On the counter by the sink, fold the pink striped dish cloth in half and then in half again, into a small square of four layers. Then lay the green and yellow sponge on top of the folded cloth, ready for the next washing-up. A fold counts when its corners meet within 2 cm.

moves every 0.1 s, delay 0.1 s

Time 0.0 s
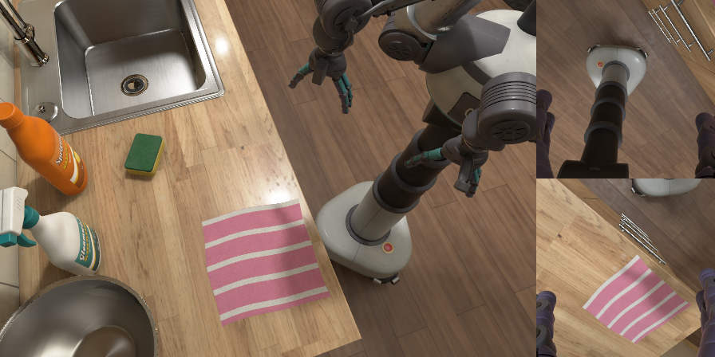C565 R525616342500600500589500454083t500450596i508549597m492549597e578563356 L572624309500600500411500545083t500550596i508451597m492451597e626583296

hold
R499511491500505500500t500504500i500496500m500496500 L497511495498495507500t500496500i500504500m500504500
R496529476500512500500t500507500i500493500m500493500 L493529487495488517500t500493500i500507500m500507500
R495540466500517500500t500510500i500490500m500490500e485514472 L490540482494484524500t500490500i500510500m500510500
R494542464500518500500t500510500i500490500m500490500e481514476 L489542481495484526500t500489500i500510500m500510500
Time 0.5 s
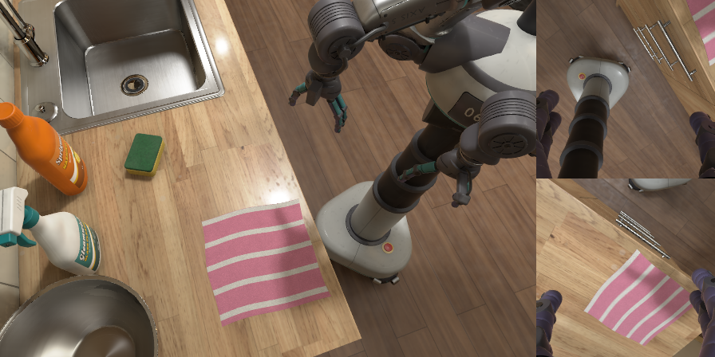C565 R524624335500600500583500444077t500455596i508544597m492544597e576565351 L569632305483598494407486534077t500545596i508456597m492456597e629585294

R494542465500518500500t500508500i500496500m500496500e477515478 L490542482496484527500t500491500i500511500m500511500
R494542465500518500500t500509501i500492501m500492501e477518478 L490542483498485528500t500493500i500511500m500511500e508522486
R494542464500518500500t500495500i500500499m500500499e477522478 L489542483500486528500t500495500i500504500m500504500e506536482
R495542464499518500500t500496499i500497499m500497499e480528476 L489543482501487528500t500495500i500504500m500504500e508555480
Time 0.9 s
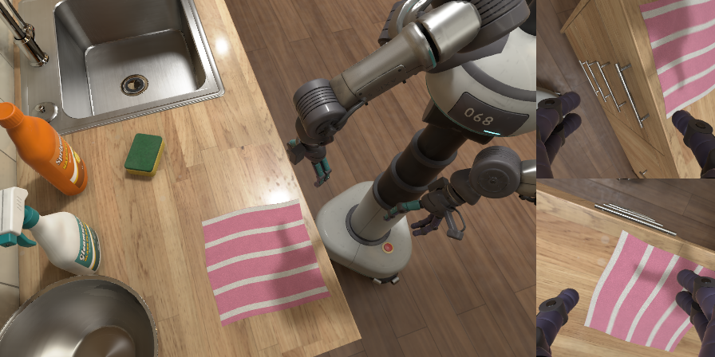C565 R521643320500600501564500423058t500466597i508535598m492535598e566572340 L564651297447583483415449514054t500534596i508469597m492469597e634592287

R495541464499519500500t500500499e485534474 L488542483502488529500t500496500i500500499m500500499
R495541465500519500500t500504499e487540475 L488541482503489531500t500494500i500510499m500510499
R494542465500518501500t500514500i500490500m500490500e486543479 L488541481504490531500t500503500i500501500m500501500
R494541465499518501500t500526496i500480498m500480498 L488542481504491531500t500500499i500501500m500501500
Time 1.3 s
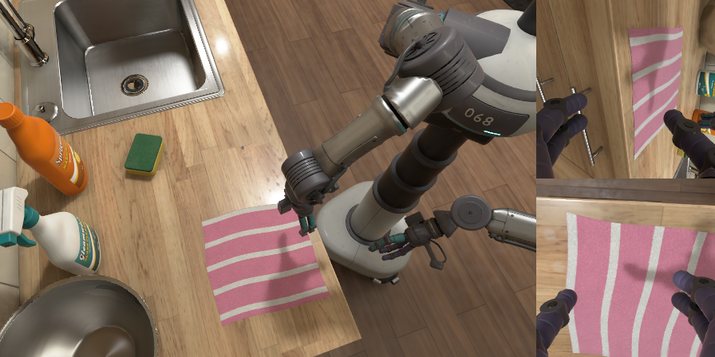C565 R518662303500600501540500408057t500465596i508533596m492533596e558587329 L558670289420555475444417496044t500529596i508474596m492474596e639621281

R496530475499513500500t500499500i500501500m500501500 L493532487503494522500t500498499i500502500m500502500
R498513490 L499515495501497509500t500482497i500513498m500513498
R500502498500501500500 L500503499t500499500i500499500m500499500
Ri500506500m500506500 Lt500502500
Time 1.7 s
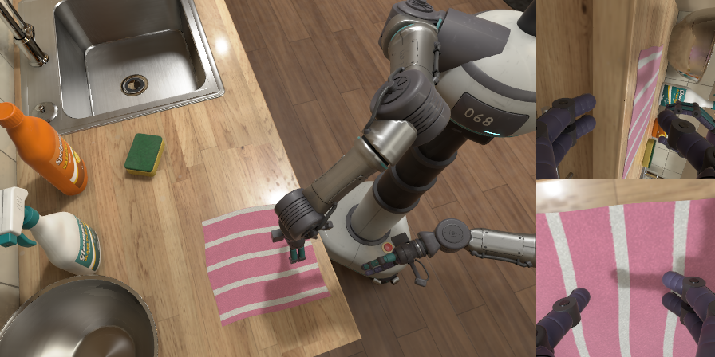C565 R516673295500600500525500403049t500469596i508530597m492530597e554602325 L555680284411534471468406489031t500522595i508479596m492479596e645646287

Lt500507501i500493501m500493501
hold
R500500500
R500509501
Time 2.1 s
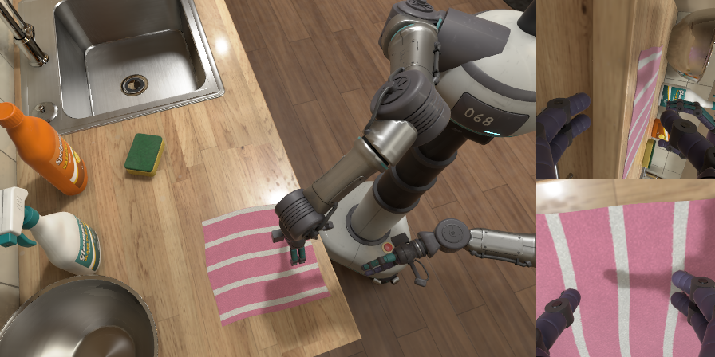C565 R516673295500600500525500403056t500466596i508533597m492533597e554602325 L555680284411534471468406489043t500528596i508473597m492473597e645647288

R500521501
R500522501
R500516501
R500508500
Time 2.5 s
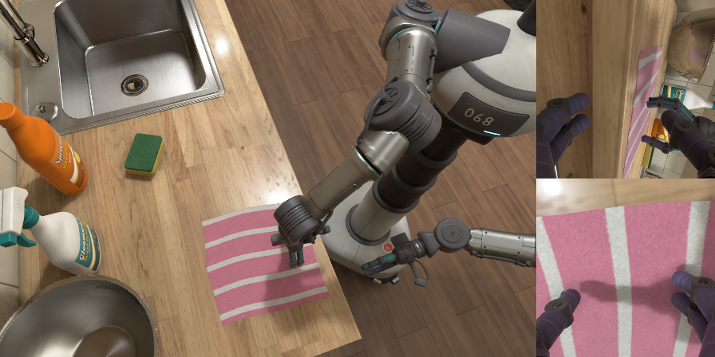C565 R516680295500600500525500403056t500466596i508533597m492533597e553606324 L555680284411534471468406489043t500528596i508473597m492473597e645647288

hold
R500500501
hold
hold
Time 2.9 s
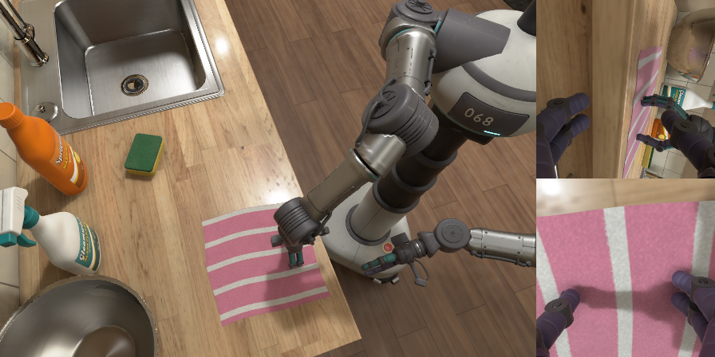C565 R516682295500600500525500403056t500466596i508533597m492533597e552608324 L555680284411534471468406489043t500528596i508473597m492473597e645647288

R500500500
R500501500
hold
R501501500
hold
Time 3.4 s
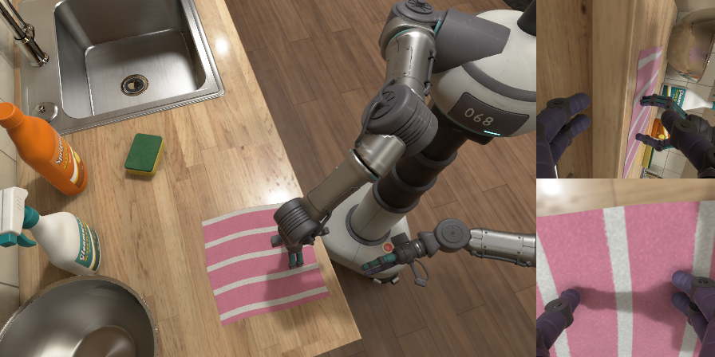C565 R516682295500600500525500403056t500466596i508533597m492533597e552608324 L555680284411534471468406489043t500528596i508473597m492473597e645647288

hold
hold
R503501502500499500500
R512501507500497500500
R519501511500496500500
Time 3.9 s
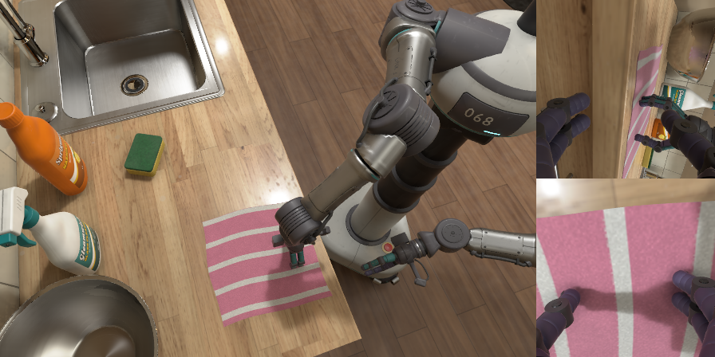C565 R517682296500600500526500403057t500466596i508534597m492534597e552608324 L555680284411534471468406489043t500528596i508473597m492473597e645647288

R521500513500496500500
R519501511500496500500
R510501506
hold
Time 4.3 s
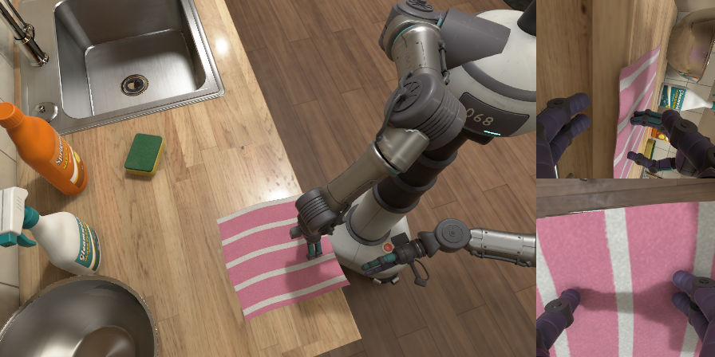C565 R526682300500600499532499405057t500466596i508534597m492534597e559602323 L555680284411534471468406489043t500528596i508473597m492473597e645647288

hold
Ri500499500m500499500
Rt500501499
R501493502499494504500t500505500i500496500m500496500e503489503 L499500500
R502481503497486511500i500495500m500495500e508474507 L498502500499500501500
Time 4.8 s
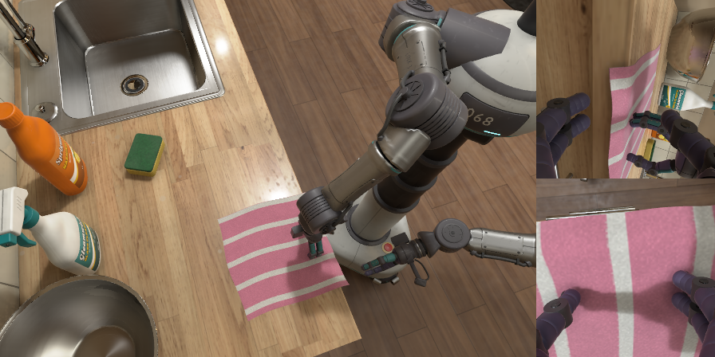C565 R526682300499600499533500406056t500467596i508533597m492533597e559602323 L555680284411534471468406489043t500528596i508473597m492473597e645647288

R504479508495478518500i500495500m500495500e513467511 L498503500499500502500
R508486515495472523500e515469512 L497503500499500502500
R510493520497470526500t500501500i500498500m500498500 L496503500499500503500
R510498523499470529500t500497500 L496504500499500503500
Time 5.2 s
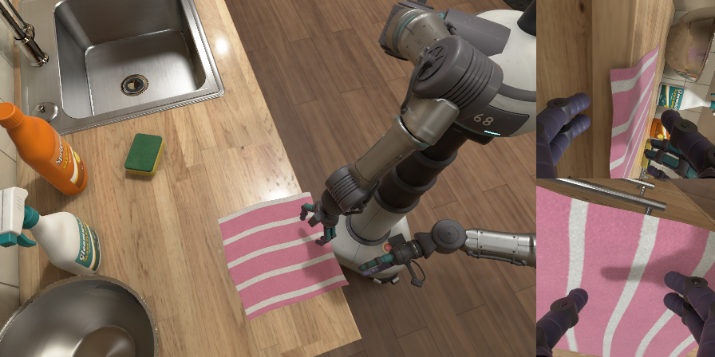C565 R528675305472595488563509423046t500471596i508528597m492528597e564589328 L554682284410531470470405491043t500528596i508473597m492473597e644649289

R511501524502471531500t500514498i500487499m500487499e507497502 L496504500499500503500
R511502523505472532500t500500499i500499500m500499500e508508496 L497504500
R509504523508475533500t500506499i500497500m500497500e507519490 L497504500499499502500
R507506522510477534500t500495500i500505500m500505500e501531486 L496503500499499503500
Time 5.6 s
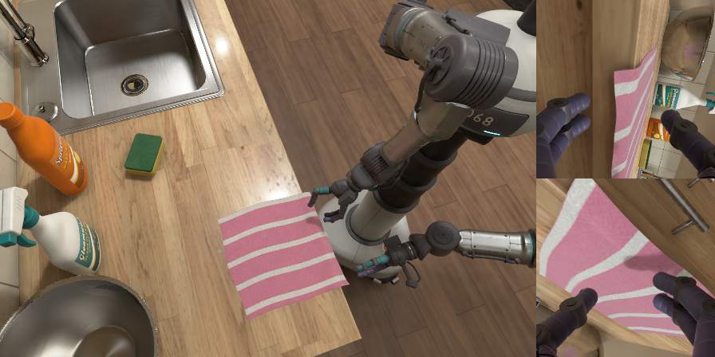C565 R533676315440575474577547458036t500476595i508523596m492523596e568587328 L552683284409527470474404492043t500528596i508473597m492473597e643652292

R505510522511479535500i500504500m500504500e495544483 L496503500499500503500
R504515520513482536500e494556484 L497504500499500502500
R502519518515485537500e496565489 L497504500499500502500
R500522517515488537500e495569498 L496504500499500503500
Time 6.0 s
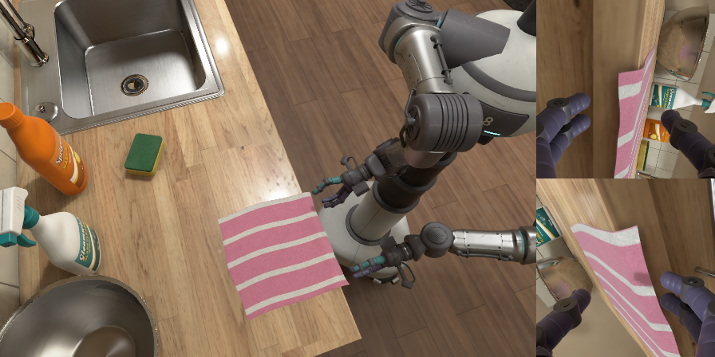C565 R535681324417543464549587492043t500472595i508527597m492527597e567606322 L550685284408523469478403493043t500528596i508473597m492473597e642656295

R500517513511492527500e495551503
R500508506505497512500e497523503 L499501501
hold
R500500500500500500500
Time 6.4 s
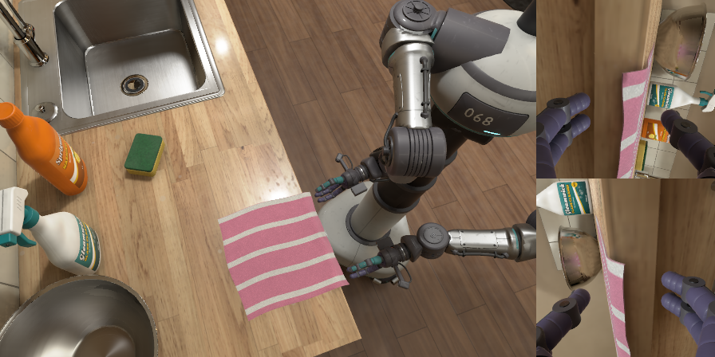C565 R535686328410521461519598509044t500472595i508527597m492527596e565627322 L549686284407521469480402493043t500528596i508473597m492473597e641658297

hold
R495501498e494499500 L496501497
R488502494e484499501 L489502493
R485502492e483500502 L486503492
R487502493e484499502 L487503494500500501500
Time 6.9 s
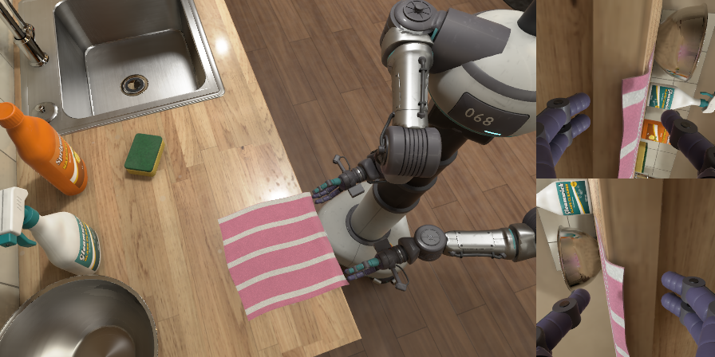C565 R532687327410521461519598509044t500472595i508527597m492527597e562627322 L547687283407521469480402493043t500528596i508473597m492473597e639658298

R492502496 L492502497
L497500499500500500500
hold
hold
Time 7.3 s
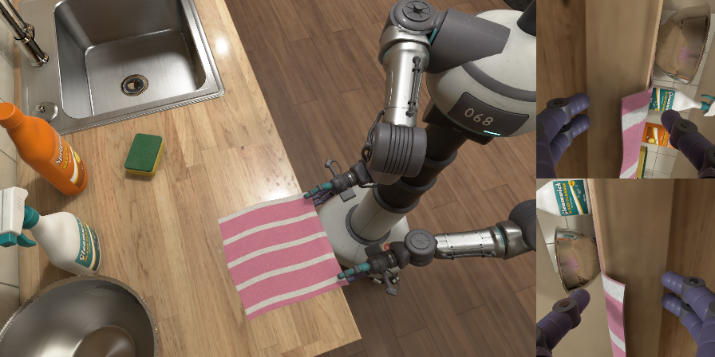C565 R528688325410521461519598509044t500472595i508527597m492527597e557627323 L543688281407521469481402493043t500528596i508473597m492473597e635659300

R500499500
R500498500t500501500i500499500m500499500 L500499500t500498500i500502500m500502500
Rt500507500i500495500m500495500 L500498500t500492499i500506499m500506499
R501498500t500501500i500499500m500499500 L500497501t500497500i500503500m500503500
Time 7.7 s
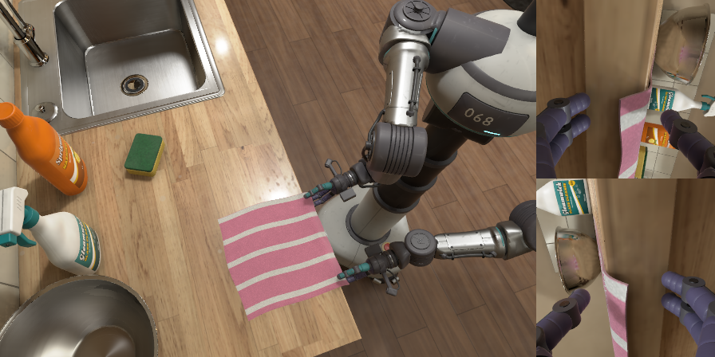C565 R528687325411521461519598509043t500473595i508527597m492527597e557627323 L543687281407521469481402493042t500527596i508474597m492474597e635659300

R501497500t500503500i500496500m500496500 L500497501t500497500i500502500m500502500
R500497501i500499500m500499500 L500497500t500491498i500507499m500507499
R500497501t500507500i500495500m500495500 L501498500t500497500i500503500m500503500
R500497500t500501500i500499500m500499500 L501498500t500497500i500505500m500505500
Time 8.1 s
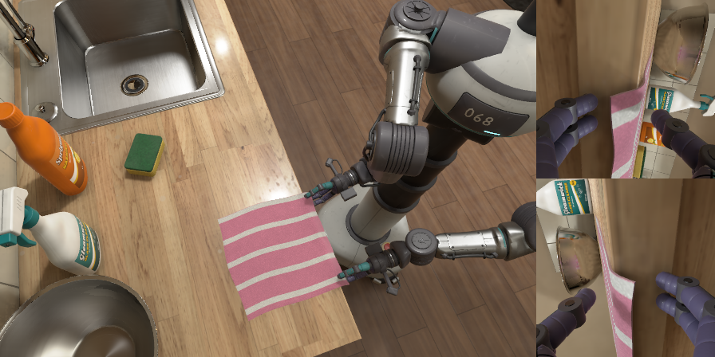C565 R528686325411521461519598509036t500476596i508524597m492524597e558626323 L543686281407521469481402493028t500519595i508479596m492479596e635658299

R500497500t500503500i500496500m500496500 L500497500t500497500i500503500m500503500
R500497501t500504500i500495500m500495500 L500497500t500489497i500508498m500508498
R501497501 L500497500t500499500i500502500m500502500
R501497500t500504500i500495500m500495500 L501497501t500498501i500503501m500503501
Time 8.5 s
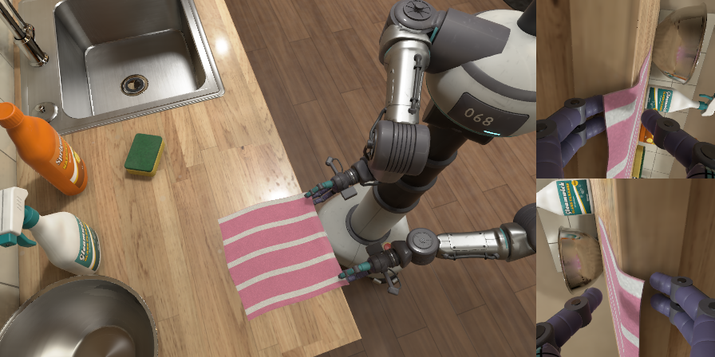C565 R529685325411521461519598509027t500481596i508519597m492519597e558625322 L543685281407521469481402493017t500513594i508485596m492485596e635657298

R500498500t500504500i500495500m500495500 L501498501t500501501i500500501m500500501
R500498500t500504500i500495500m500495500 L500498500t500493498i500506499m500506499
R500497500t500504500i500495500m500495500 L500497500t500499501i500502500m500502500
Rt500504500i500495500m500495500 Lt500498501i500504500m500504500
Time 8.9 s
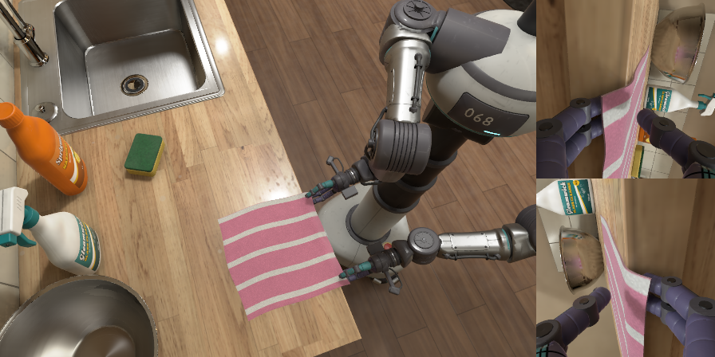C565 R529684325411521461519598509017t500486596i508514597m492514597e558624322 L543684281407521469481402493012t500511594i508487596m492487596e636657297

Rt500503499i500497499m500497499 Lt500496499i500504499m500504499
Rt500510496i500492497m500492497 Lt500500501i500500501m500500501
Rt500501500i500498500m500498500 Lt500498501i500502501m500502501
Rt500498501i500501501m500501501 Lt500499500i500501500m500501500
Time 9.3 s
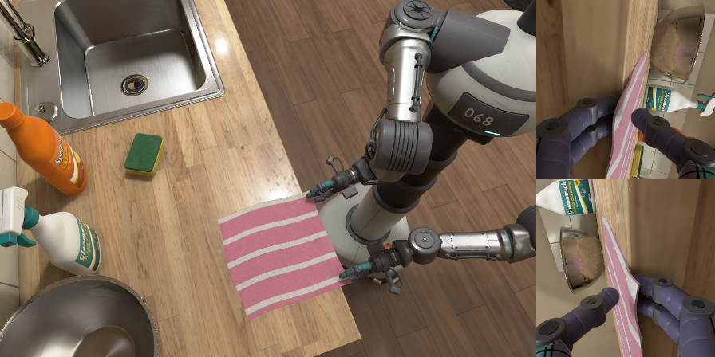C565 R529684325411521461519598509004t500492594i508508595m492508595e558624322 L544684281407521469481402493009t500510595i508490596m492490596e636656297

Rt500502500i500498500m500498500 Lt500490496i500508497m500508497
Rt500498502i500500501m500500501 Lt500499500i500502500m500502500
Rt500500501 Lt500495498i500504499m500504499
Rt500506497i500494498m500494498 Lt500503502i500498501m500498501
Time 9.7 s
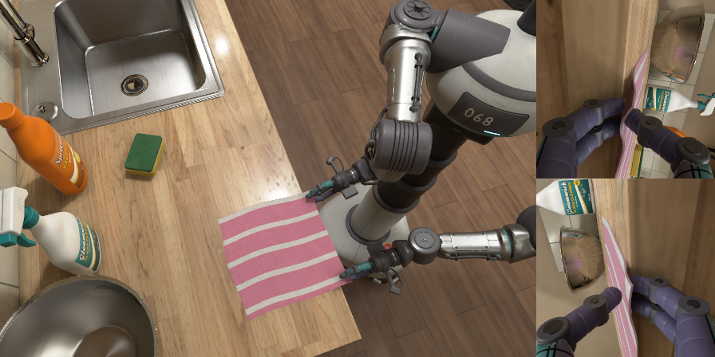C565 R529684325411521461519598509005t500491595i508507596m492507596e558624322 L544684281407521469481402493000t500505595i508494596m492494596e636656297

Rt500501500i500499500m500499500 Lt500499500i500501500m500501500
Rt500504499i500497499m500497499 Lt500496499i500504499m500504499
Rt500507497i500494498m500494498 Lt500489494i500509496m500509496
Rt500515492i500488494m500488494 Lt500484490i500513493m500513493
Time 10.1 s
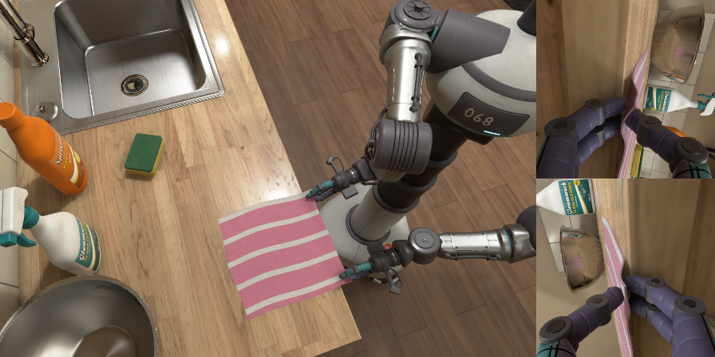C565 R529684325411521461519598509000t500494595i508505596m492505596e558624322 L544684281407521469481402493000t500504595i508495596m492495596e636656297

Rt500516490i500487493m500487493 Lt500484490i500513493m500513493
Rm500487493
hold
Ri500488494
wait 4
R506490503503501494500 L504488502503500493500
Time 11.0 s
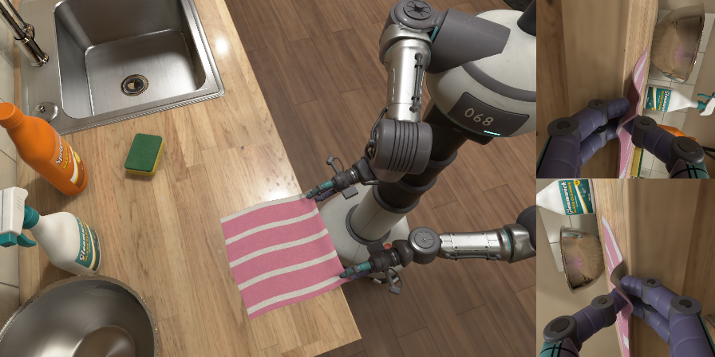C565 R529684325411521461519598509000t500497594i508503595m492503595e558624322 L544684281407521469481402493000t500501594i508497595m492497595e636656297

R511481505506502487500 L510479504505500485500
R514475505509503483500e490451504 L515476505507500480500e501471479
R516469506514505479500e484436513 L517470506509500476500e495429472
R516464507520507476500e478424528 L519465508509501474500i500511494e485401474
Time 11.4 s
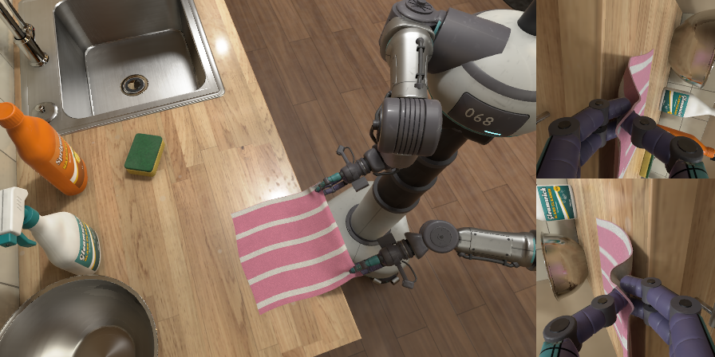C565 R534675327416543468540590518000t500497594i508502595m492503595e556610323 L548675284414543472460410485000t500501593i508497595m492497595e637645288

R516461506524509473500e473423546 L524461503509499471500
R516461505523509472500e470437557 L520461504509499472500
R515463505519507471500e467459558 L515463504509499475500i500511494e493440513
R512464504514505471500e463478557 L512463502509499476500e496463512
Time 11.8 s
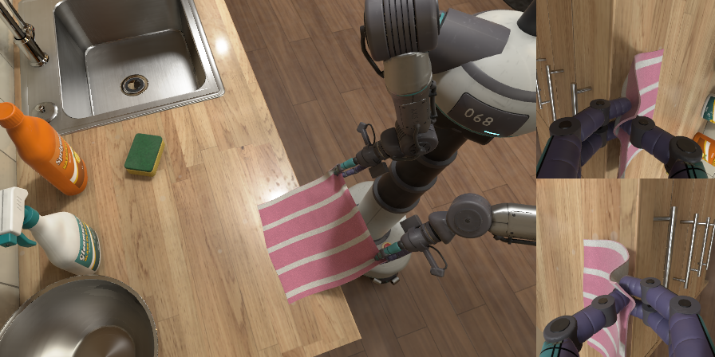C565 R541659329440580497574557535000t500497593i508502595m492502595e545578341 L556659285439576478428435476000t500500593i508497595m492497595e632605284

R505463502504502468500 L506461500509500474500e490477512
R496464501495501468500 L498462500509501475500
R480475497490500481500 L482473496507501483500
R467488492489499495500 L468486490
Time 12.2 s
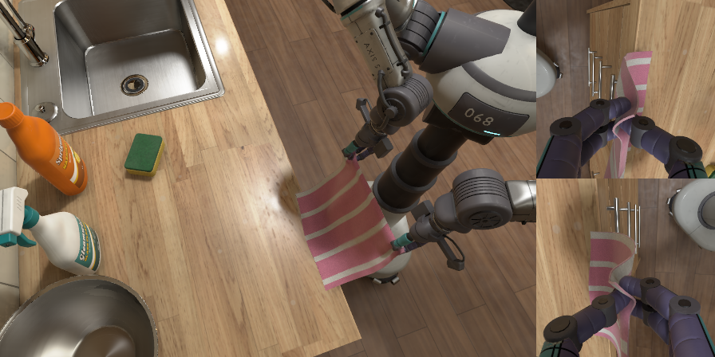C565 R543644330481598497592518535000t500497593i508502595m492502595e528574370 L557644286470595488410467470000t500500593i508498595m492497595e627594289

R461497488491500503500 L463496487498500503500
R459503487494501507500 L463502486493500510500
R460507488496501507500 L463507486488499516500
R461511488498501507500 L464511486485498520500
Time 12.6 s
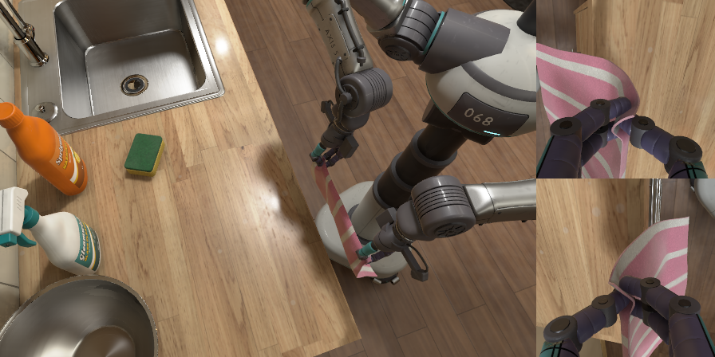C565 R527642324478596484590527534000t500497593i508502595m492502595e521580380 L541643280463591483413460472000t500500593i508498595m492497595e612600296

R463513489499501506500e492512494 L466512487485499524500
R466514490498501506500 L469513488487500527500
R471514493498501505500 L475513490490501526500
R476512495499501504500 L480511492492502524500e497519500
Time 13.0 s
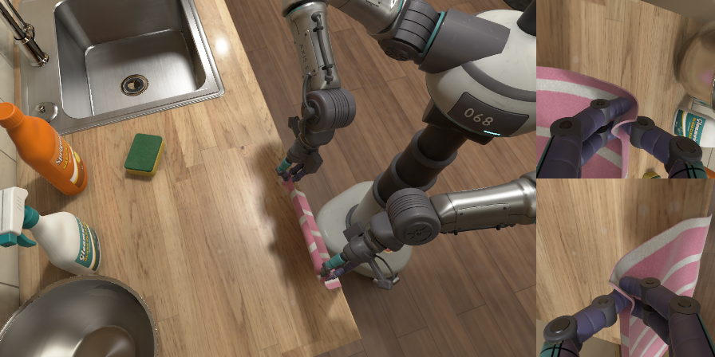C565 R512647319470593480588535532000t500497593i508502595m492502595e518585378 L526648275434567467435426482000t500500593i508498595m492497595e608606299

R479512496499501503500 L482511494494503523500e497528499
R482511496499501503500e497505497 L484511496495504522500e500539499
R483511497499501503500e497507495 L485509497496504522500e500549503
R485510497499501503500 L488508495496503520500e497550513
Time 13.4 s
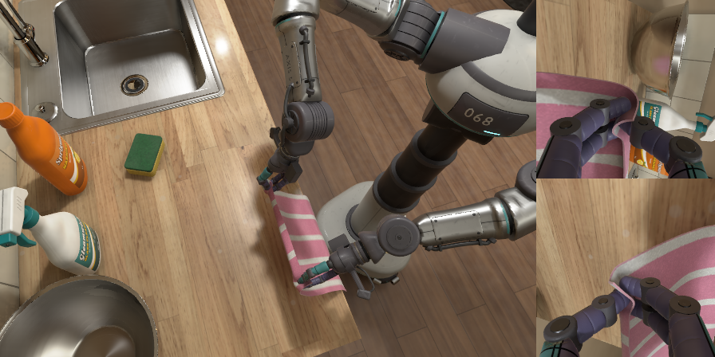C565 R504652316467592477587539531000t500497593i508502595m492502595e516588376 L517652273414538466463408491000t500500593i508498595m492497595e607618299

R490506499 L495508495497501511500e495532513
L500505497499499503500e498511506
Le499501501
hold
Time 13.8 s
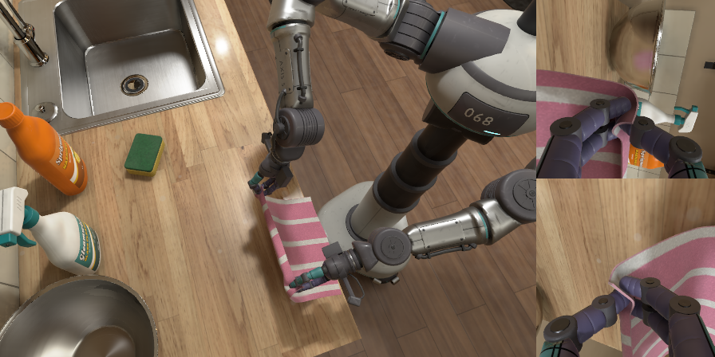C565 R500654315465591477586541531000t500497593i508502595m492502595e516589375 L515654272409525466476403494000t500500593i508497595m492497595e606632303

hold
hold
hold
hold
R501508501500501503500 L502510499498499498500
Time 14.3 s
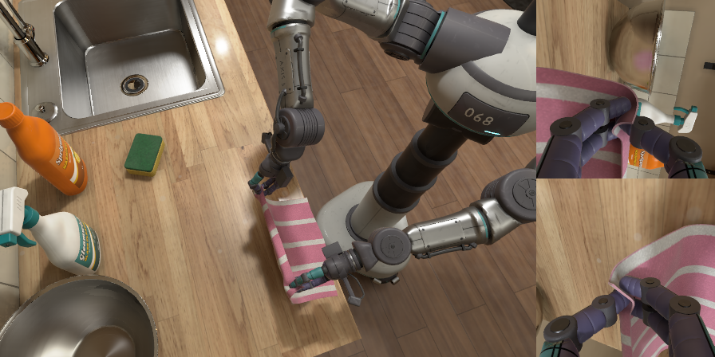C565 R500654315465591477586541531000t500497593i508502595m492502595e516589375 L515654272409524466476403494000t500500593i508497595m492497595e606632303

R502516500499501506500 L504519498497498496500
R507520501498501509500 L506517499499498493500
R514521503498501511500 L509513500502498489500
R522517506497500512500e501507484 L512510500505500486500
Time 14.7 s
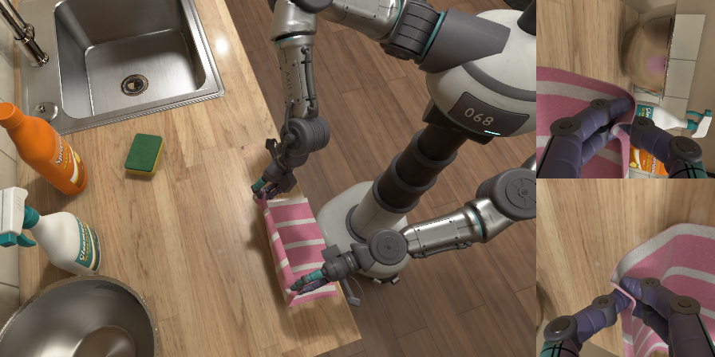C565 R502659315457587475582549529000t500497593i508502595m492502595e516590371 L516660272411529464471404495000t500500593i508498595m492497595e605633304

R527512507496500512500 L514508500508501484500
R525511507496501511500 L517509500509500483500e501472492
R522512506496501510500 L520511500509500484500e504479492
R521514506497500510500 L522513502509501486500
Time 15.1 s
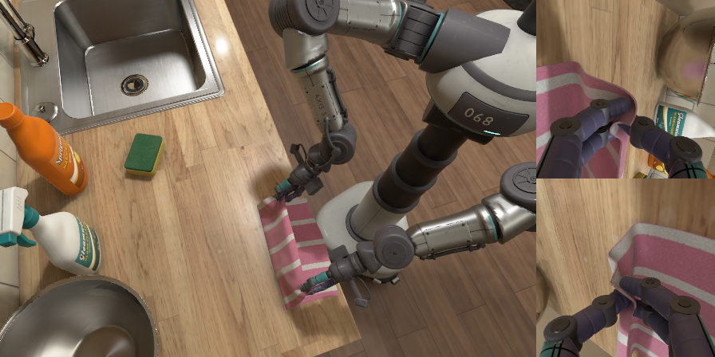C565 R512666317443577472573563526000t500497593i508502595m492502595e517593363 L522665272420551468450414487000t500500593i508498595m492497595e606623300

R520516507497500511500 L522515503507501489500
R518517507497500510500 L521517503503501495500e513497488
R516517507497500508500 L519518504500500502500e518504486
R513516506498501506500 L516517504500500504500
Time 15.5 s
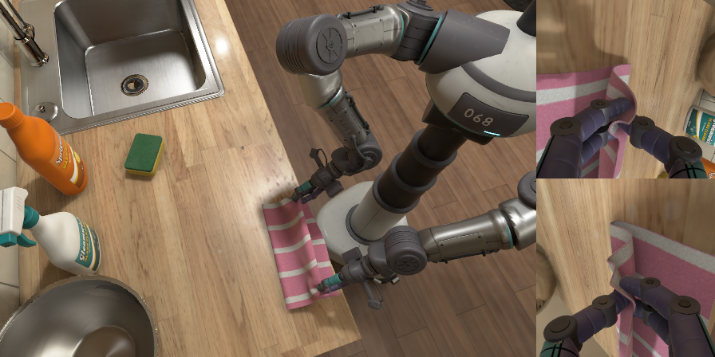C565 R521672319432566468562575523000t500498593i508502595m492502595e520600350 L530672274428565475439424480000t500500593i508498595m492497595e610620295

R510515505499501504500 L512515502500500502500
R506510504 L507510500499500501500
hold
R500501502
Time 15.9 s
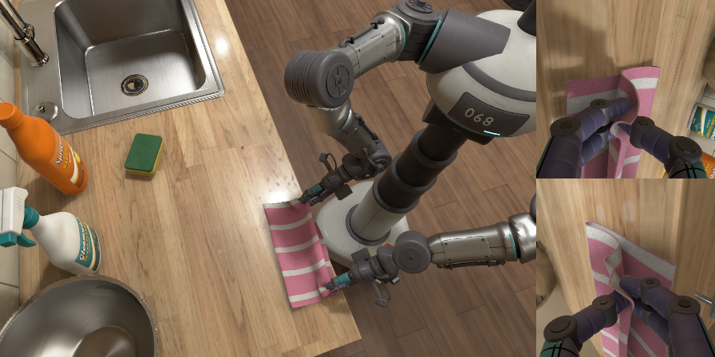C565 R525678320428561467558579521000t500498593i508502595m492502595e523607343 L535678275425561475442421481000t500500593i508498595m492497595e616625291

R500500501500500500500
L502500499500499499500
R499499502t500511494i500491495m500491495 Lt500490494i500509495m500509496
R499498502t500504499i500497499m500497499 L502498499t500497498i500503498m500504499
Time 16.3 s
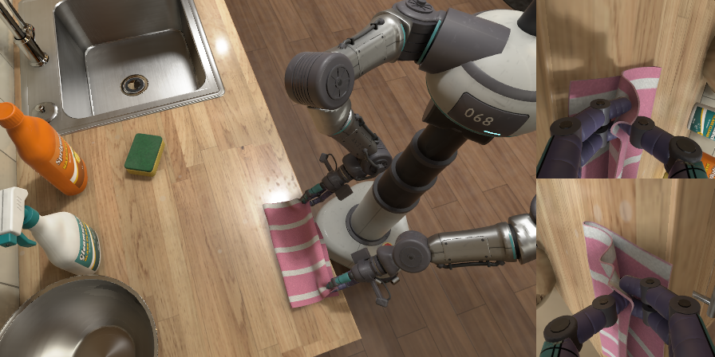C565 R525678320428561467558579521000t500498593i508502595m492502595e523608343 L535678275425561475442421481000t500500593i508498595m492497595e616626291

R499497501t500493502i500507501m500506501 L502497499t500508502i500494501m500495502
R500497501t500487502i500512501m500512501 L502497499t500514503i500489502m500489502
R502497502t500485502i500514500m500513500 L504498499t500518503i500485502m500485502
R504497502t500490501i500510500m500509500 L505498501i500489501m500489501
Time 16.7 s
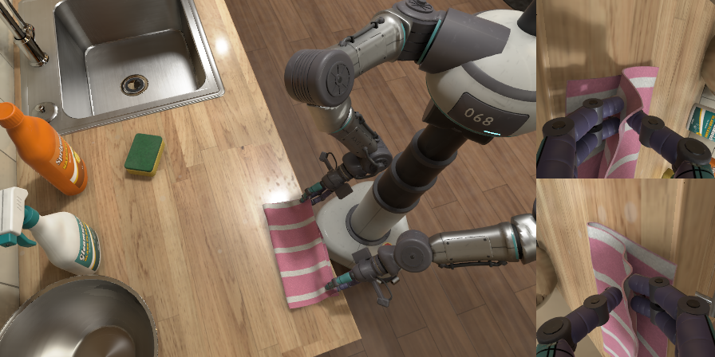C565 R525677320428561467558579521009t500489595i508509596m492510596e523607343 L535677275425561474442421481006t500509595i508491597m492491596e616625291

R510497504t500496500i500504500m500504500 L511497504t500505500i500495500m500495500
R518497507t500500501e505506493 L519496507i500499500m500500499
R524494509t500501500e508505490 L524493509t500498500i500501500m500501500
R525489509e517498485 L525489510
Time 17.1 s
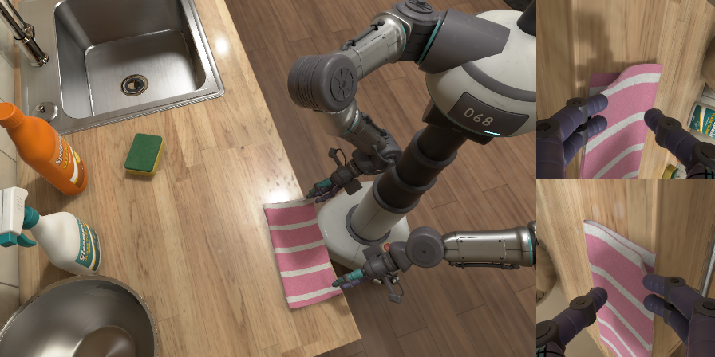C565 R531676323428562467558579521022t500483596i508516596m492516596e525608341 L541675277425561474442421481022t500517596i508484597m492484597e622624287

R518491507e516495487 L518490507t500499500
R508496503e508497494
hold
R499500500 L500500501
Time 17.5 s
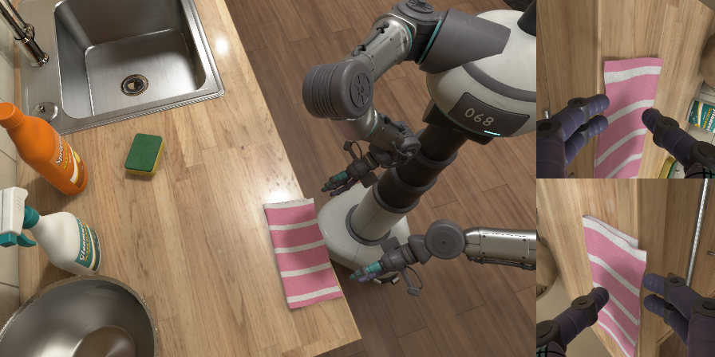C565 R538673325428561467558579521021t500484596i508516596m492516596e530606336 L548672279425561474442421481020t500516596i508485597m492484597e629622284

hold
Rt500498500i500501500m500501500
R496497492509494497500t500495500i500505500m500505500
R489494481522485492500t500492500i500508500m500508500
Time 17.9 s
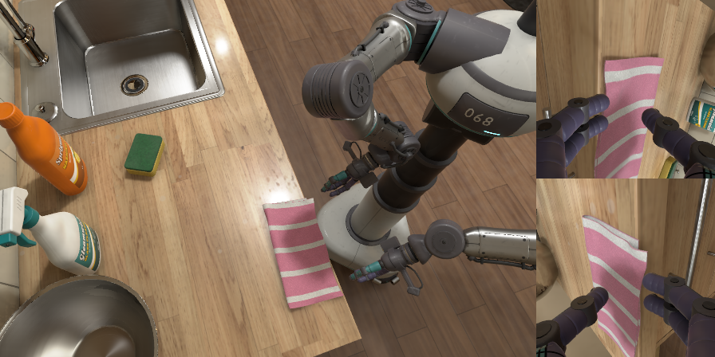C565 R537673324429563468558578524022t500483596i508516596m492516596e530606336 L548672279425561474442421481020t500516596i508485597m492484597e630622283

R486493475528480489500t500490500i500511500m500511500
R486494473527477487500t500489500i500512500m500512500e490474525
R486496473525475486500t500488500i500512500m500512500e492485519
R486498473524473485500t500489500i500511500m500511500e495493511
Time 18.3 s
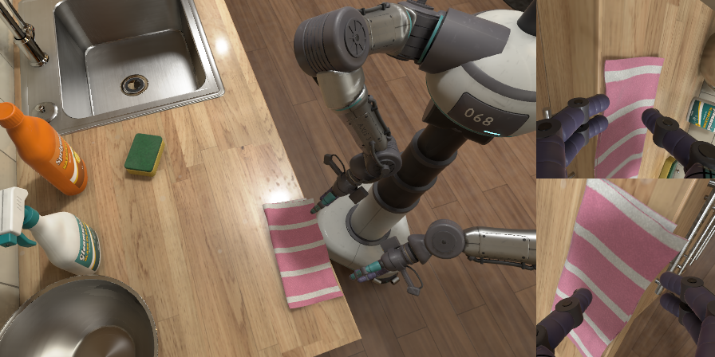C565 R531671313451585478555549568045t500472596i508528597m492528597e526593346 L548672279425561474442421481020t500516596i508485597m492484597e630622283

R486500473521472484500t500492500e494504505
R487502473518472483500e491517500
R487504473516471482500
R485505474514470481500
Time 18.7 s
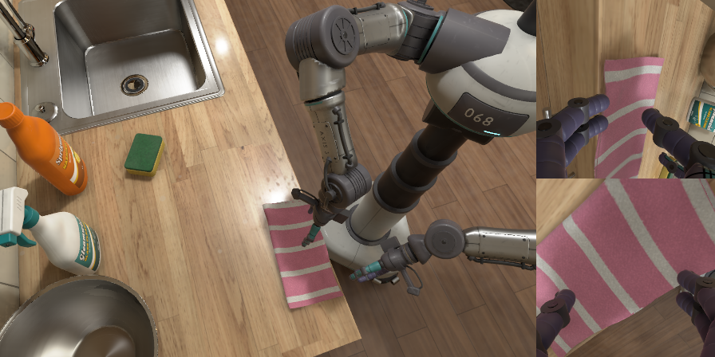C565 R525671302481598492528513595063t500462596i508537597m492537597e523595349 L548672279425561474442421481020t500516596i508485597m492484597e629622284

R489504481509477485500
R496501492503489493500
hold
hold
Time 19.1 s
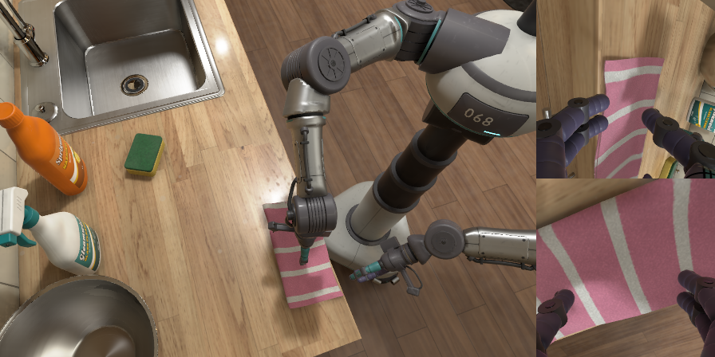C565 R522672295500600500503500600064t500462596i508537597m492537597e522605345 L548672279425561474442421481020t500516596i508485597m492484597e629622283

R500502500
R500512500
R500521501
R500520501
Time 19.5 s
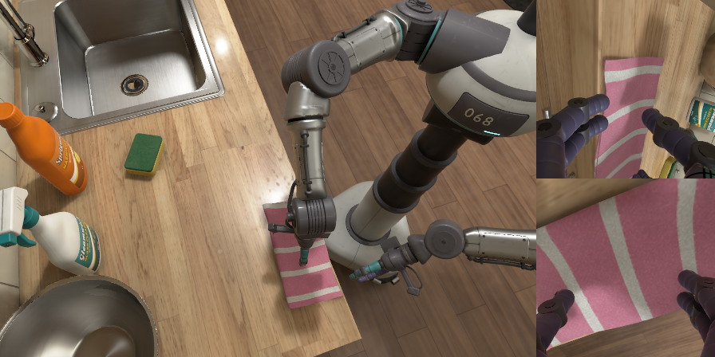C565 R522676295500600500503500600064t500462596i508537597m492537596e522606345 L548672279425561474442421481020t500516596i508485597m492484597e629622284

R500514500
R500507500
hold
hold
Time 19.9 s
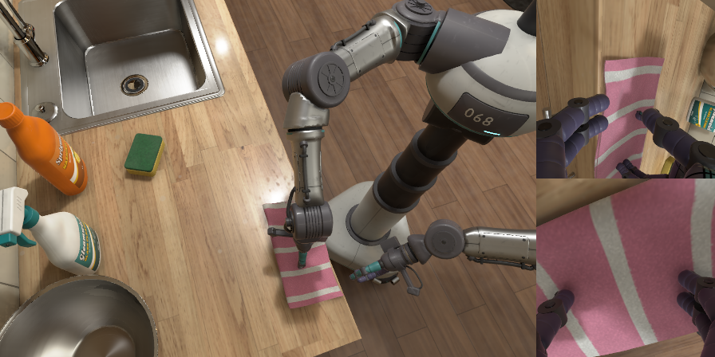C565 R521681295500600500503500600064t500462596i508537597m492537596e522610343 L548672279425561474442421481020t500516596i508485597m492484597e629622284

hold
R500500500
R500501500
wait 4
R500500501
hold
hold
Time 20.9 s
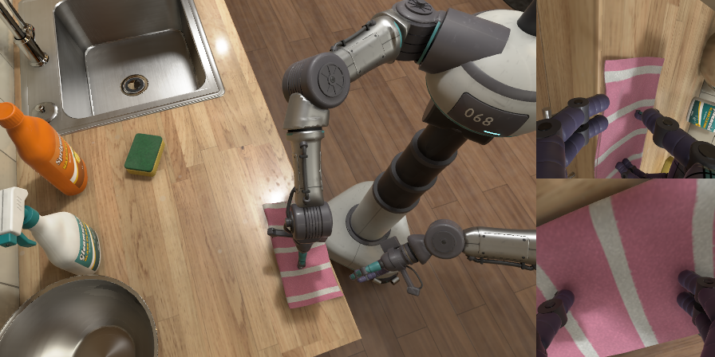C565 R521682295500600500503500600064t500462596i508537597m492537596e522610343 L548672279425561474442421481020t500516596i508485597m492484597e629622284

hold
R498500499500504500500
R492500497500512500500
R488501496500517500500
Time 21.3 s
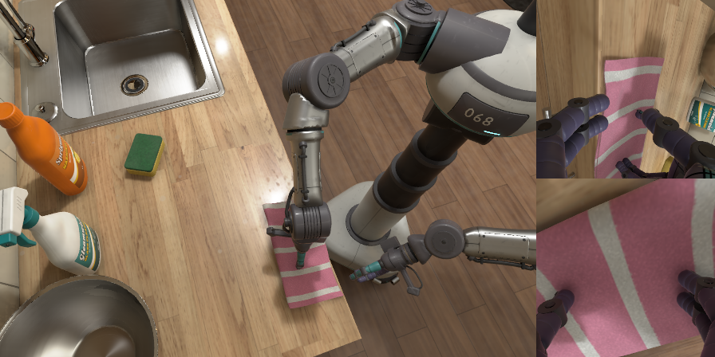C565 R520682295500600500508500600064t500462596i508537597m492537596e522611343 L548672279425561474442421481020t500516596i508485597m492484597e629622284

R486501496500518500500
R486500497500519500500
R488500497500519500500
R490501497500519501500
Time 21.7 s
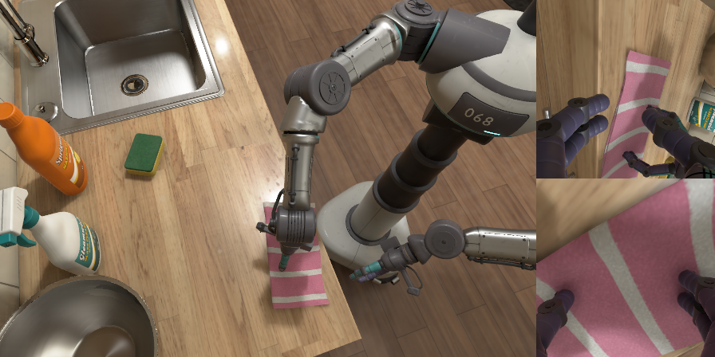C565 R514682294500600500536500593064t500462596i508537596m492537596e523613342 L548672279425561474442421481020t500516596i508485597m492484597e629622284

R492501498500519501500
R494501499500519500500
R495501499500519500500
R496501499500519500500m500499501
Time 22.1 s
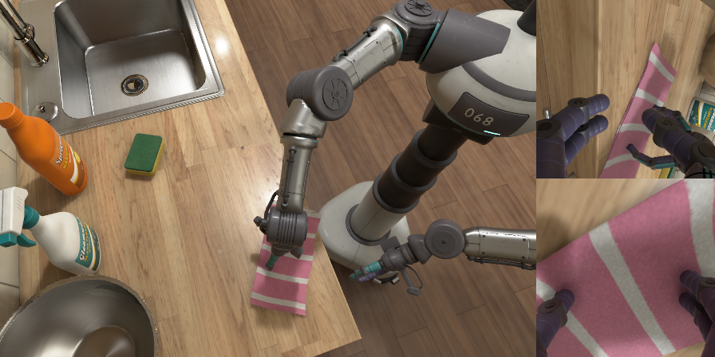C565 R511682293499600500562500579065t500462596i508538596m492538596e524614341 L548672279425561474442421481020t500516596i508485597m492484597e629622284

R497501500500518500500i500499501
R499501501500518500500
R499501501500519500500
R500502501500519500500m500498501
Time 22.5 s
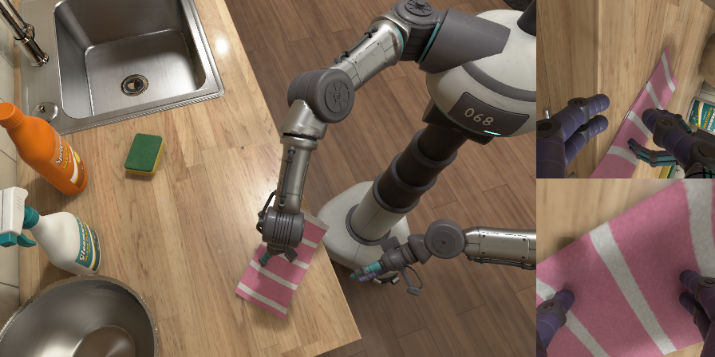C565 R510682293500600500581500558065t500462596i508538597m492538597e525614340 L548672279425561474442421481020t500516596i508485597m492484597e629622284

R502502501500519500500
R504501502500519501500m500498500
R504501502500519501500m500498500
R505502502499519500500
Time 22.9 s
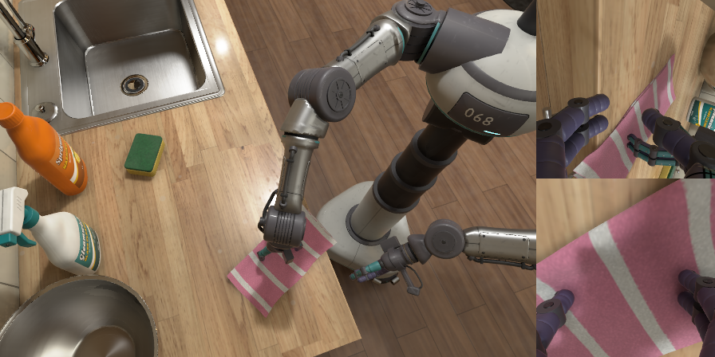C565 R511682293499600500595500532064t500462596i508537597m492537597e525613340 L548672279425561474442421481020t500516596i508485597m492484597e629622284

R506502503499519500500
R504501503500515501500
hold
Ri500501500
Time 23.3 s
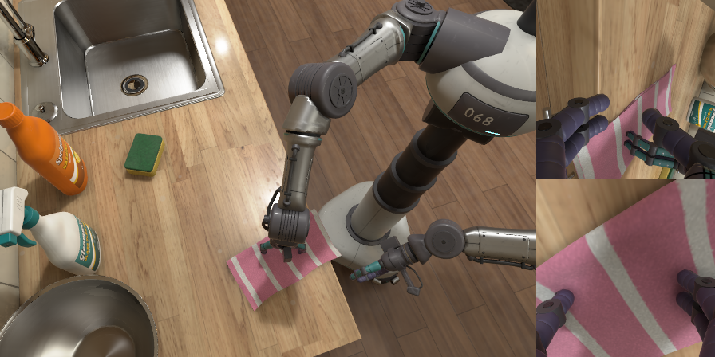C565 R512682294499600500600501508063t500462596i508536597m492536597e525611340 L548672279425561474442421481020t500516596i508485597m492484597e629622284

R501502500500500500500
hold
Ri500502500
R501501500500501500500m500501500
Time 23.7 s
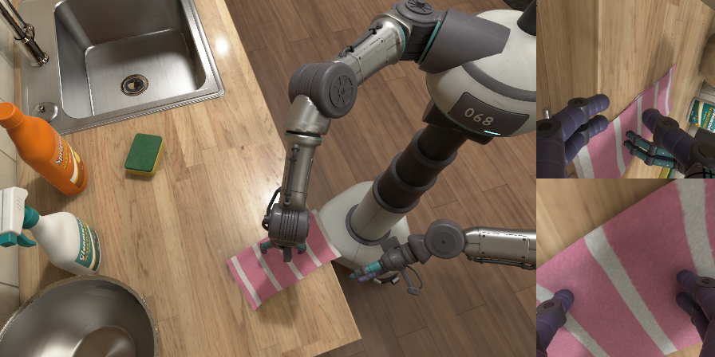C565 R512682294500600500600500508063t500462596i508536597m492536597e525611340 L548672279425561474442421481020t500516596i508485597m492484597e629622284

R502501501500505500500
R502502502500508501500
R503501503500509501500i500502499
R503501503500508501500
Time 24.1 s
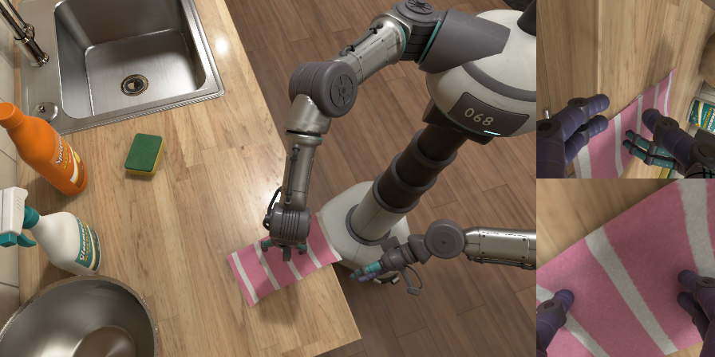C565 R513682295500600500600500499064t500462596i508537597m492537597e525610340 L548672279425561474442421481020t500516596i508485597m492484597e629622284

hold
Ri500502500
R501501500500500500500
Ri500500501
R501498500499499502500t500502500i500496500m500497500 L501501501500501501500t500502500i500498500m500498500
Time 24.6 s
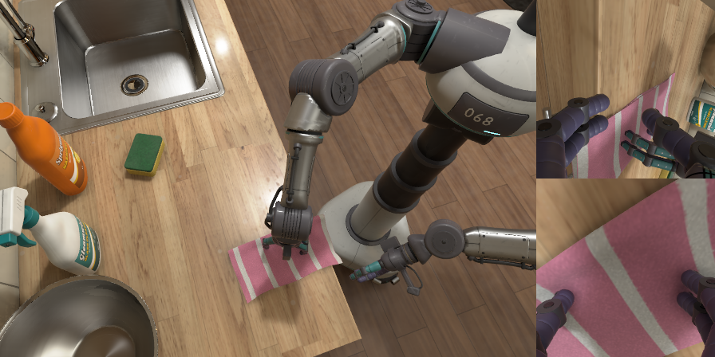C565 R513682295500600500600500493065t500462596i508539596m492537597e525609340 L548672279425561474442421481020t500516596i508485597m492484597e629622284

R503486501496496509500t500506500i500493500m500495500 L504505506500503504500t500506500i500495500m500495500
R506478503493493515500t500509500i500490500m500495500 L506508510499504507500t500509500i500491500m500491500
R513484508493493516500t500508500i500494500m500495500 L505507509499504507500t500510500i500490500m500490500
R517494511493493517500t500501500i500495500m500495500 L502506507499504506500
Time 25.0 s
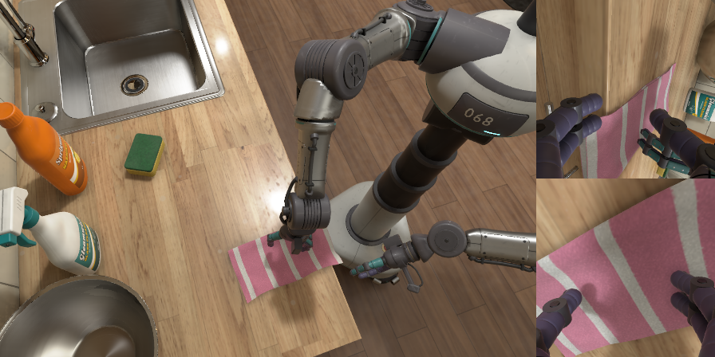C565 R515676296484598493599516499052t500468596i508531597m492533597e527600341 L549675282420556478447417484032t500522596i508479597m492479597e633627283

R518497511493493517500t500499500m500495500 L501506506499503506500
R518497511493493516500t500499500e563478476 L501506506499503505500
R516498511495495514500t500502500e563490478 L501504505499503504500
R515501512497497512500t500505500i500495500m500495500e537498489 L501503504499502503500
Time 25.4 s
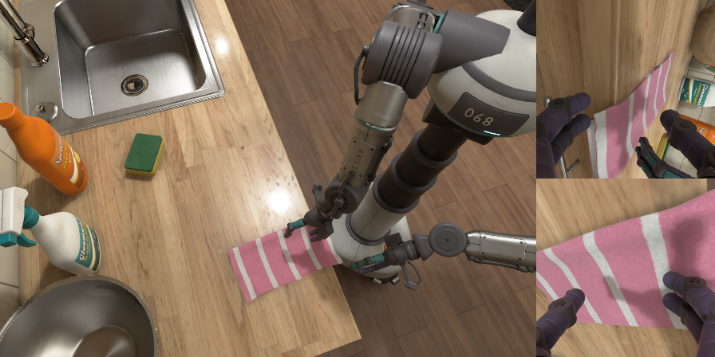C565 R523675301461590481591541507048t500469596i508528597m492528597e547587333 L550677284415549481453413487043t500527596i508473597m492473597e636634284

R514502511497497512500t500520496i500484497m500484497 L500503503499501503500
R513501508496496511500t500501500i500501500m500501500 L499503503500501503500
R513500506496496511500 L500502503500502502500
R514501507496496512500i500508501 L500503503499502502500
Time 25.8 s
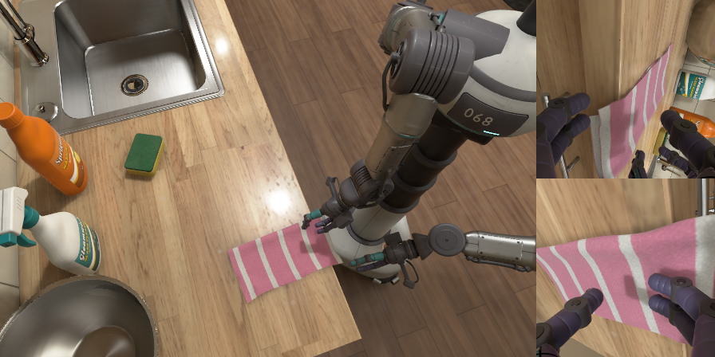C565 R528675305447581474582556509032t500478595i508521596m492521596e556587330 L550679286412545483456411489043t500528596i508473597m492473597e638639285

R517505512496495519500t500496500e515517488 L498506506499503506500
R523511517494492531500e520540480 L496511511498505512500
R522520518493491539500e521566477 L495514513497507515500
R514529515493492542500e516588485 L492515512496507515500e504526520
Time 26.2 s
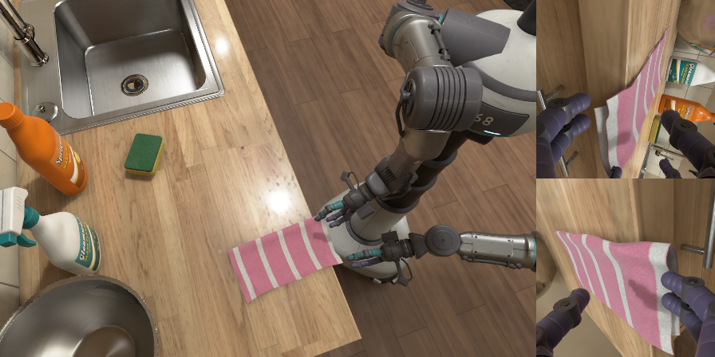C565 R537679310425555463555583512044t500472596i508527597m492527597e562596325 L548682290406533488468406494043t500528596i508473597m492473597e640647289

R507526511494495533500e509575497 L493513508497504510500e499536532
R503512506497498516500e504536502 L496507506498503506500e502529528
R501502502e501509501
L500500500
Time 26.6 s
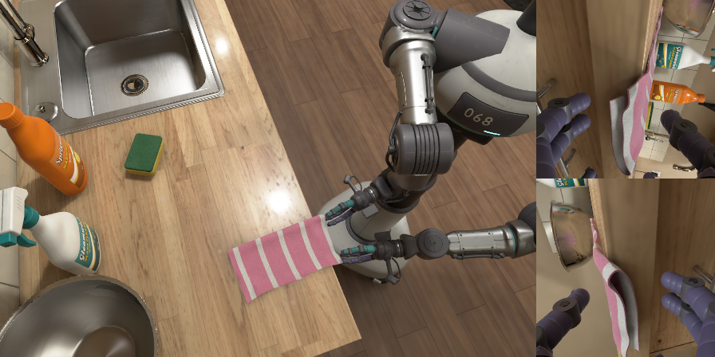C565 R540686314413521456519598509044t500472596i508527597m492527597e567624321 L546686293403521492479402498043t500528596i508473597m492473597e641661300

R500500500501500500500
hold
hold
hold
R492500497e489502501 L492501501
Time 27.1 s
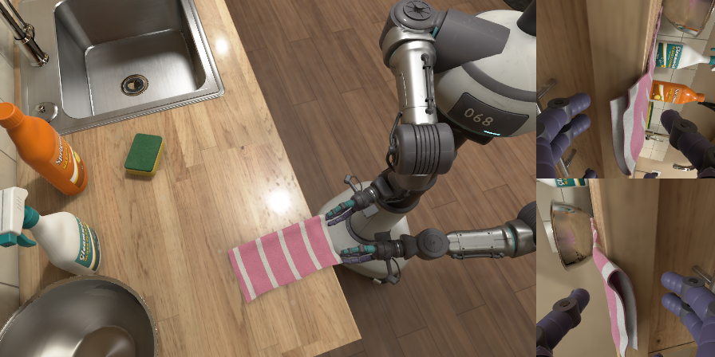C565 R540687314413521456519598509044t500472596i508527597m492527597e567624321 L546686292402521492479402498043t500528596i508473597m492473597e641662301

R485501493e482500501 L484502502
R484502493e482503502 L483503501499500499500
R488502495e486503502 L487502500
R494501497 L493501500500500500500
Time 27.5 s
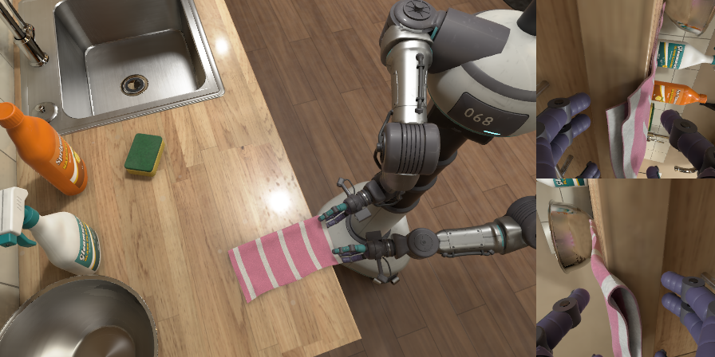C565 R535687311413521456519598509044t500472596i508527597m492527597e561625322 L541687293403521492479402498043t500528596i508473597m492473597e636662303

hold
hold
hold
R501499500t500501500i500499500m500499500 L501498500t500499500i500501500m500501500
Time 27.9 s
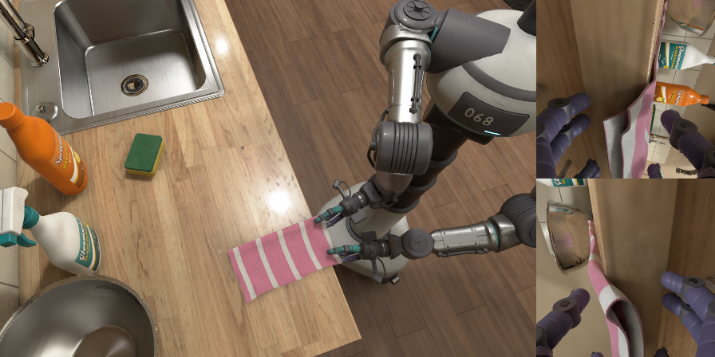C565 R533688311413521456519598509044t500472596i508527597m492527597e559625322 L539688293403521492479402498043t500528596i508473597m492473597e633662304

R501498501t500506500i500495500m500495500e495501501 L501497500t500493499i500505499m500505499
R500497501t500501500i500499500m500499500 L500498500t500499500i500501500m500501500
R500497500t500504500i500496500m500496500 L500498500t500497500i500504500m500504500
R501498500t500505500i500495500m500495500 L500497500t500498500i500502500m500502500
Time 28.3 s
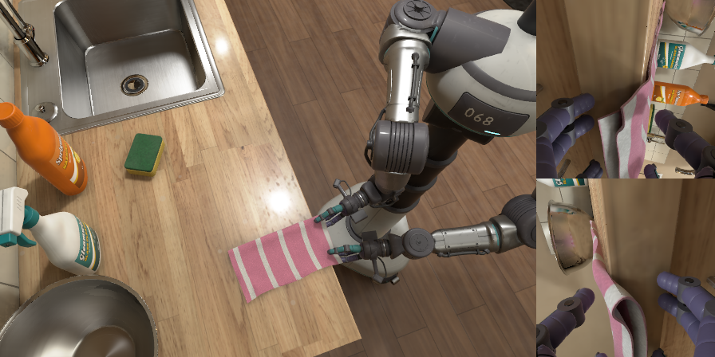C565 R533687311413521456519598509039t500475596i508525597m492525597e557624322 L539687293403521492479402499037t500524596i508476597m492475597e634662304

R501498500t500505500 L501497500t500492499i500506499m500506499
R500497500t500505500i500495500m500495500 L500497501t500499500i500501500m500501500
R500497501t500505500i500495500m500495500 L500497501t500497500i500504500m500503500
R500497501t500505500i500495500m500495500 L500497500t500496500i500504500m500504500
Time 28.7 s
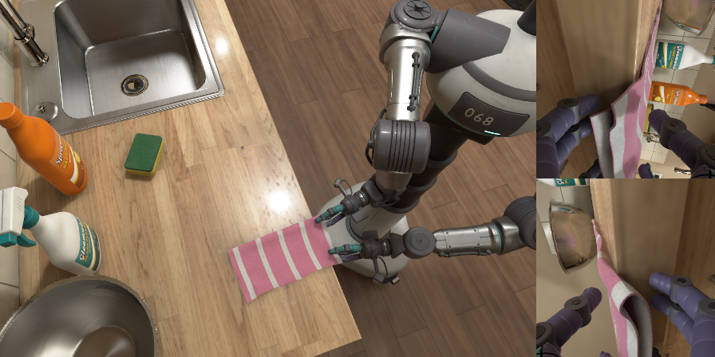C565 R533686311413521456519598509028t500480596i508519597m492520597e558623322 L539686293403521492479402499030t500520596i508479597m492479596e634661302

R500497500t500505500i500495500m500495500 Li500505500m500505500
R500497500t500504500i500495500m500495500 L501498500t500496500i500505500m500505500
Rt500504499i500497499m500497499 L501497500t500496500i500505500m500504500
R501498500t500511496i500492497m500492497 L500497500t500496500i500505500m500504500
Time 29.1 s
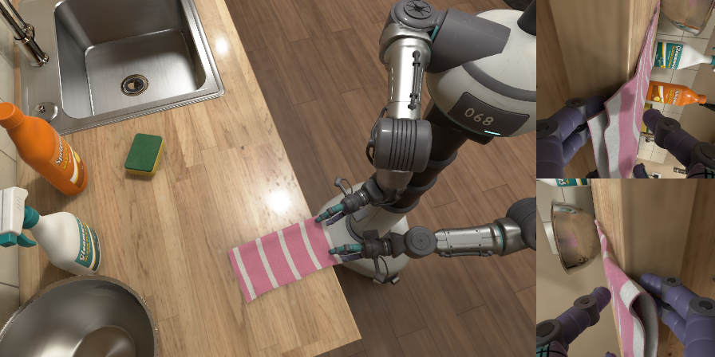C565 R533685311413521456519598509017t500486596i508514597m492514597e558622322 L540685293403521492479402498020t500516596i508484597m492484597e634660301

R501497500t500502500i500498500m500498500 L500498500t500496500i500505500m500505500
Rt500501500 Lt500497500
Rt500506498i500495499m500495499 L500499501t500497499i500503499m500503499
Rt500500501i500499501m500499501 Lt500491497i500507498m500506498
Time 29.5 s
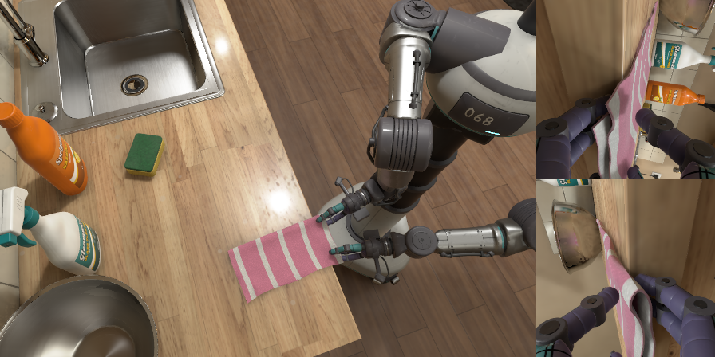C565 R534684311413521456519598509010t500490595i508511596m492511596e558622322 L540684293403521492479402499011t500512596i508489597m492489597e635659301

Rt500500502i500499501m500498501 Lt500498500i500502500m500502500
Rt500504499i500496499m500496499
Rt500514493i500489495m500489495 Lt500494498i500505498m500505498
Rt500518489i500485493m500485493 Lt500500501i500500501m500501501
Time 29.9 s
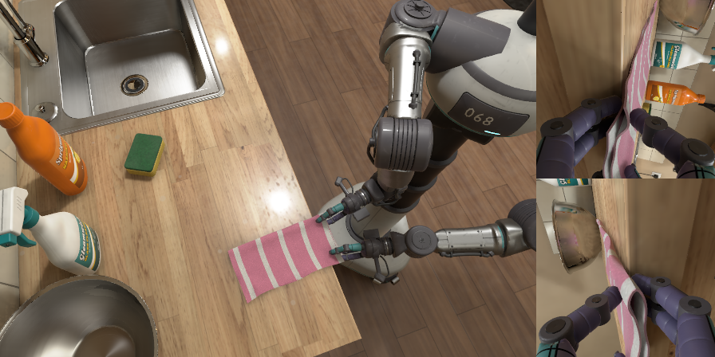C565 R534684311413521456519598509001t500494595i508507596m492507596e558622322 L540684293403521492479402499005t500508595i508492596m492491596e635659300

Rt500512493i500490495m500489495 Lt500498499i500502499m500502499
Rt500510495i500492497m500492497 Lt500492496i500507497m500507497
Rt500508496i500493498m500493498 Lt500486492i500512494m500512495
Rt500510495i500492497m500492497 Lt500486492i500512494m500511495
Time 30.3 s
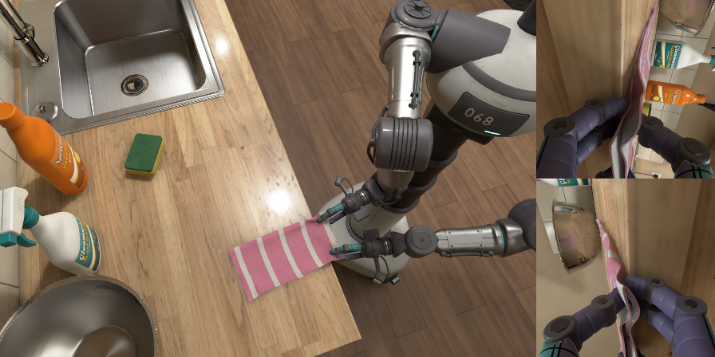C565 R534684311413521456519598509000t500497594i508505595m492505595e558622322 L540684293403521492479402498000t500504594i508495595m492495595e635659301

Rt500514491i500488494m500488494 Lt500486492i500512494m500511495
Rt500515490 Lt500486491i500513494
Ri500487493m500487493
Lt500486491m500511494
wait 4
Le501504503
hold
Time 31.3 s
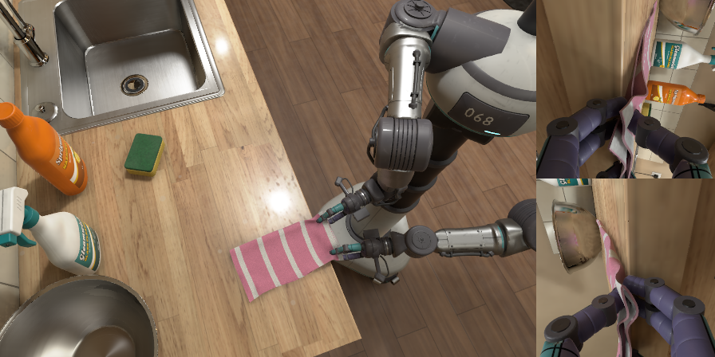C565 R534684311413521456519598509000t500497594i508504595m492504595e558622322 L540684293403521492479402499000t500504594i508496596m492496595e635659300

hold
Le501503504
R503494502501500496500 L503493501501500496500
R509483504504500488500 L509481503504500487500
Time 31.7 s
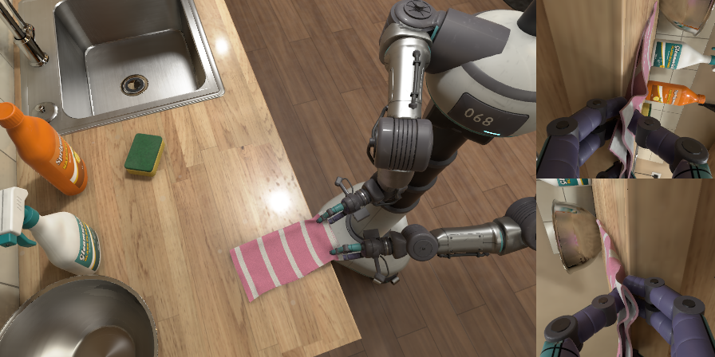C565 R534684311413522456520598510000t500497594i508504595m492504595e558622322 L540684293403522492478402498000t500504594i508496596m492496595e635661302

R515473506507500480500 L515472505507500480500
R517467507509500476500e480440514 L518468506509500476500e502440462
R518463507511501474500e473437526 L519465507509499474500
R518460507512501473500e471437538 L519461507509500473500
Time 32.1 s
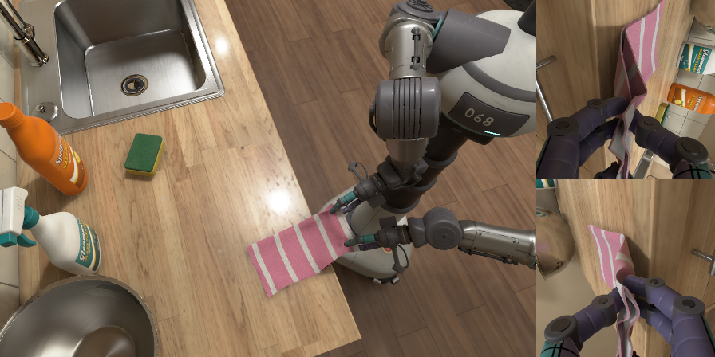C565 R540672313424552461549585520000t500497594i508504595m492504595e553602325 L546671295414551496450414489000t500503594i508496596m492496595e637642287

R517458507512501472500e468443550 L518458506510500473500i500513493
R515457506512501471500e466455559 L516457505511499472500
R510458504511500470500i500488494e464472561 L510457503511500471500
R502459501508500471500e462490558 L501457501512500470500
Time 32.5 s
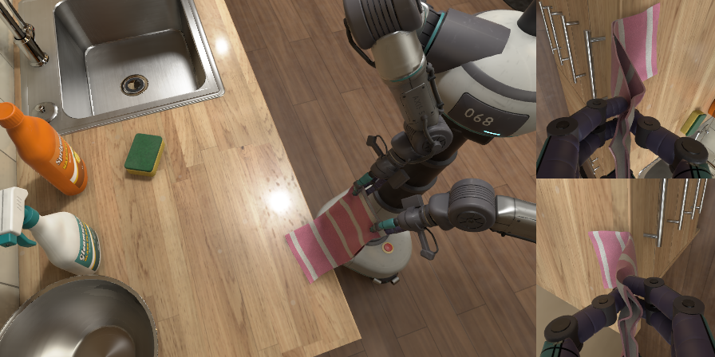C565 R548654316455585473580552531000t500497594i508504595m492504595e540577346 L555654297443582504419445478000t500503594i508496596m492496595e633614282

R489467496505500477500e466505546 L488464497510501476500
R473481491503500487500e474513528 L473478492506501488500
R463493488e482514514 L464491488501500500500
R460501487500500502500e487513506 L461500487496499509500
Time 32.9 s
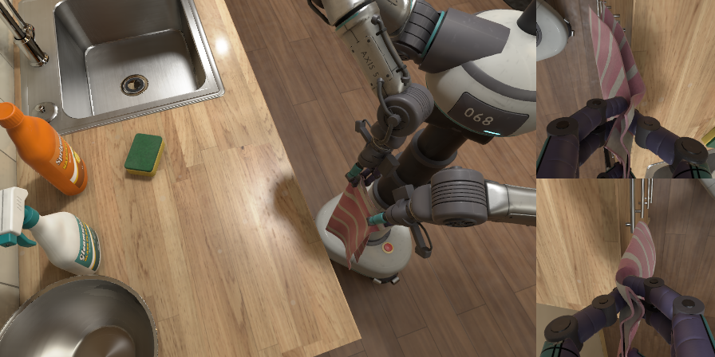C565 R541642314481596478591525534000t500497594i508504595m492504595e526577366 L547642296468594514407473474000t500503594i508496596m492496595e619605290

R461505486499500504500 L462506486492497516500
R462509486499501505500 L463509486488496522500
R464511487498501506500 L465511487486496525500
R466512488498500506500 L467513488486496527500e498520500
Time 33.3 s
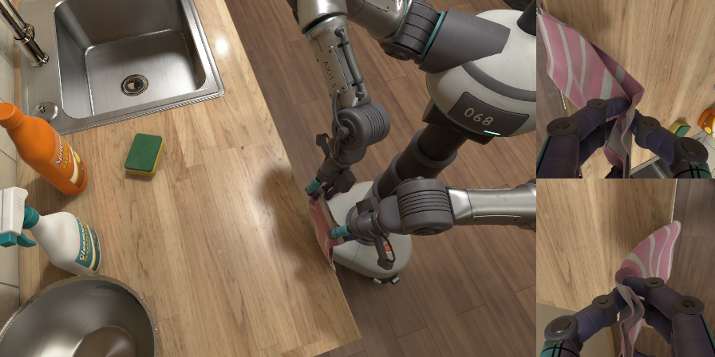C565 R524645308476594477589531533000t500497594i508504595m492504595e521583367 L530645290444583500419446476000t500503594i508496596m492496595e610609297

R469512489498500505500 L470514489486496527500e497522501
R473512491499500504500e498505495 L474514490485496527500e495521504
R477512492499500504500e496510494 L477513492486496526500e493524508
R480511493499500504500 L481510494488497523500e492532512
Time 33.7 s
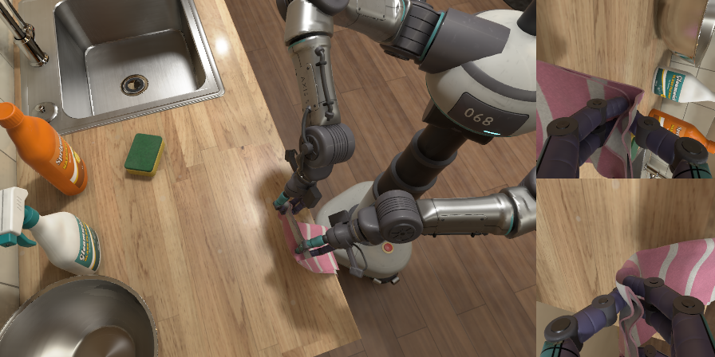C565 R511650303469592475587538532000t500497594i508504595m492504595e519586365 L517651285416552482450414488000t500503594i508496596m492496595e608618298

R482510494499500503500 L482508495489498521500e489539521
R487507496499500502500 L487508495492498516500
R494503498 L495507497496498507500
hold
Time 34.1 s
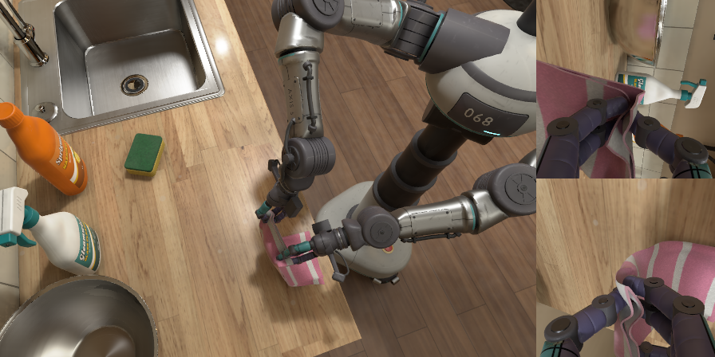C565 R504654301466590474585541532000t500497594i508504595m492504595e518591362 L510654283407525474475403497000t500503594i508496596m492496595e604632306

hold
hold
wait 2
L501499500
hold
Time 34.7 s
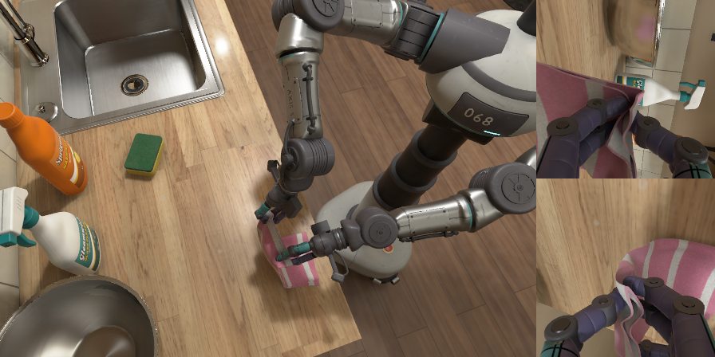C565 R504654301466590474585542532000t500497594i508504595m492504595e518591362 L510654283407524474475403498000t500503594i508496596m492496595e603633308

hold
R505510498501502505500 L503510497497500498500
R510520496502504511500 L507520495495500495500
R516523495500505515500 L511522494495500494500
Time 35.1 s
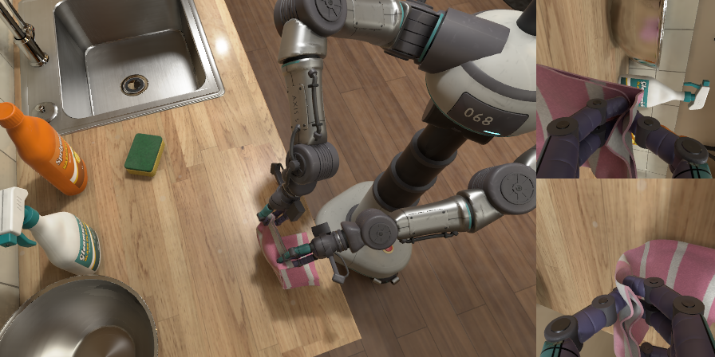C565 R505657300460589476583546531000t500497594i508504595m492504595e519591360 L511657282407525473473404501000t500503594i508496596m492496595e603634308

R520524497498505518500 L513521495496502492500
R523524500497504518500e519512466 L515521499501505488500
R524523501497503517500e519518468 L518522501505507486500
R523522502497503515500 L519523502508509488500
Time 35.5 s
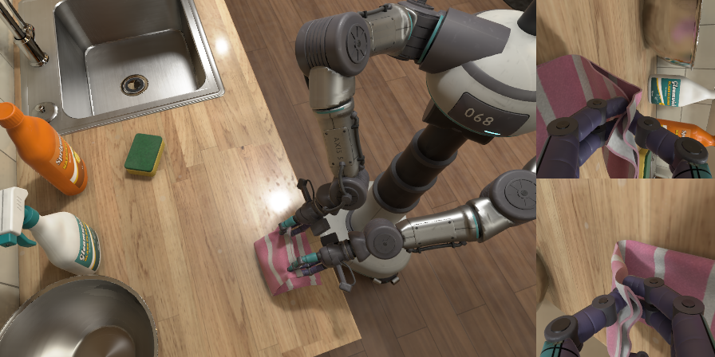C565 R513668299437575478570567525000t500497594i508504595m492504595e526593345 L517667281411538477459409505000t500503594i508496596m492496595e606635304

R520521502497503513500 L518521501509509491500t500486491
R515519503498502509500 L514518499507506495500
R509516503499501504500 L510515500504503498500
R505509502 L505509501
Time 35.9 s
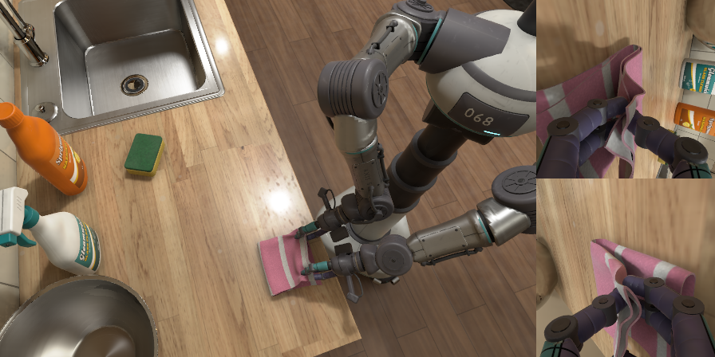C565 R521677300425562478559578520000t500497594i508504595m492504595e535602334 L523676281414550491450413500000t500503594i508496596m492496595e606628301

L502503501
R500500500500500500500
hold
hold
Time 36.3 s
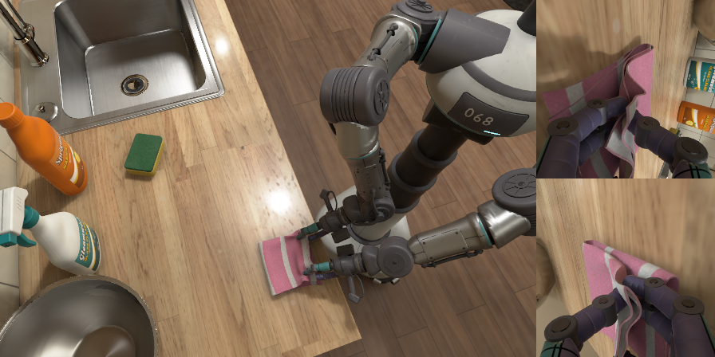C565 R522678300424562478558579520000t500497594i508504595m492504595e536604332 L524678281414550492450414500000t500503594i508496596m492496595e607629300

hold
R501499498 L501499498
R502499496 L502499496
L501500497
hold
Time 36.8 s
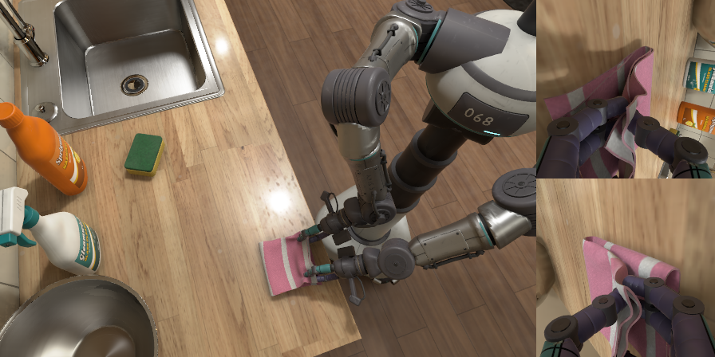C565 R522678299425562478559579520000t500497594i508504595m492504595e536605332 L525678280414550492450414500000t500503594i508496596m492496595e607629300

hold
hold
R500498500 L501498500
R500497500t500512493i500490495m500490495 L501497500t500489493i500510495m500509496
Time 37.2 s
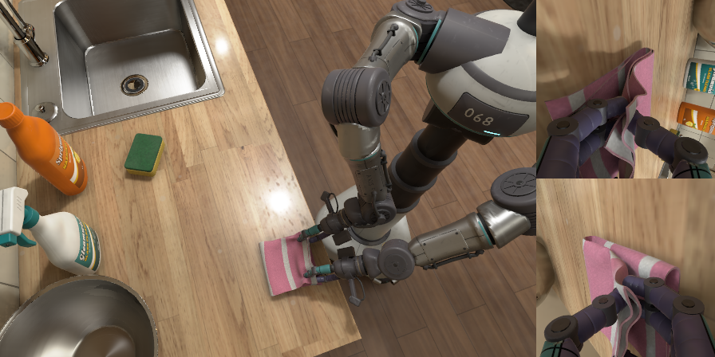C565 R522678299425562478558579520000t500497594i508504595m492504595e536605332 L525678280414550492450414500000t500503594i508496596m492496595e607629300

R500497501t500502499i500499499m500499499 L500496500t500498499i500502499m500501500
R501496501t500490502i500509501m500509501 L501497500t500510502i500491501m500491502
R504497501t500487502i500511501m500511501 L504499500t500513502i500489501m500489502
R508498502t500486502i500511501m500511501 L509499501t500513502i500488501m500489501
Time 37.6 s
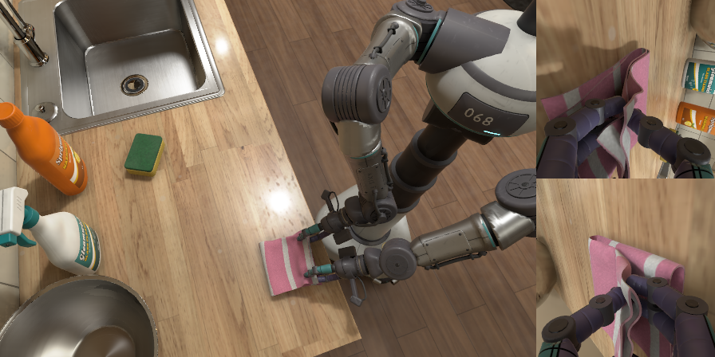C565 R522676299425562478559579520003t500493595i508508596m492508596e536603332 L525677280414550492450414500003t500507595i508493596m492492596e608628299

R515497505t500493501i500506501m500506501 L516498502501500500500t500507501i500494501m500494501
R521496506e507500496 L521496503t500502500i500498500m500498500
R526492507e509497496 L526491502
R526489508e510494496 L527487502e538508481
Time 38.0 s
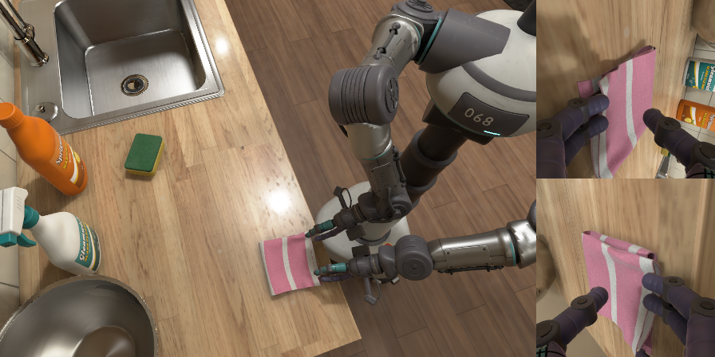C565 R530675301425562478559579520021t500483596i508516597m492516597e538603331 L533675281414550493449414499020t500516596i508485597m492485597e618630291

R516492505 L517490501
R505498502t500501500
L500500501
hold
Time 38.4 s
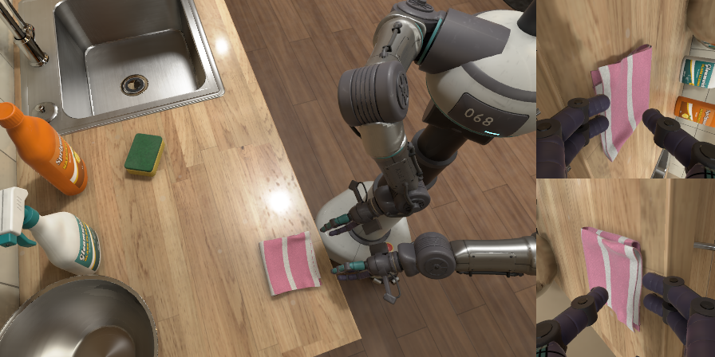C565 R536673302425562478559579520021t500484596i508516597m492516597e541601330 L539672281414550492450414500020t500516596i508485597m492485597e628632286

hold
hold
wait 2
L499500501
hold
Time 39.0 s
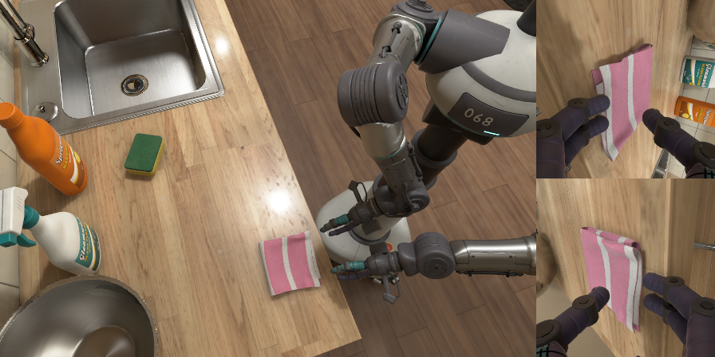C565 R536673302425562478558579520020t500484596i508516597m492516597e541601330 L539672281414550493450414500020t500516596i508485597m492485597e628632286

L500500500
hold
hold
R481493509506496502500t500497500i500503500m500503500 L504499500
R461486517513492504500t500493500i500506500m500506500 L508498501499500500500
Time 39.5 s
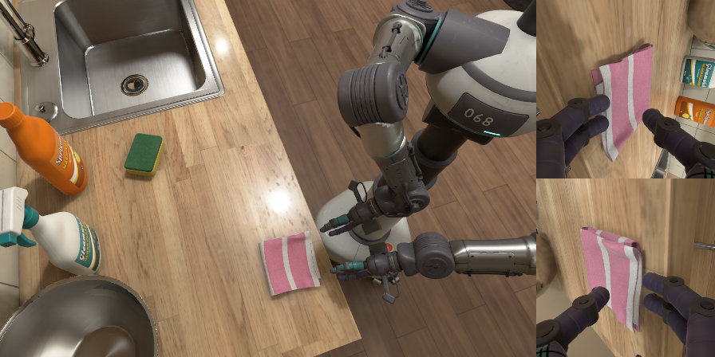C565 R534672303424562478558579522020t500484596i508516597m492516597e541601330 L539673281414550493450414500020t500516596i508485597m492485597e628632286

R454484521515491504500t500490500i500509500m500509500e475478526 L509497501
R454485521515491504500t500489500i500511500m500511500e476480528 L511497500
R454486521516491504500t500488500i500512500m500512500e480482529 L520496500
R455488521516491503500t500488500i500512500m500512500e484484528 L528494501
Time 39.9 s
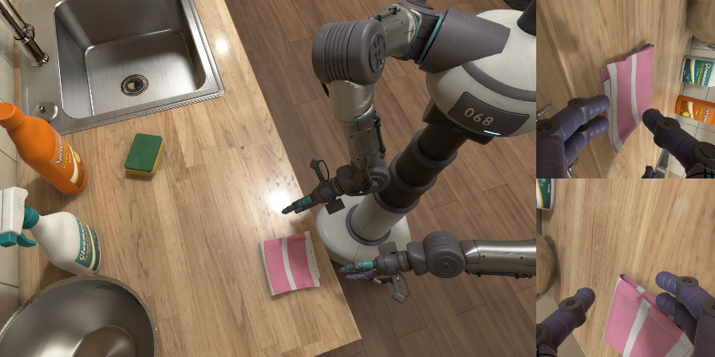C565 R514666312424562482549574547041t500474596i508525597m492525597e532592341 L544671281414550492449414500020t500516596i508485597m492485597e632632284

R455492522516491503500t500488500i500512500m500512500e486489525 L531493501
R454497523517490504500t500488499i500512499m500512499e487494522 L530493501
R453501524518490504500t500488499i500512499m500512499e489498518 L520495500
R454502524518490503500t500490500i500510500m500510500e491500514 L509498500
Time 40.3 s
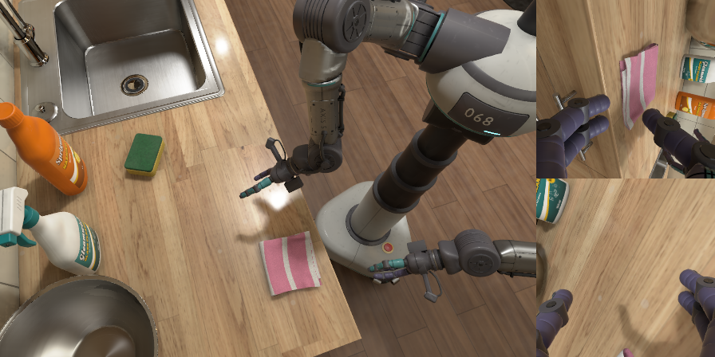C565 R494663323423563487537560571070t500459596i508540597m492540597e525587352 L557669281414550492450414500020t500516596i508485597m492485597e646632281

R454502524517490503500i500507500m500507500e492501512 L504499500
R454502524517490503500m500503500e493504508 L503499500
R454502523518489503500e494506505 L504499500
R454502523518489502500e493509503 L504499500
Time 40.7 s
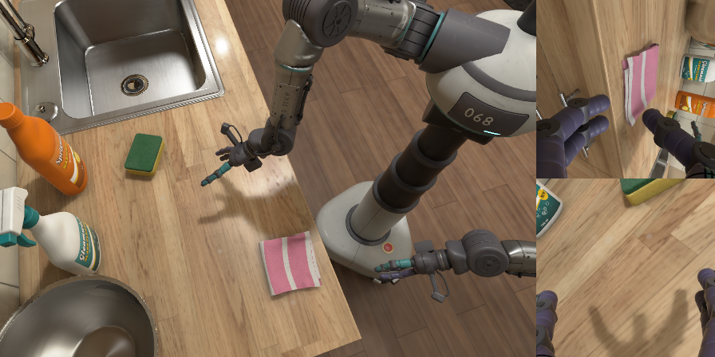C565 R473664334423563492522539589083t500451596i508549597m492548597e522587358 L559668281414550492450414500020t500516596i508485597m492485597e649631281

R454502524518490502500e493512501 L504499500
R454502524518490502500 L504499501
R454502524518490502500 L504499501
R458502522517490502500 L503499500
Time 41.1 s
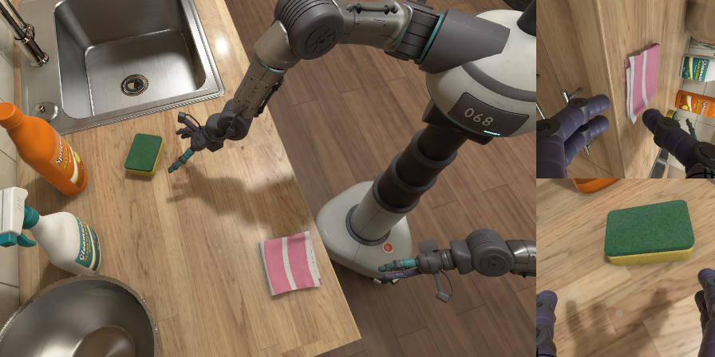C565 R453665345422563497506513599083t500451596i508549597m492548597e518593358 L560668281414550492450414500020t500516596i508485597m492485597e651631281

R475501513510494501500 L502499500
R492499504
R500499500500500500500
hold
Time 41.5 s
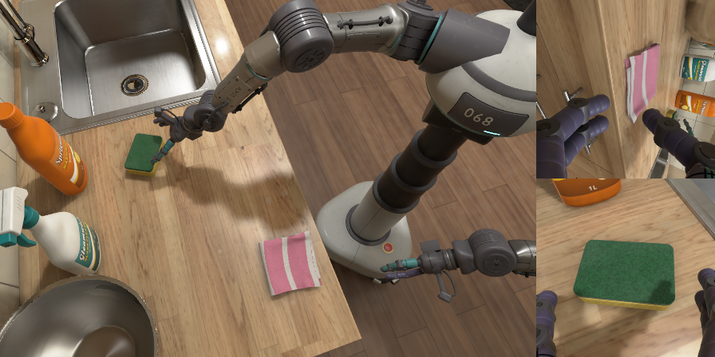C565 R444666350422563499499500600083t500451596i508549597m492548597e516600357 L561668281414550492450414500020t500516596i508485597m492485597e651631281

hold
Rt500496498i500504498m500504498
Rt500488493i500512493m500513493
Rt500480486i500520487m500520487
Rt500480484i500521485m500520485
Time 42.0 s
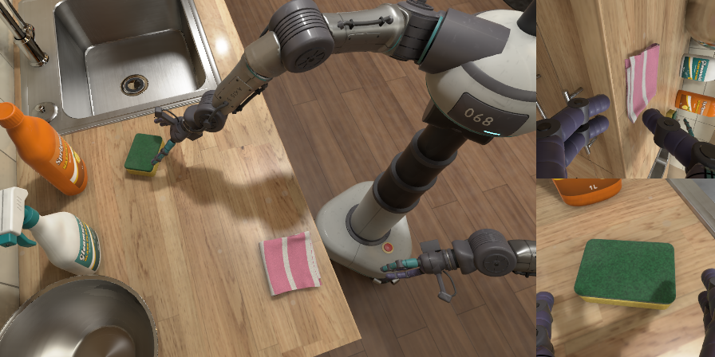C565 R444666350422563499499500600083t500447594i508552595m492552595e516600357 L561668281414550492450414500020t500516596i508485597m492485597e651631281

Rm500514488
hold
hold
hold
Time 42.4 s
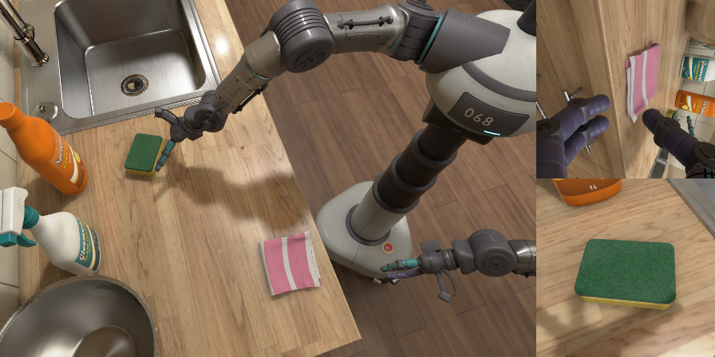C565 R444666350422563499499500600083t500427579i508572580m492572580e516600357 L561668281414550492450414500020t500516596i508485597m492485597e651631281

R494508500t500501501i500498502m500498502
R488516500500501500500t500504504i500495504m500495504
R486518500t500505504i500495504m500495504
R486517499500501500500t500505505i500495504m500495504
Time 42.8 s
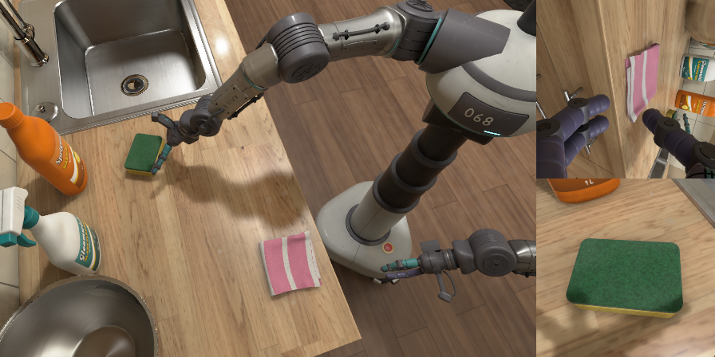C565 R441671350422563500500500600083t500429581i508568584m492568584e515605356 L561668281414550492449414500020t500516596i508485597m492485597e651631281

R488515500t500507506i500495504m500495504
R490513500t500504504i500495504m500495504
R490511501
R492510499t500503502
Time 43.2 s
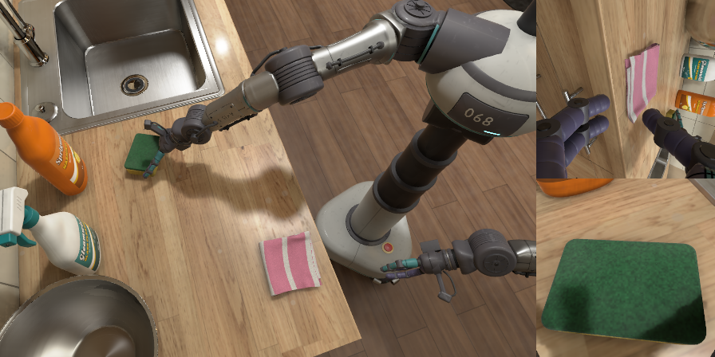C565 R435677350422563500500500600083t500436587i508563589m492563589e515618354 L561668281414550492449414500020t500516596i508485597m492485597e651631281

R496506498
R499502499
Ri500499500m500499500
Rt500501501
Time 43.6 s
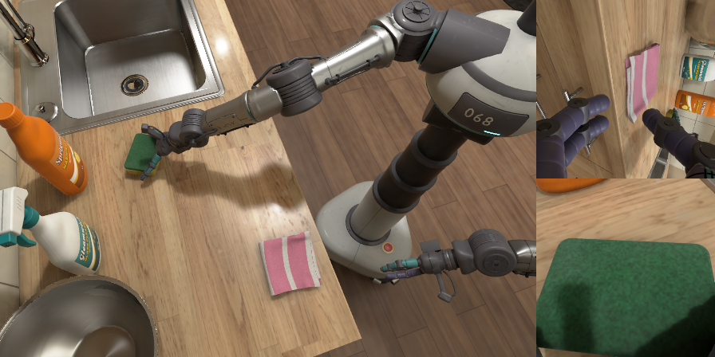C565 R434680350422563500500500600083t500438589i508560590m492560590e516626354 L561668281414550492450414500020t500516596i508485597m492485597e651631281

hold
hold
hold
R500499501
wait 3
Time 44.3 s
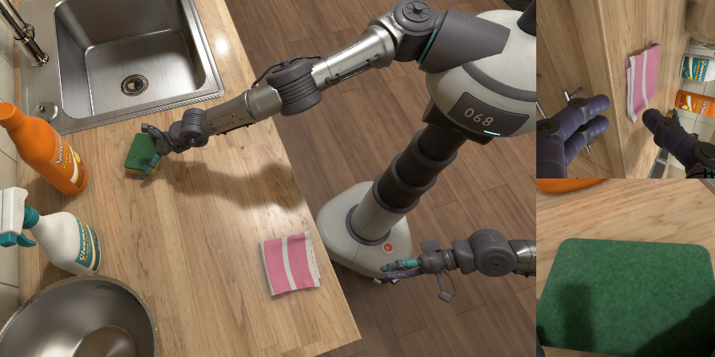C565 R434679350422563500500500600083t500439589i508560590m492560590e516626355 L561668281414550492450414500020t500516596i508485597m492485597e651631281

Rt500504503i500497502m500497502
Rt500508504i500494504m500494504
Rt500510506i500491506m500491506
Rt500511505i500489506m500489506
Rt500510503i500489504m500489504
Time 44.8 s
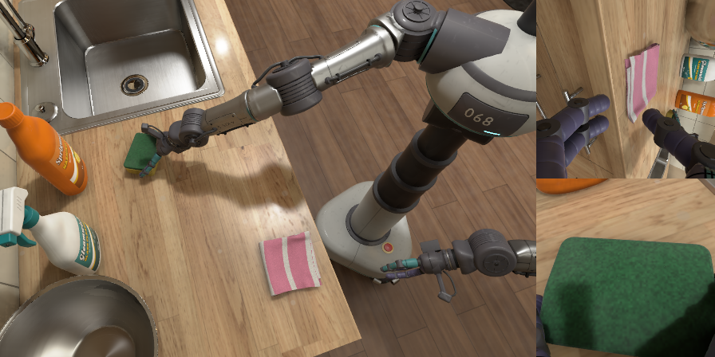C565 R434679350422563500500500600083t500446594i508554594m492555593e516626355 L561668281414550492450414500020t500516596i508485597m492485597e651631281

Rt500503501i500498501m500498501
Rt500505502i500495502m500496502
Rt500511505i500491504m500491504
Ri500489504m500489504
Rt500513504i500489504m500488504
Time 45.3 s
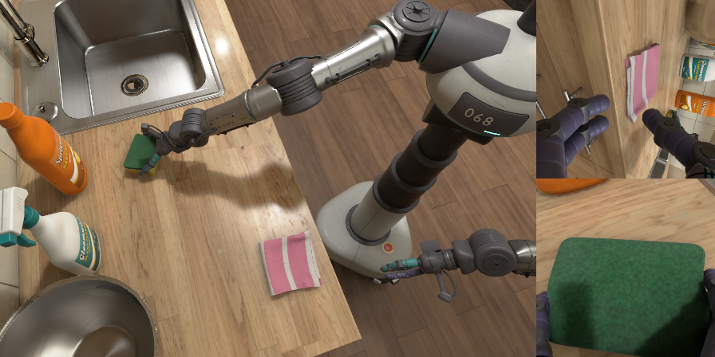C565 R434679350422563500500500600083t500452596i508549596m492551596e516626355 L561668281414550492450414500020t500516596i508485597m492485597e651631281

Rt500512502i500490502m500489503
hold
hold
Rt500508501i500493501m500491502
R500497500t500508501i500493501m500491502
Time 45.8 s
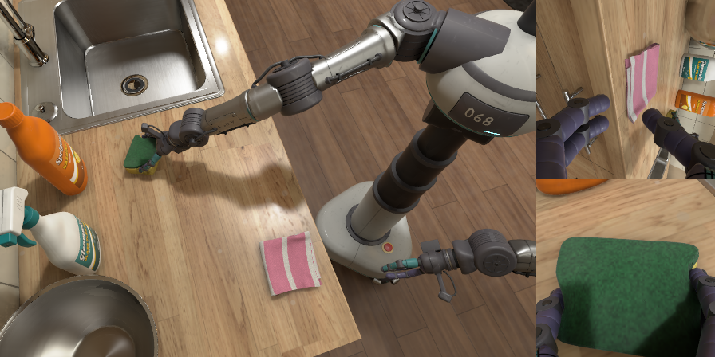C565 R434679350422563500500500600074t500459598i508543598m492546597e516626354 L561668281414550492450414500020t500516596i508485597m492485597e651631281

R504483500t500508501i500493501m500491502
R510471497t500509501i500493501m500491502
R523473488500498500500t500508500m500491501
R535481479500497499500i500494500
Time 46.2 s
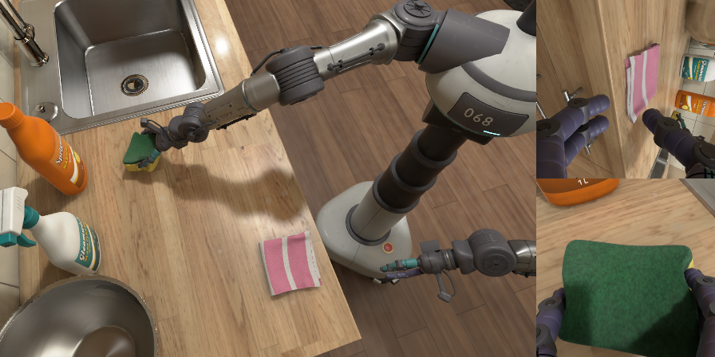C565 R436672349422563500500500600070t500461598i508540598m492543598e516615353 L561668281414550492449414500020t500516596i508485597m492485597e651631281

R541490472500496499500t500506500i500495500
R543496470500495500500t500503499i500497499m500495500
R544498469500495500500t500502500i500499500m500497500
R544499469500496499500t500501500
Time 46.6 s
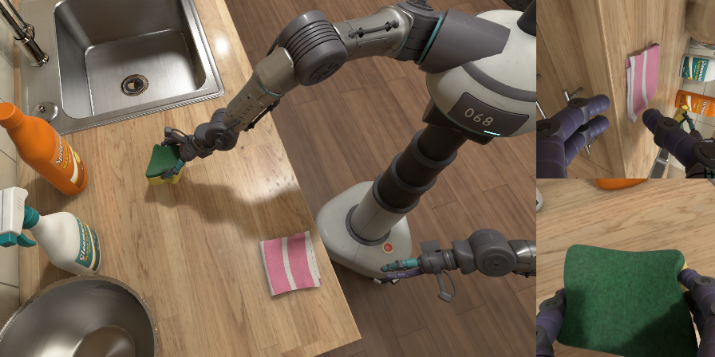C565 R452667337422563495494500600067t500461597i508538598m492541598e521598350 L561668281414550492450414500020t500516596i508485597m492485597e651631281

R544499469500496499500t500502500i500499500m500497500
R544499469500496500500t500502500i500499500m500497500e525490481
R544499469500495500500t500502500m500497500e527492481
R544499469500495499500i500499499m500497500e529495481
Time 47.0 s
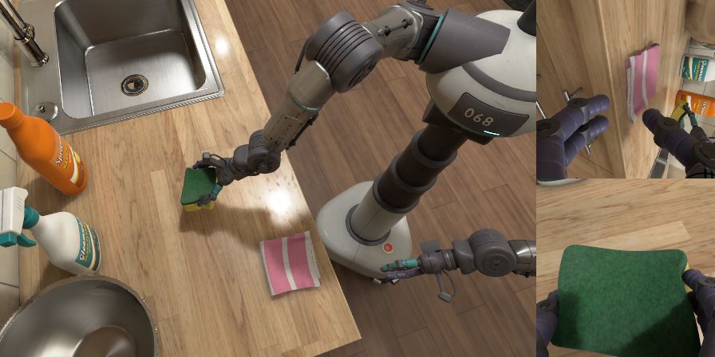C565 R472666323423563490487500599073t500458596i508540597m492543597e531592341 L561668281414550492450414500020t500516596i508485597m492485597e651631281

R544499469500496499500i500499500e531497481
R544499469500496500500t500503501m500497501e533498483
R544499468500495500500e533500485
R543499468500495500500e533501487
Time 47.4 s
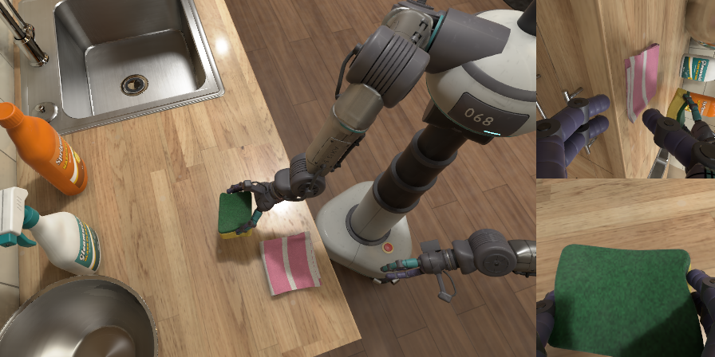C565 R491666308424563485480500598076t500456596i508542597m492544596e545591332 L561668281414550492450414500020t500516596i508485597m492485597e651631281

R543499469500495500500e524501492
R542501470500496500500e510503496
R535507475500497500500e503509495
R526514482500497500500t500504500e499515494
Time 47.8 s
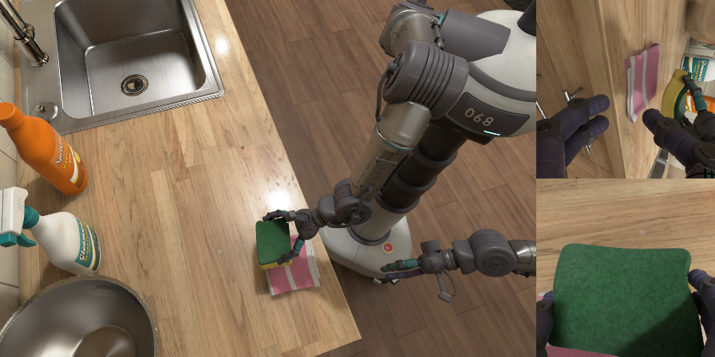C565 R510666294425563480473500596077t500456596i508542597m492545596e555591328 L561668281414550492450414500020t500516596i508485597m492485597e651631281

R514520491i500498500e495519494
R504522497e493519495
R500518500
R500512501
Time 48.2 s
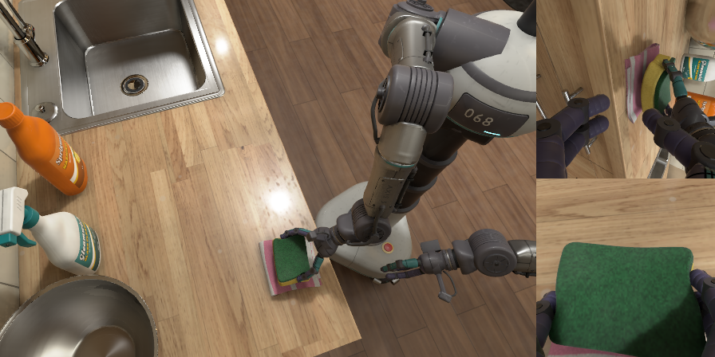C565 R517674288426563478471500596077t500455595i508543596m492545596e553599326 L561668281414550492450414500020t500516596i508485597m492485597e651631281

R500506500
hold
hold
hold
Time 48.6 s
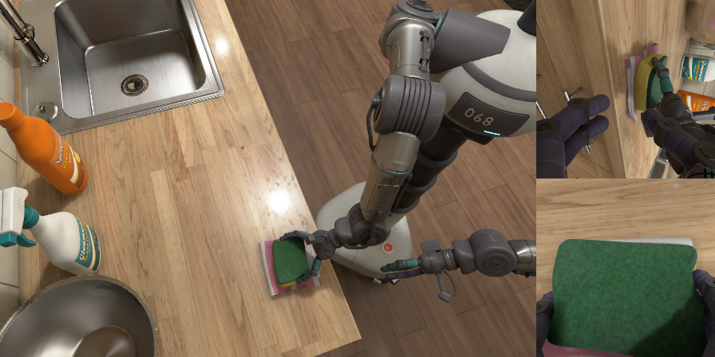C565 R517677288426563478471500596078t500455595i508543596m492545596e553602325 L561668281414550492450414500020t500516596i508485597m492485597e651631281

Rt500502501i500499500m500498500
Rt500494500i500507499m500505499
Rt500487496i500513496m500512496
Rt500488495i500513495m500512495
Rt500490495i500510496m500510495
Rt500494496i500505498
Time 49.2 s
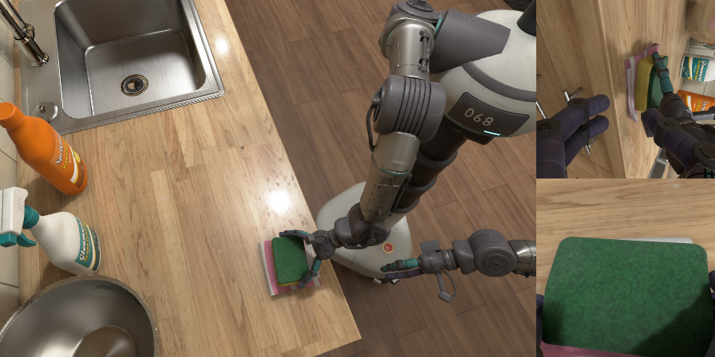C565 R517677288426563478471500596083t500444592i508554593m492555593e553602325 L561668281414550492450414500020t500516596i508485597m492485597e651631281

Rt500498499m500502499
Rt500501501
hold
hold
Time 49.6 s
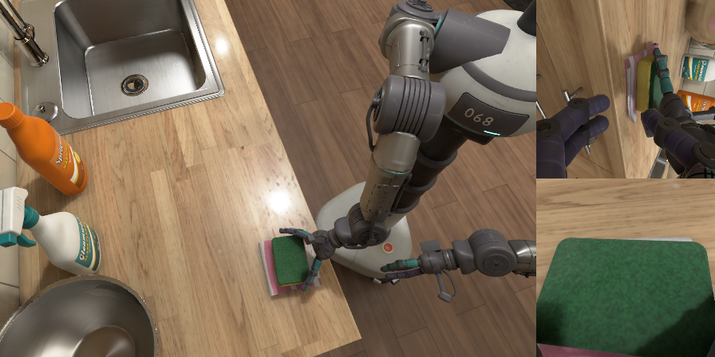C565 R517677288426563478471500596083t500439589i508560591m492560590e553602325 L561668281414550492450414500020t500516596i508485597m492485597e651631281

R504493502
R511482504
R517475506e505476507
R520473507e502475509
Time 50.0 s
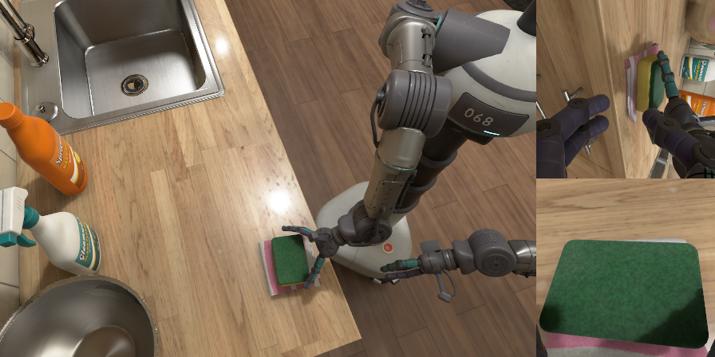C565 R519674289426563478471500596083t500440590i508559591m492560590e555598326 L561668281414550492449414500020t500516596i508485597m492485597e651631281

R521471507e506475510
R524469508e511473512
R527468509e514473514
R528468509e515474515
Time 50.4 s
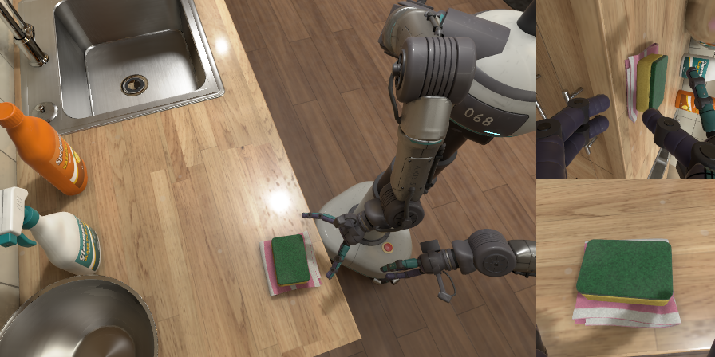C565 R529661292426563478471500596083t500440590i508559591m492560590e558586330 L561668281414550492450414500020t500516596i508485597m492485597e651631281

R520477507e510482512
R509490503e504493505
Re501499501
hold
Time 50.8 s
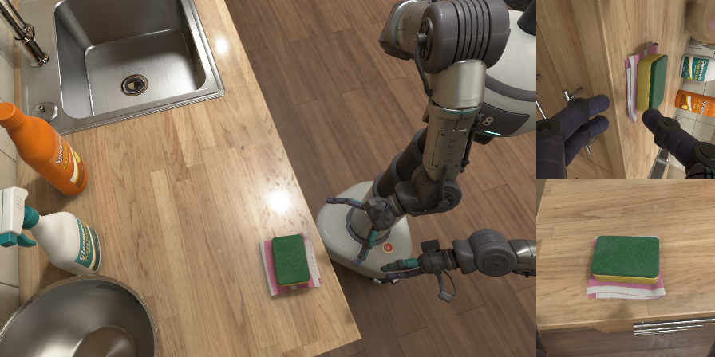C565 R538651295426563478471500596083t500440590i508559591m492560590e562578335 L561668281414550492450414500020t500516596i508485597m492485597e651631281

hold
hold
hold
hold
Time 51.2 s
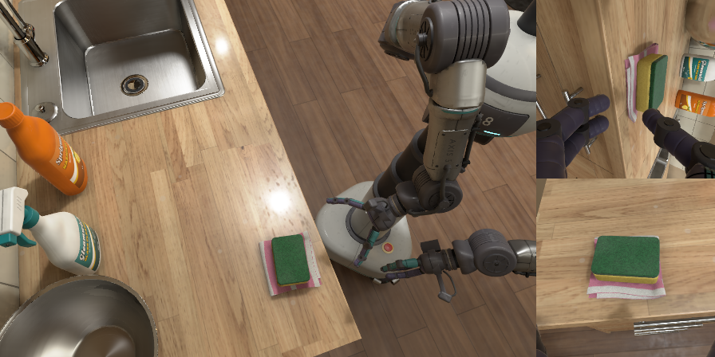C565 R538651295426563478471500596083t500440590i508559591m492560590e562578335 L561668281414550492450414500020t500516596i508485597m492485597e651631281

hold
hold
hold
hold
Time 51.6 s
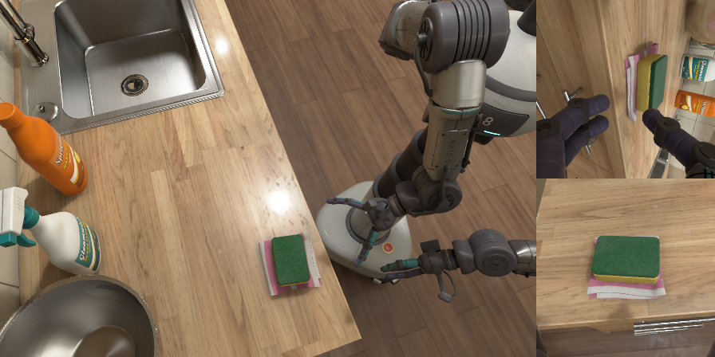C565 R538651295426563478471500596083t500440590i508559591m492560590e562578335 L561668281414550492450414500020t500516596i508485597m492485597e651631281

done
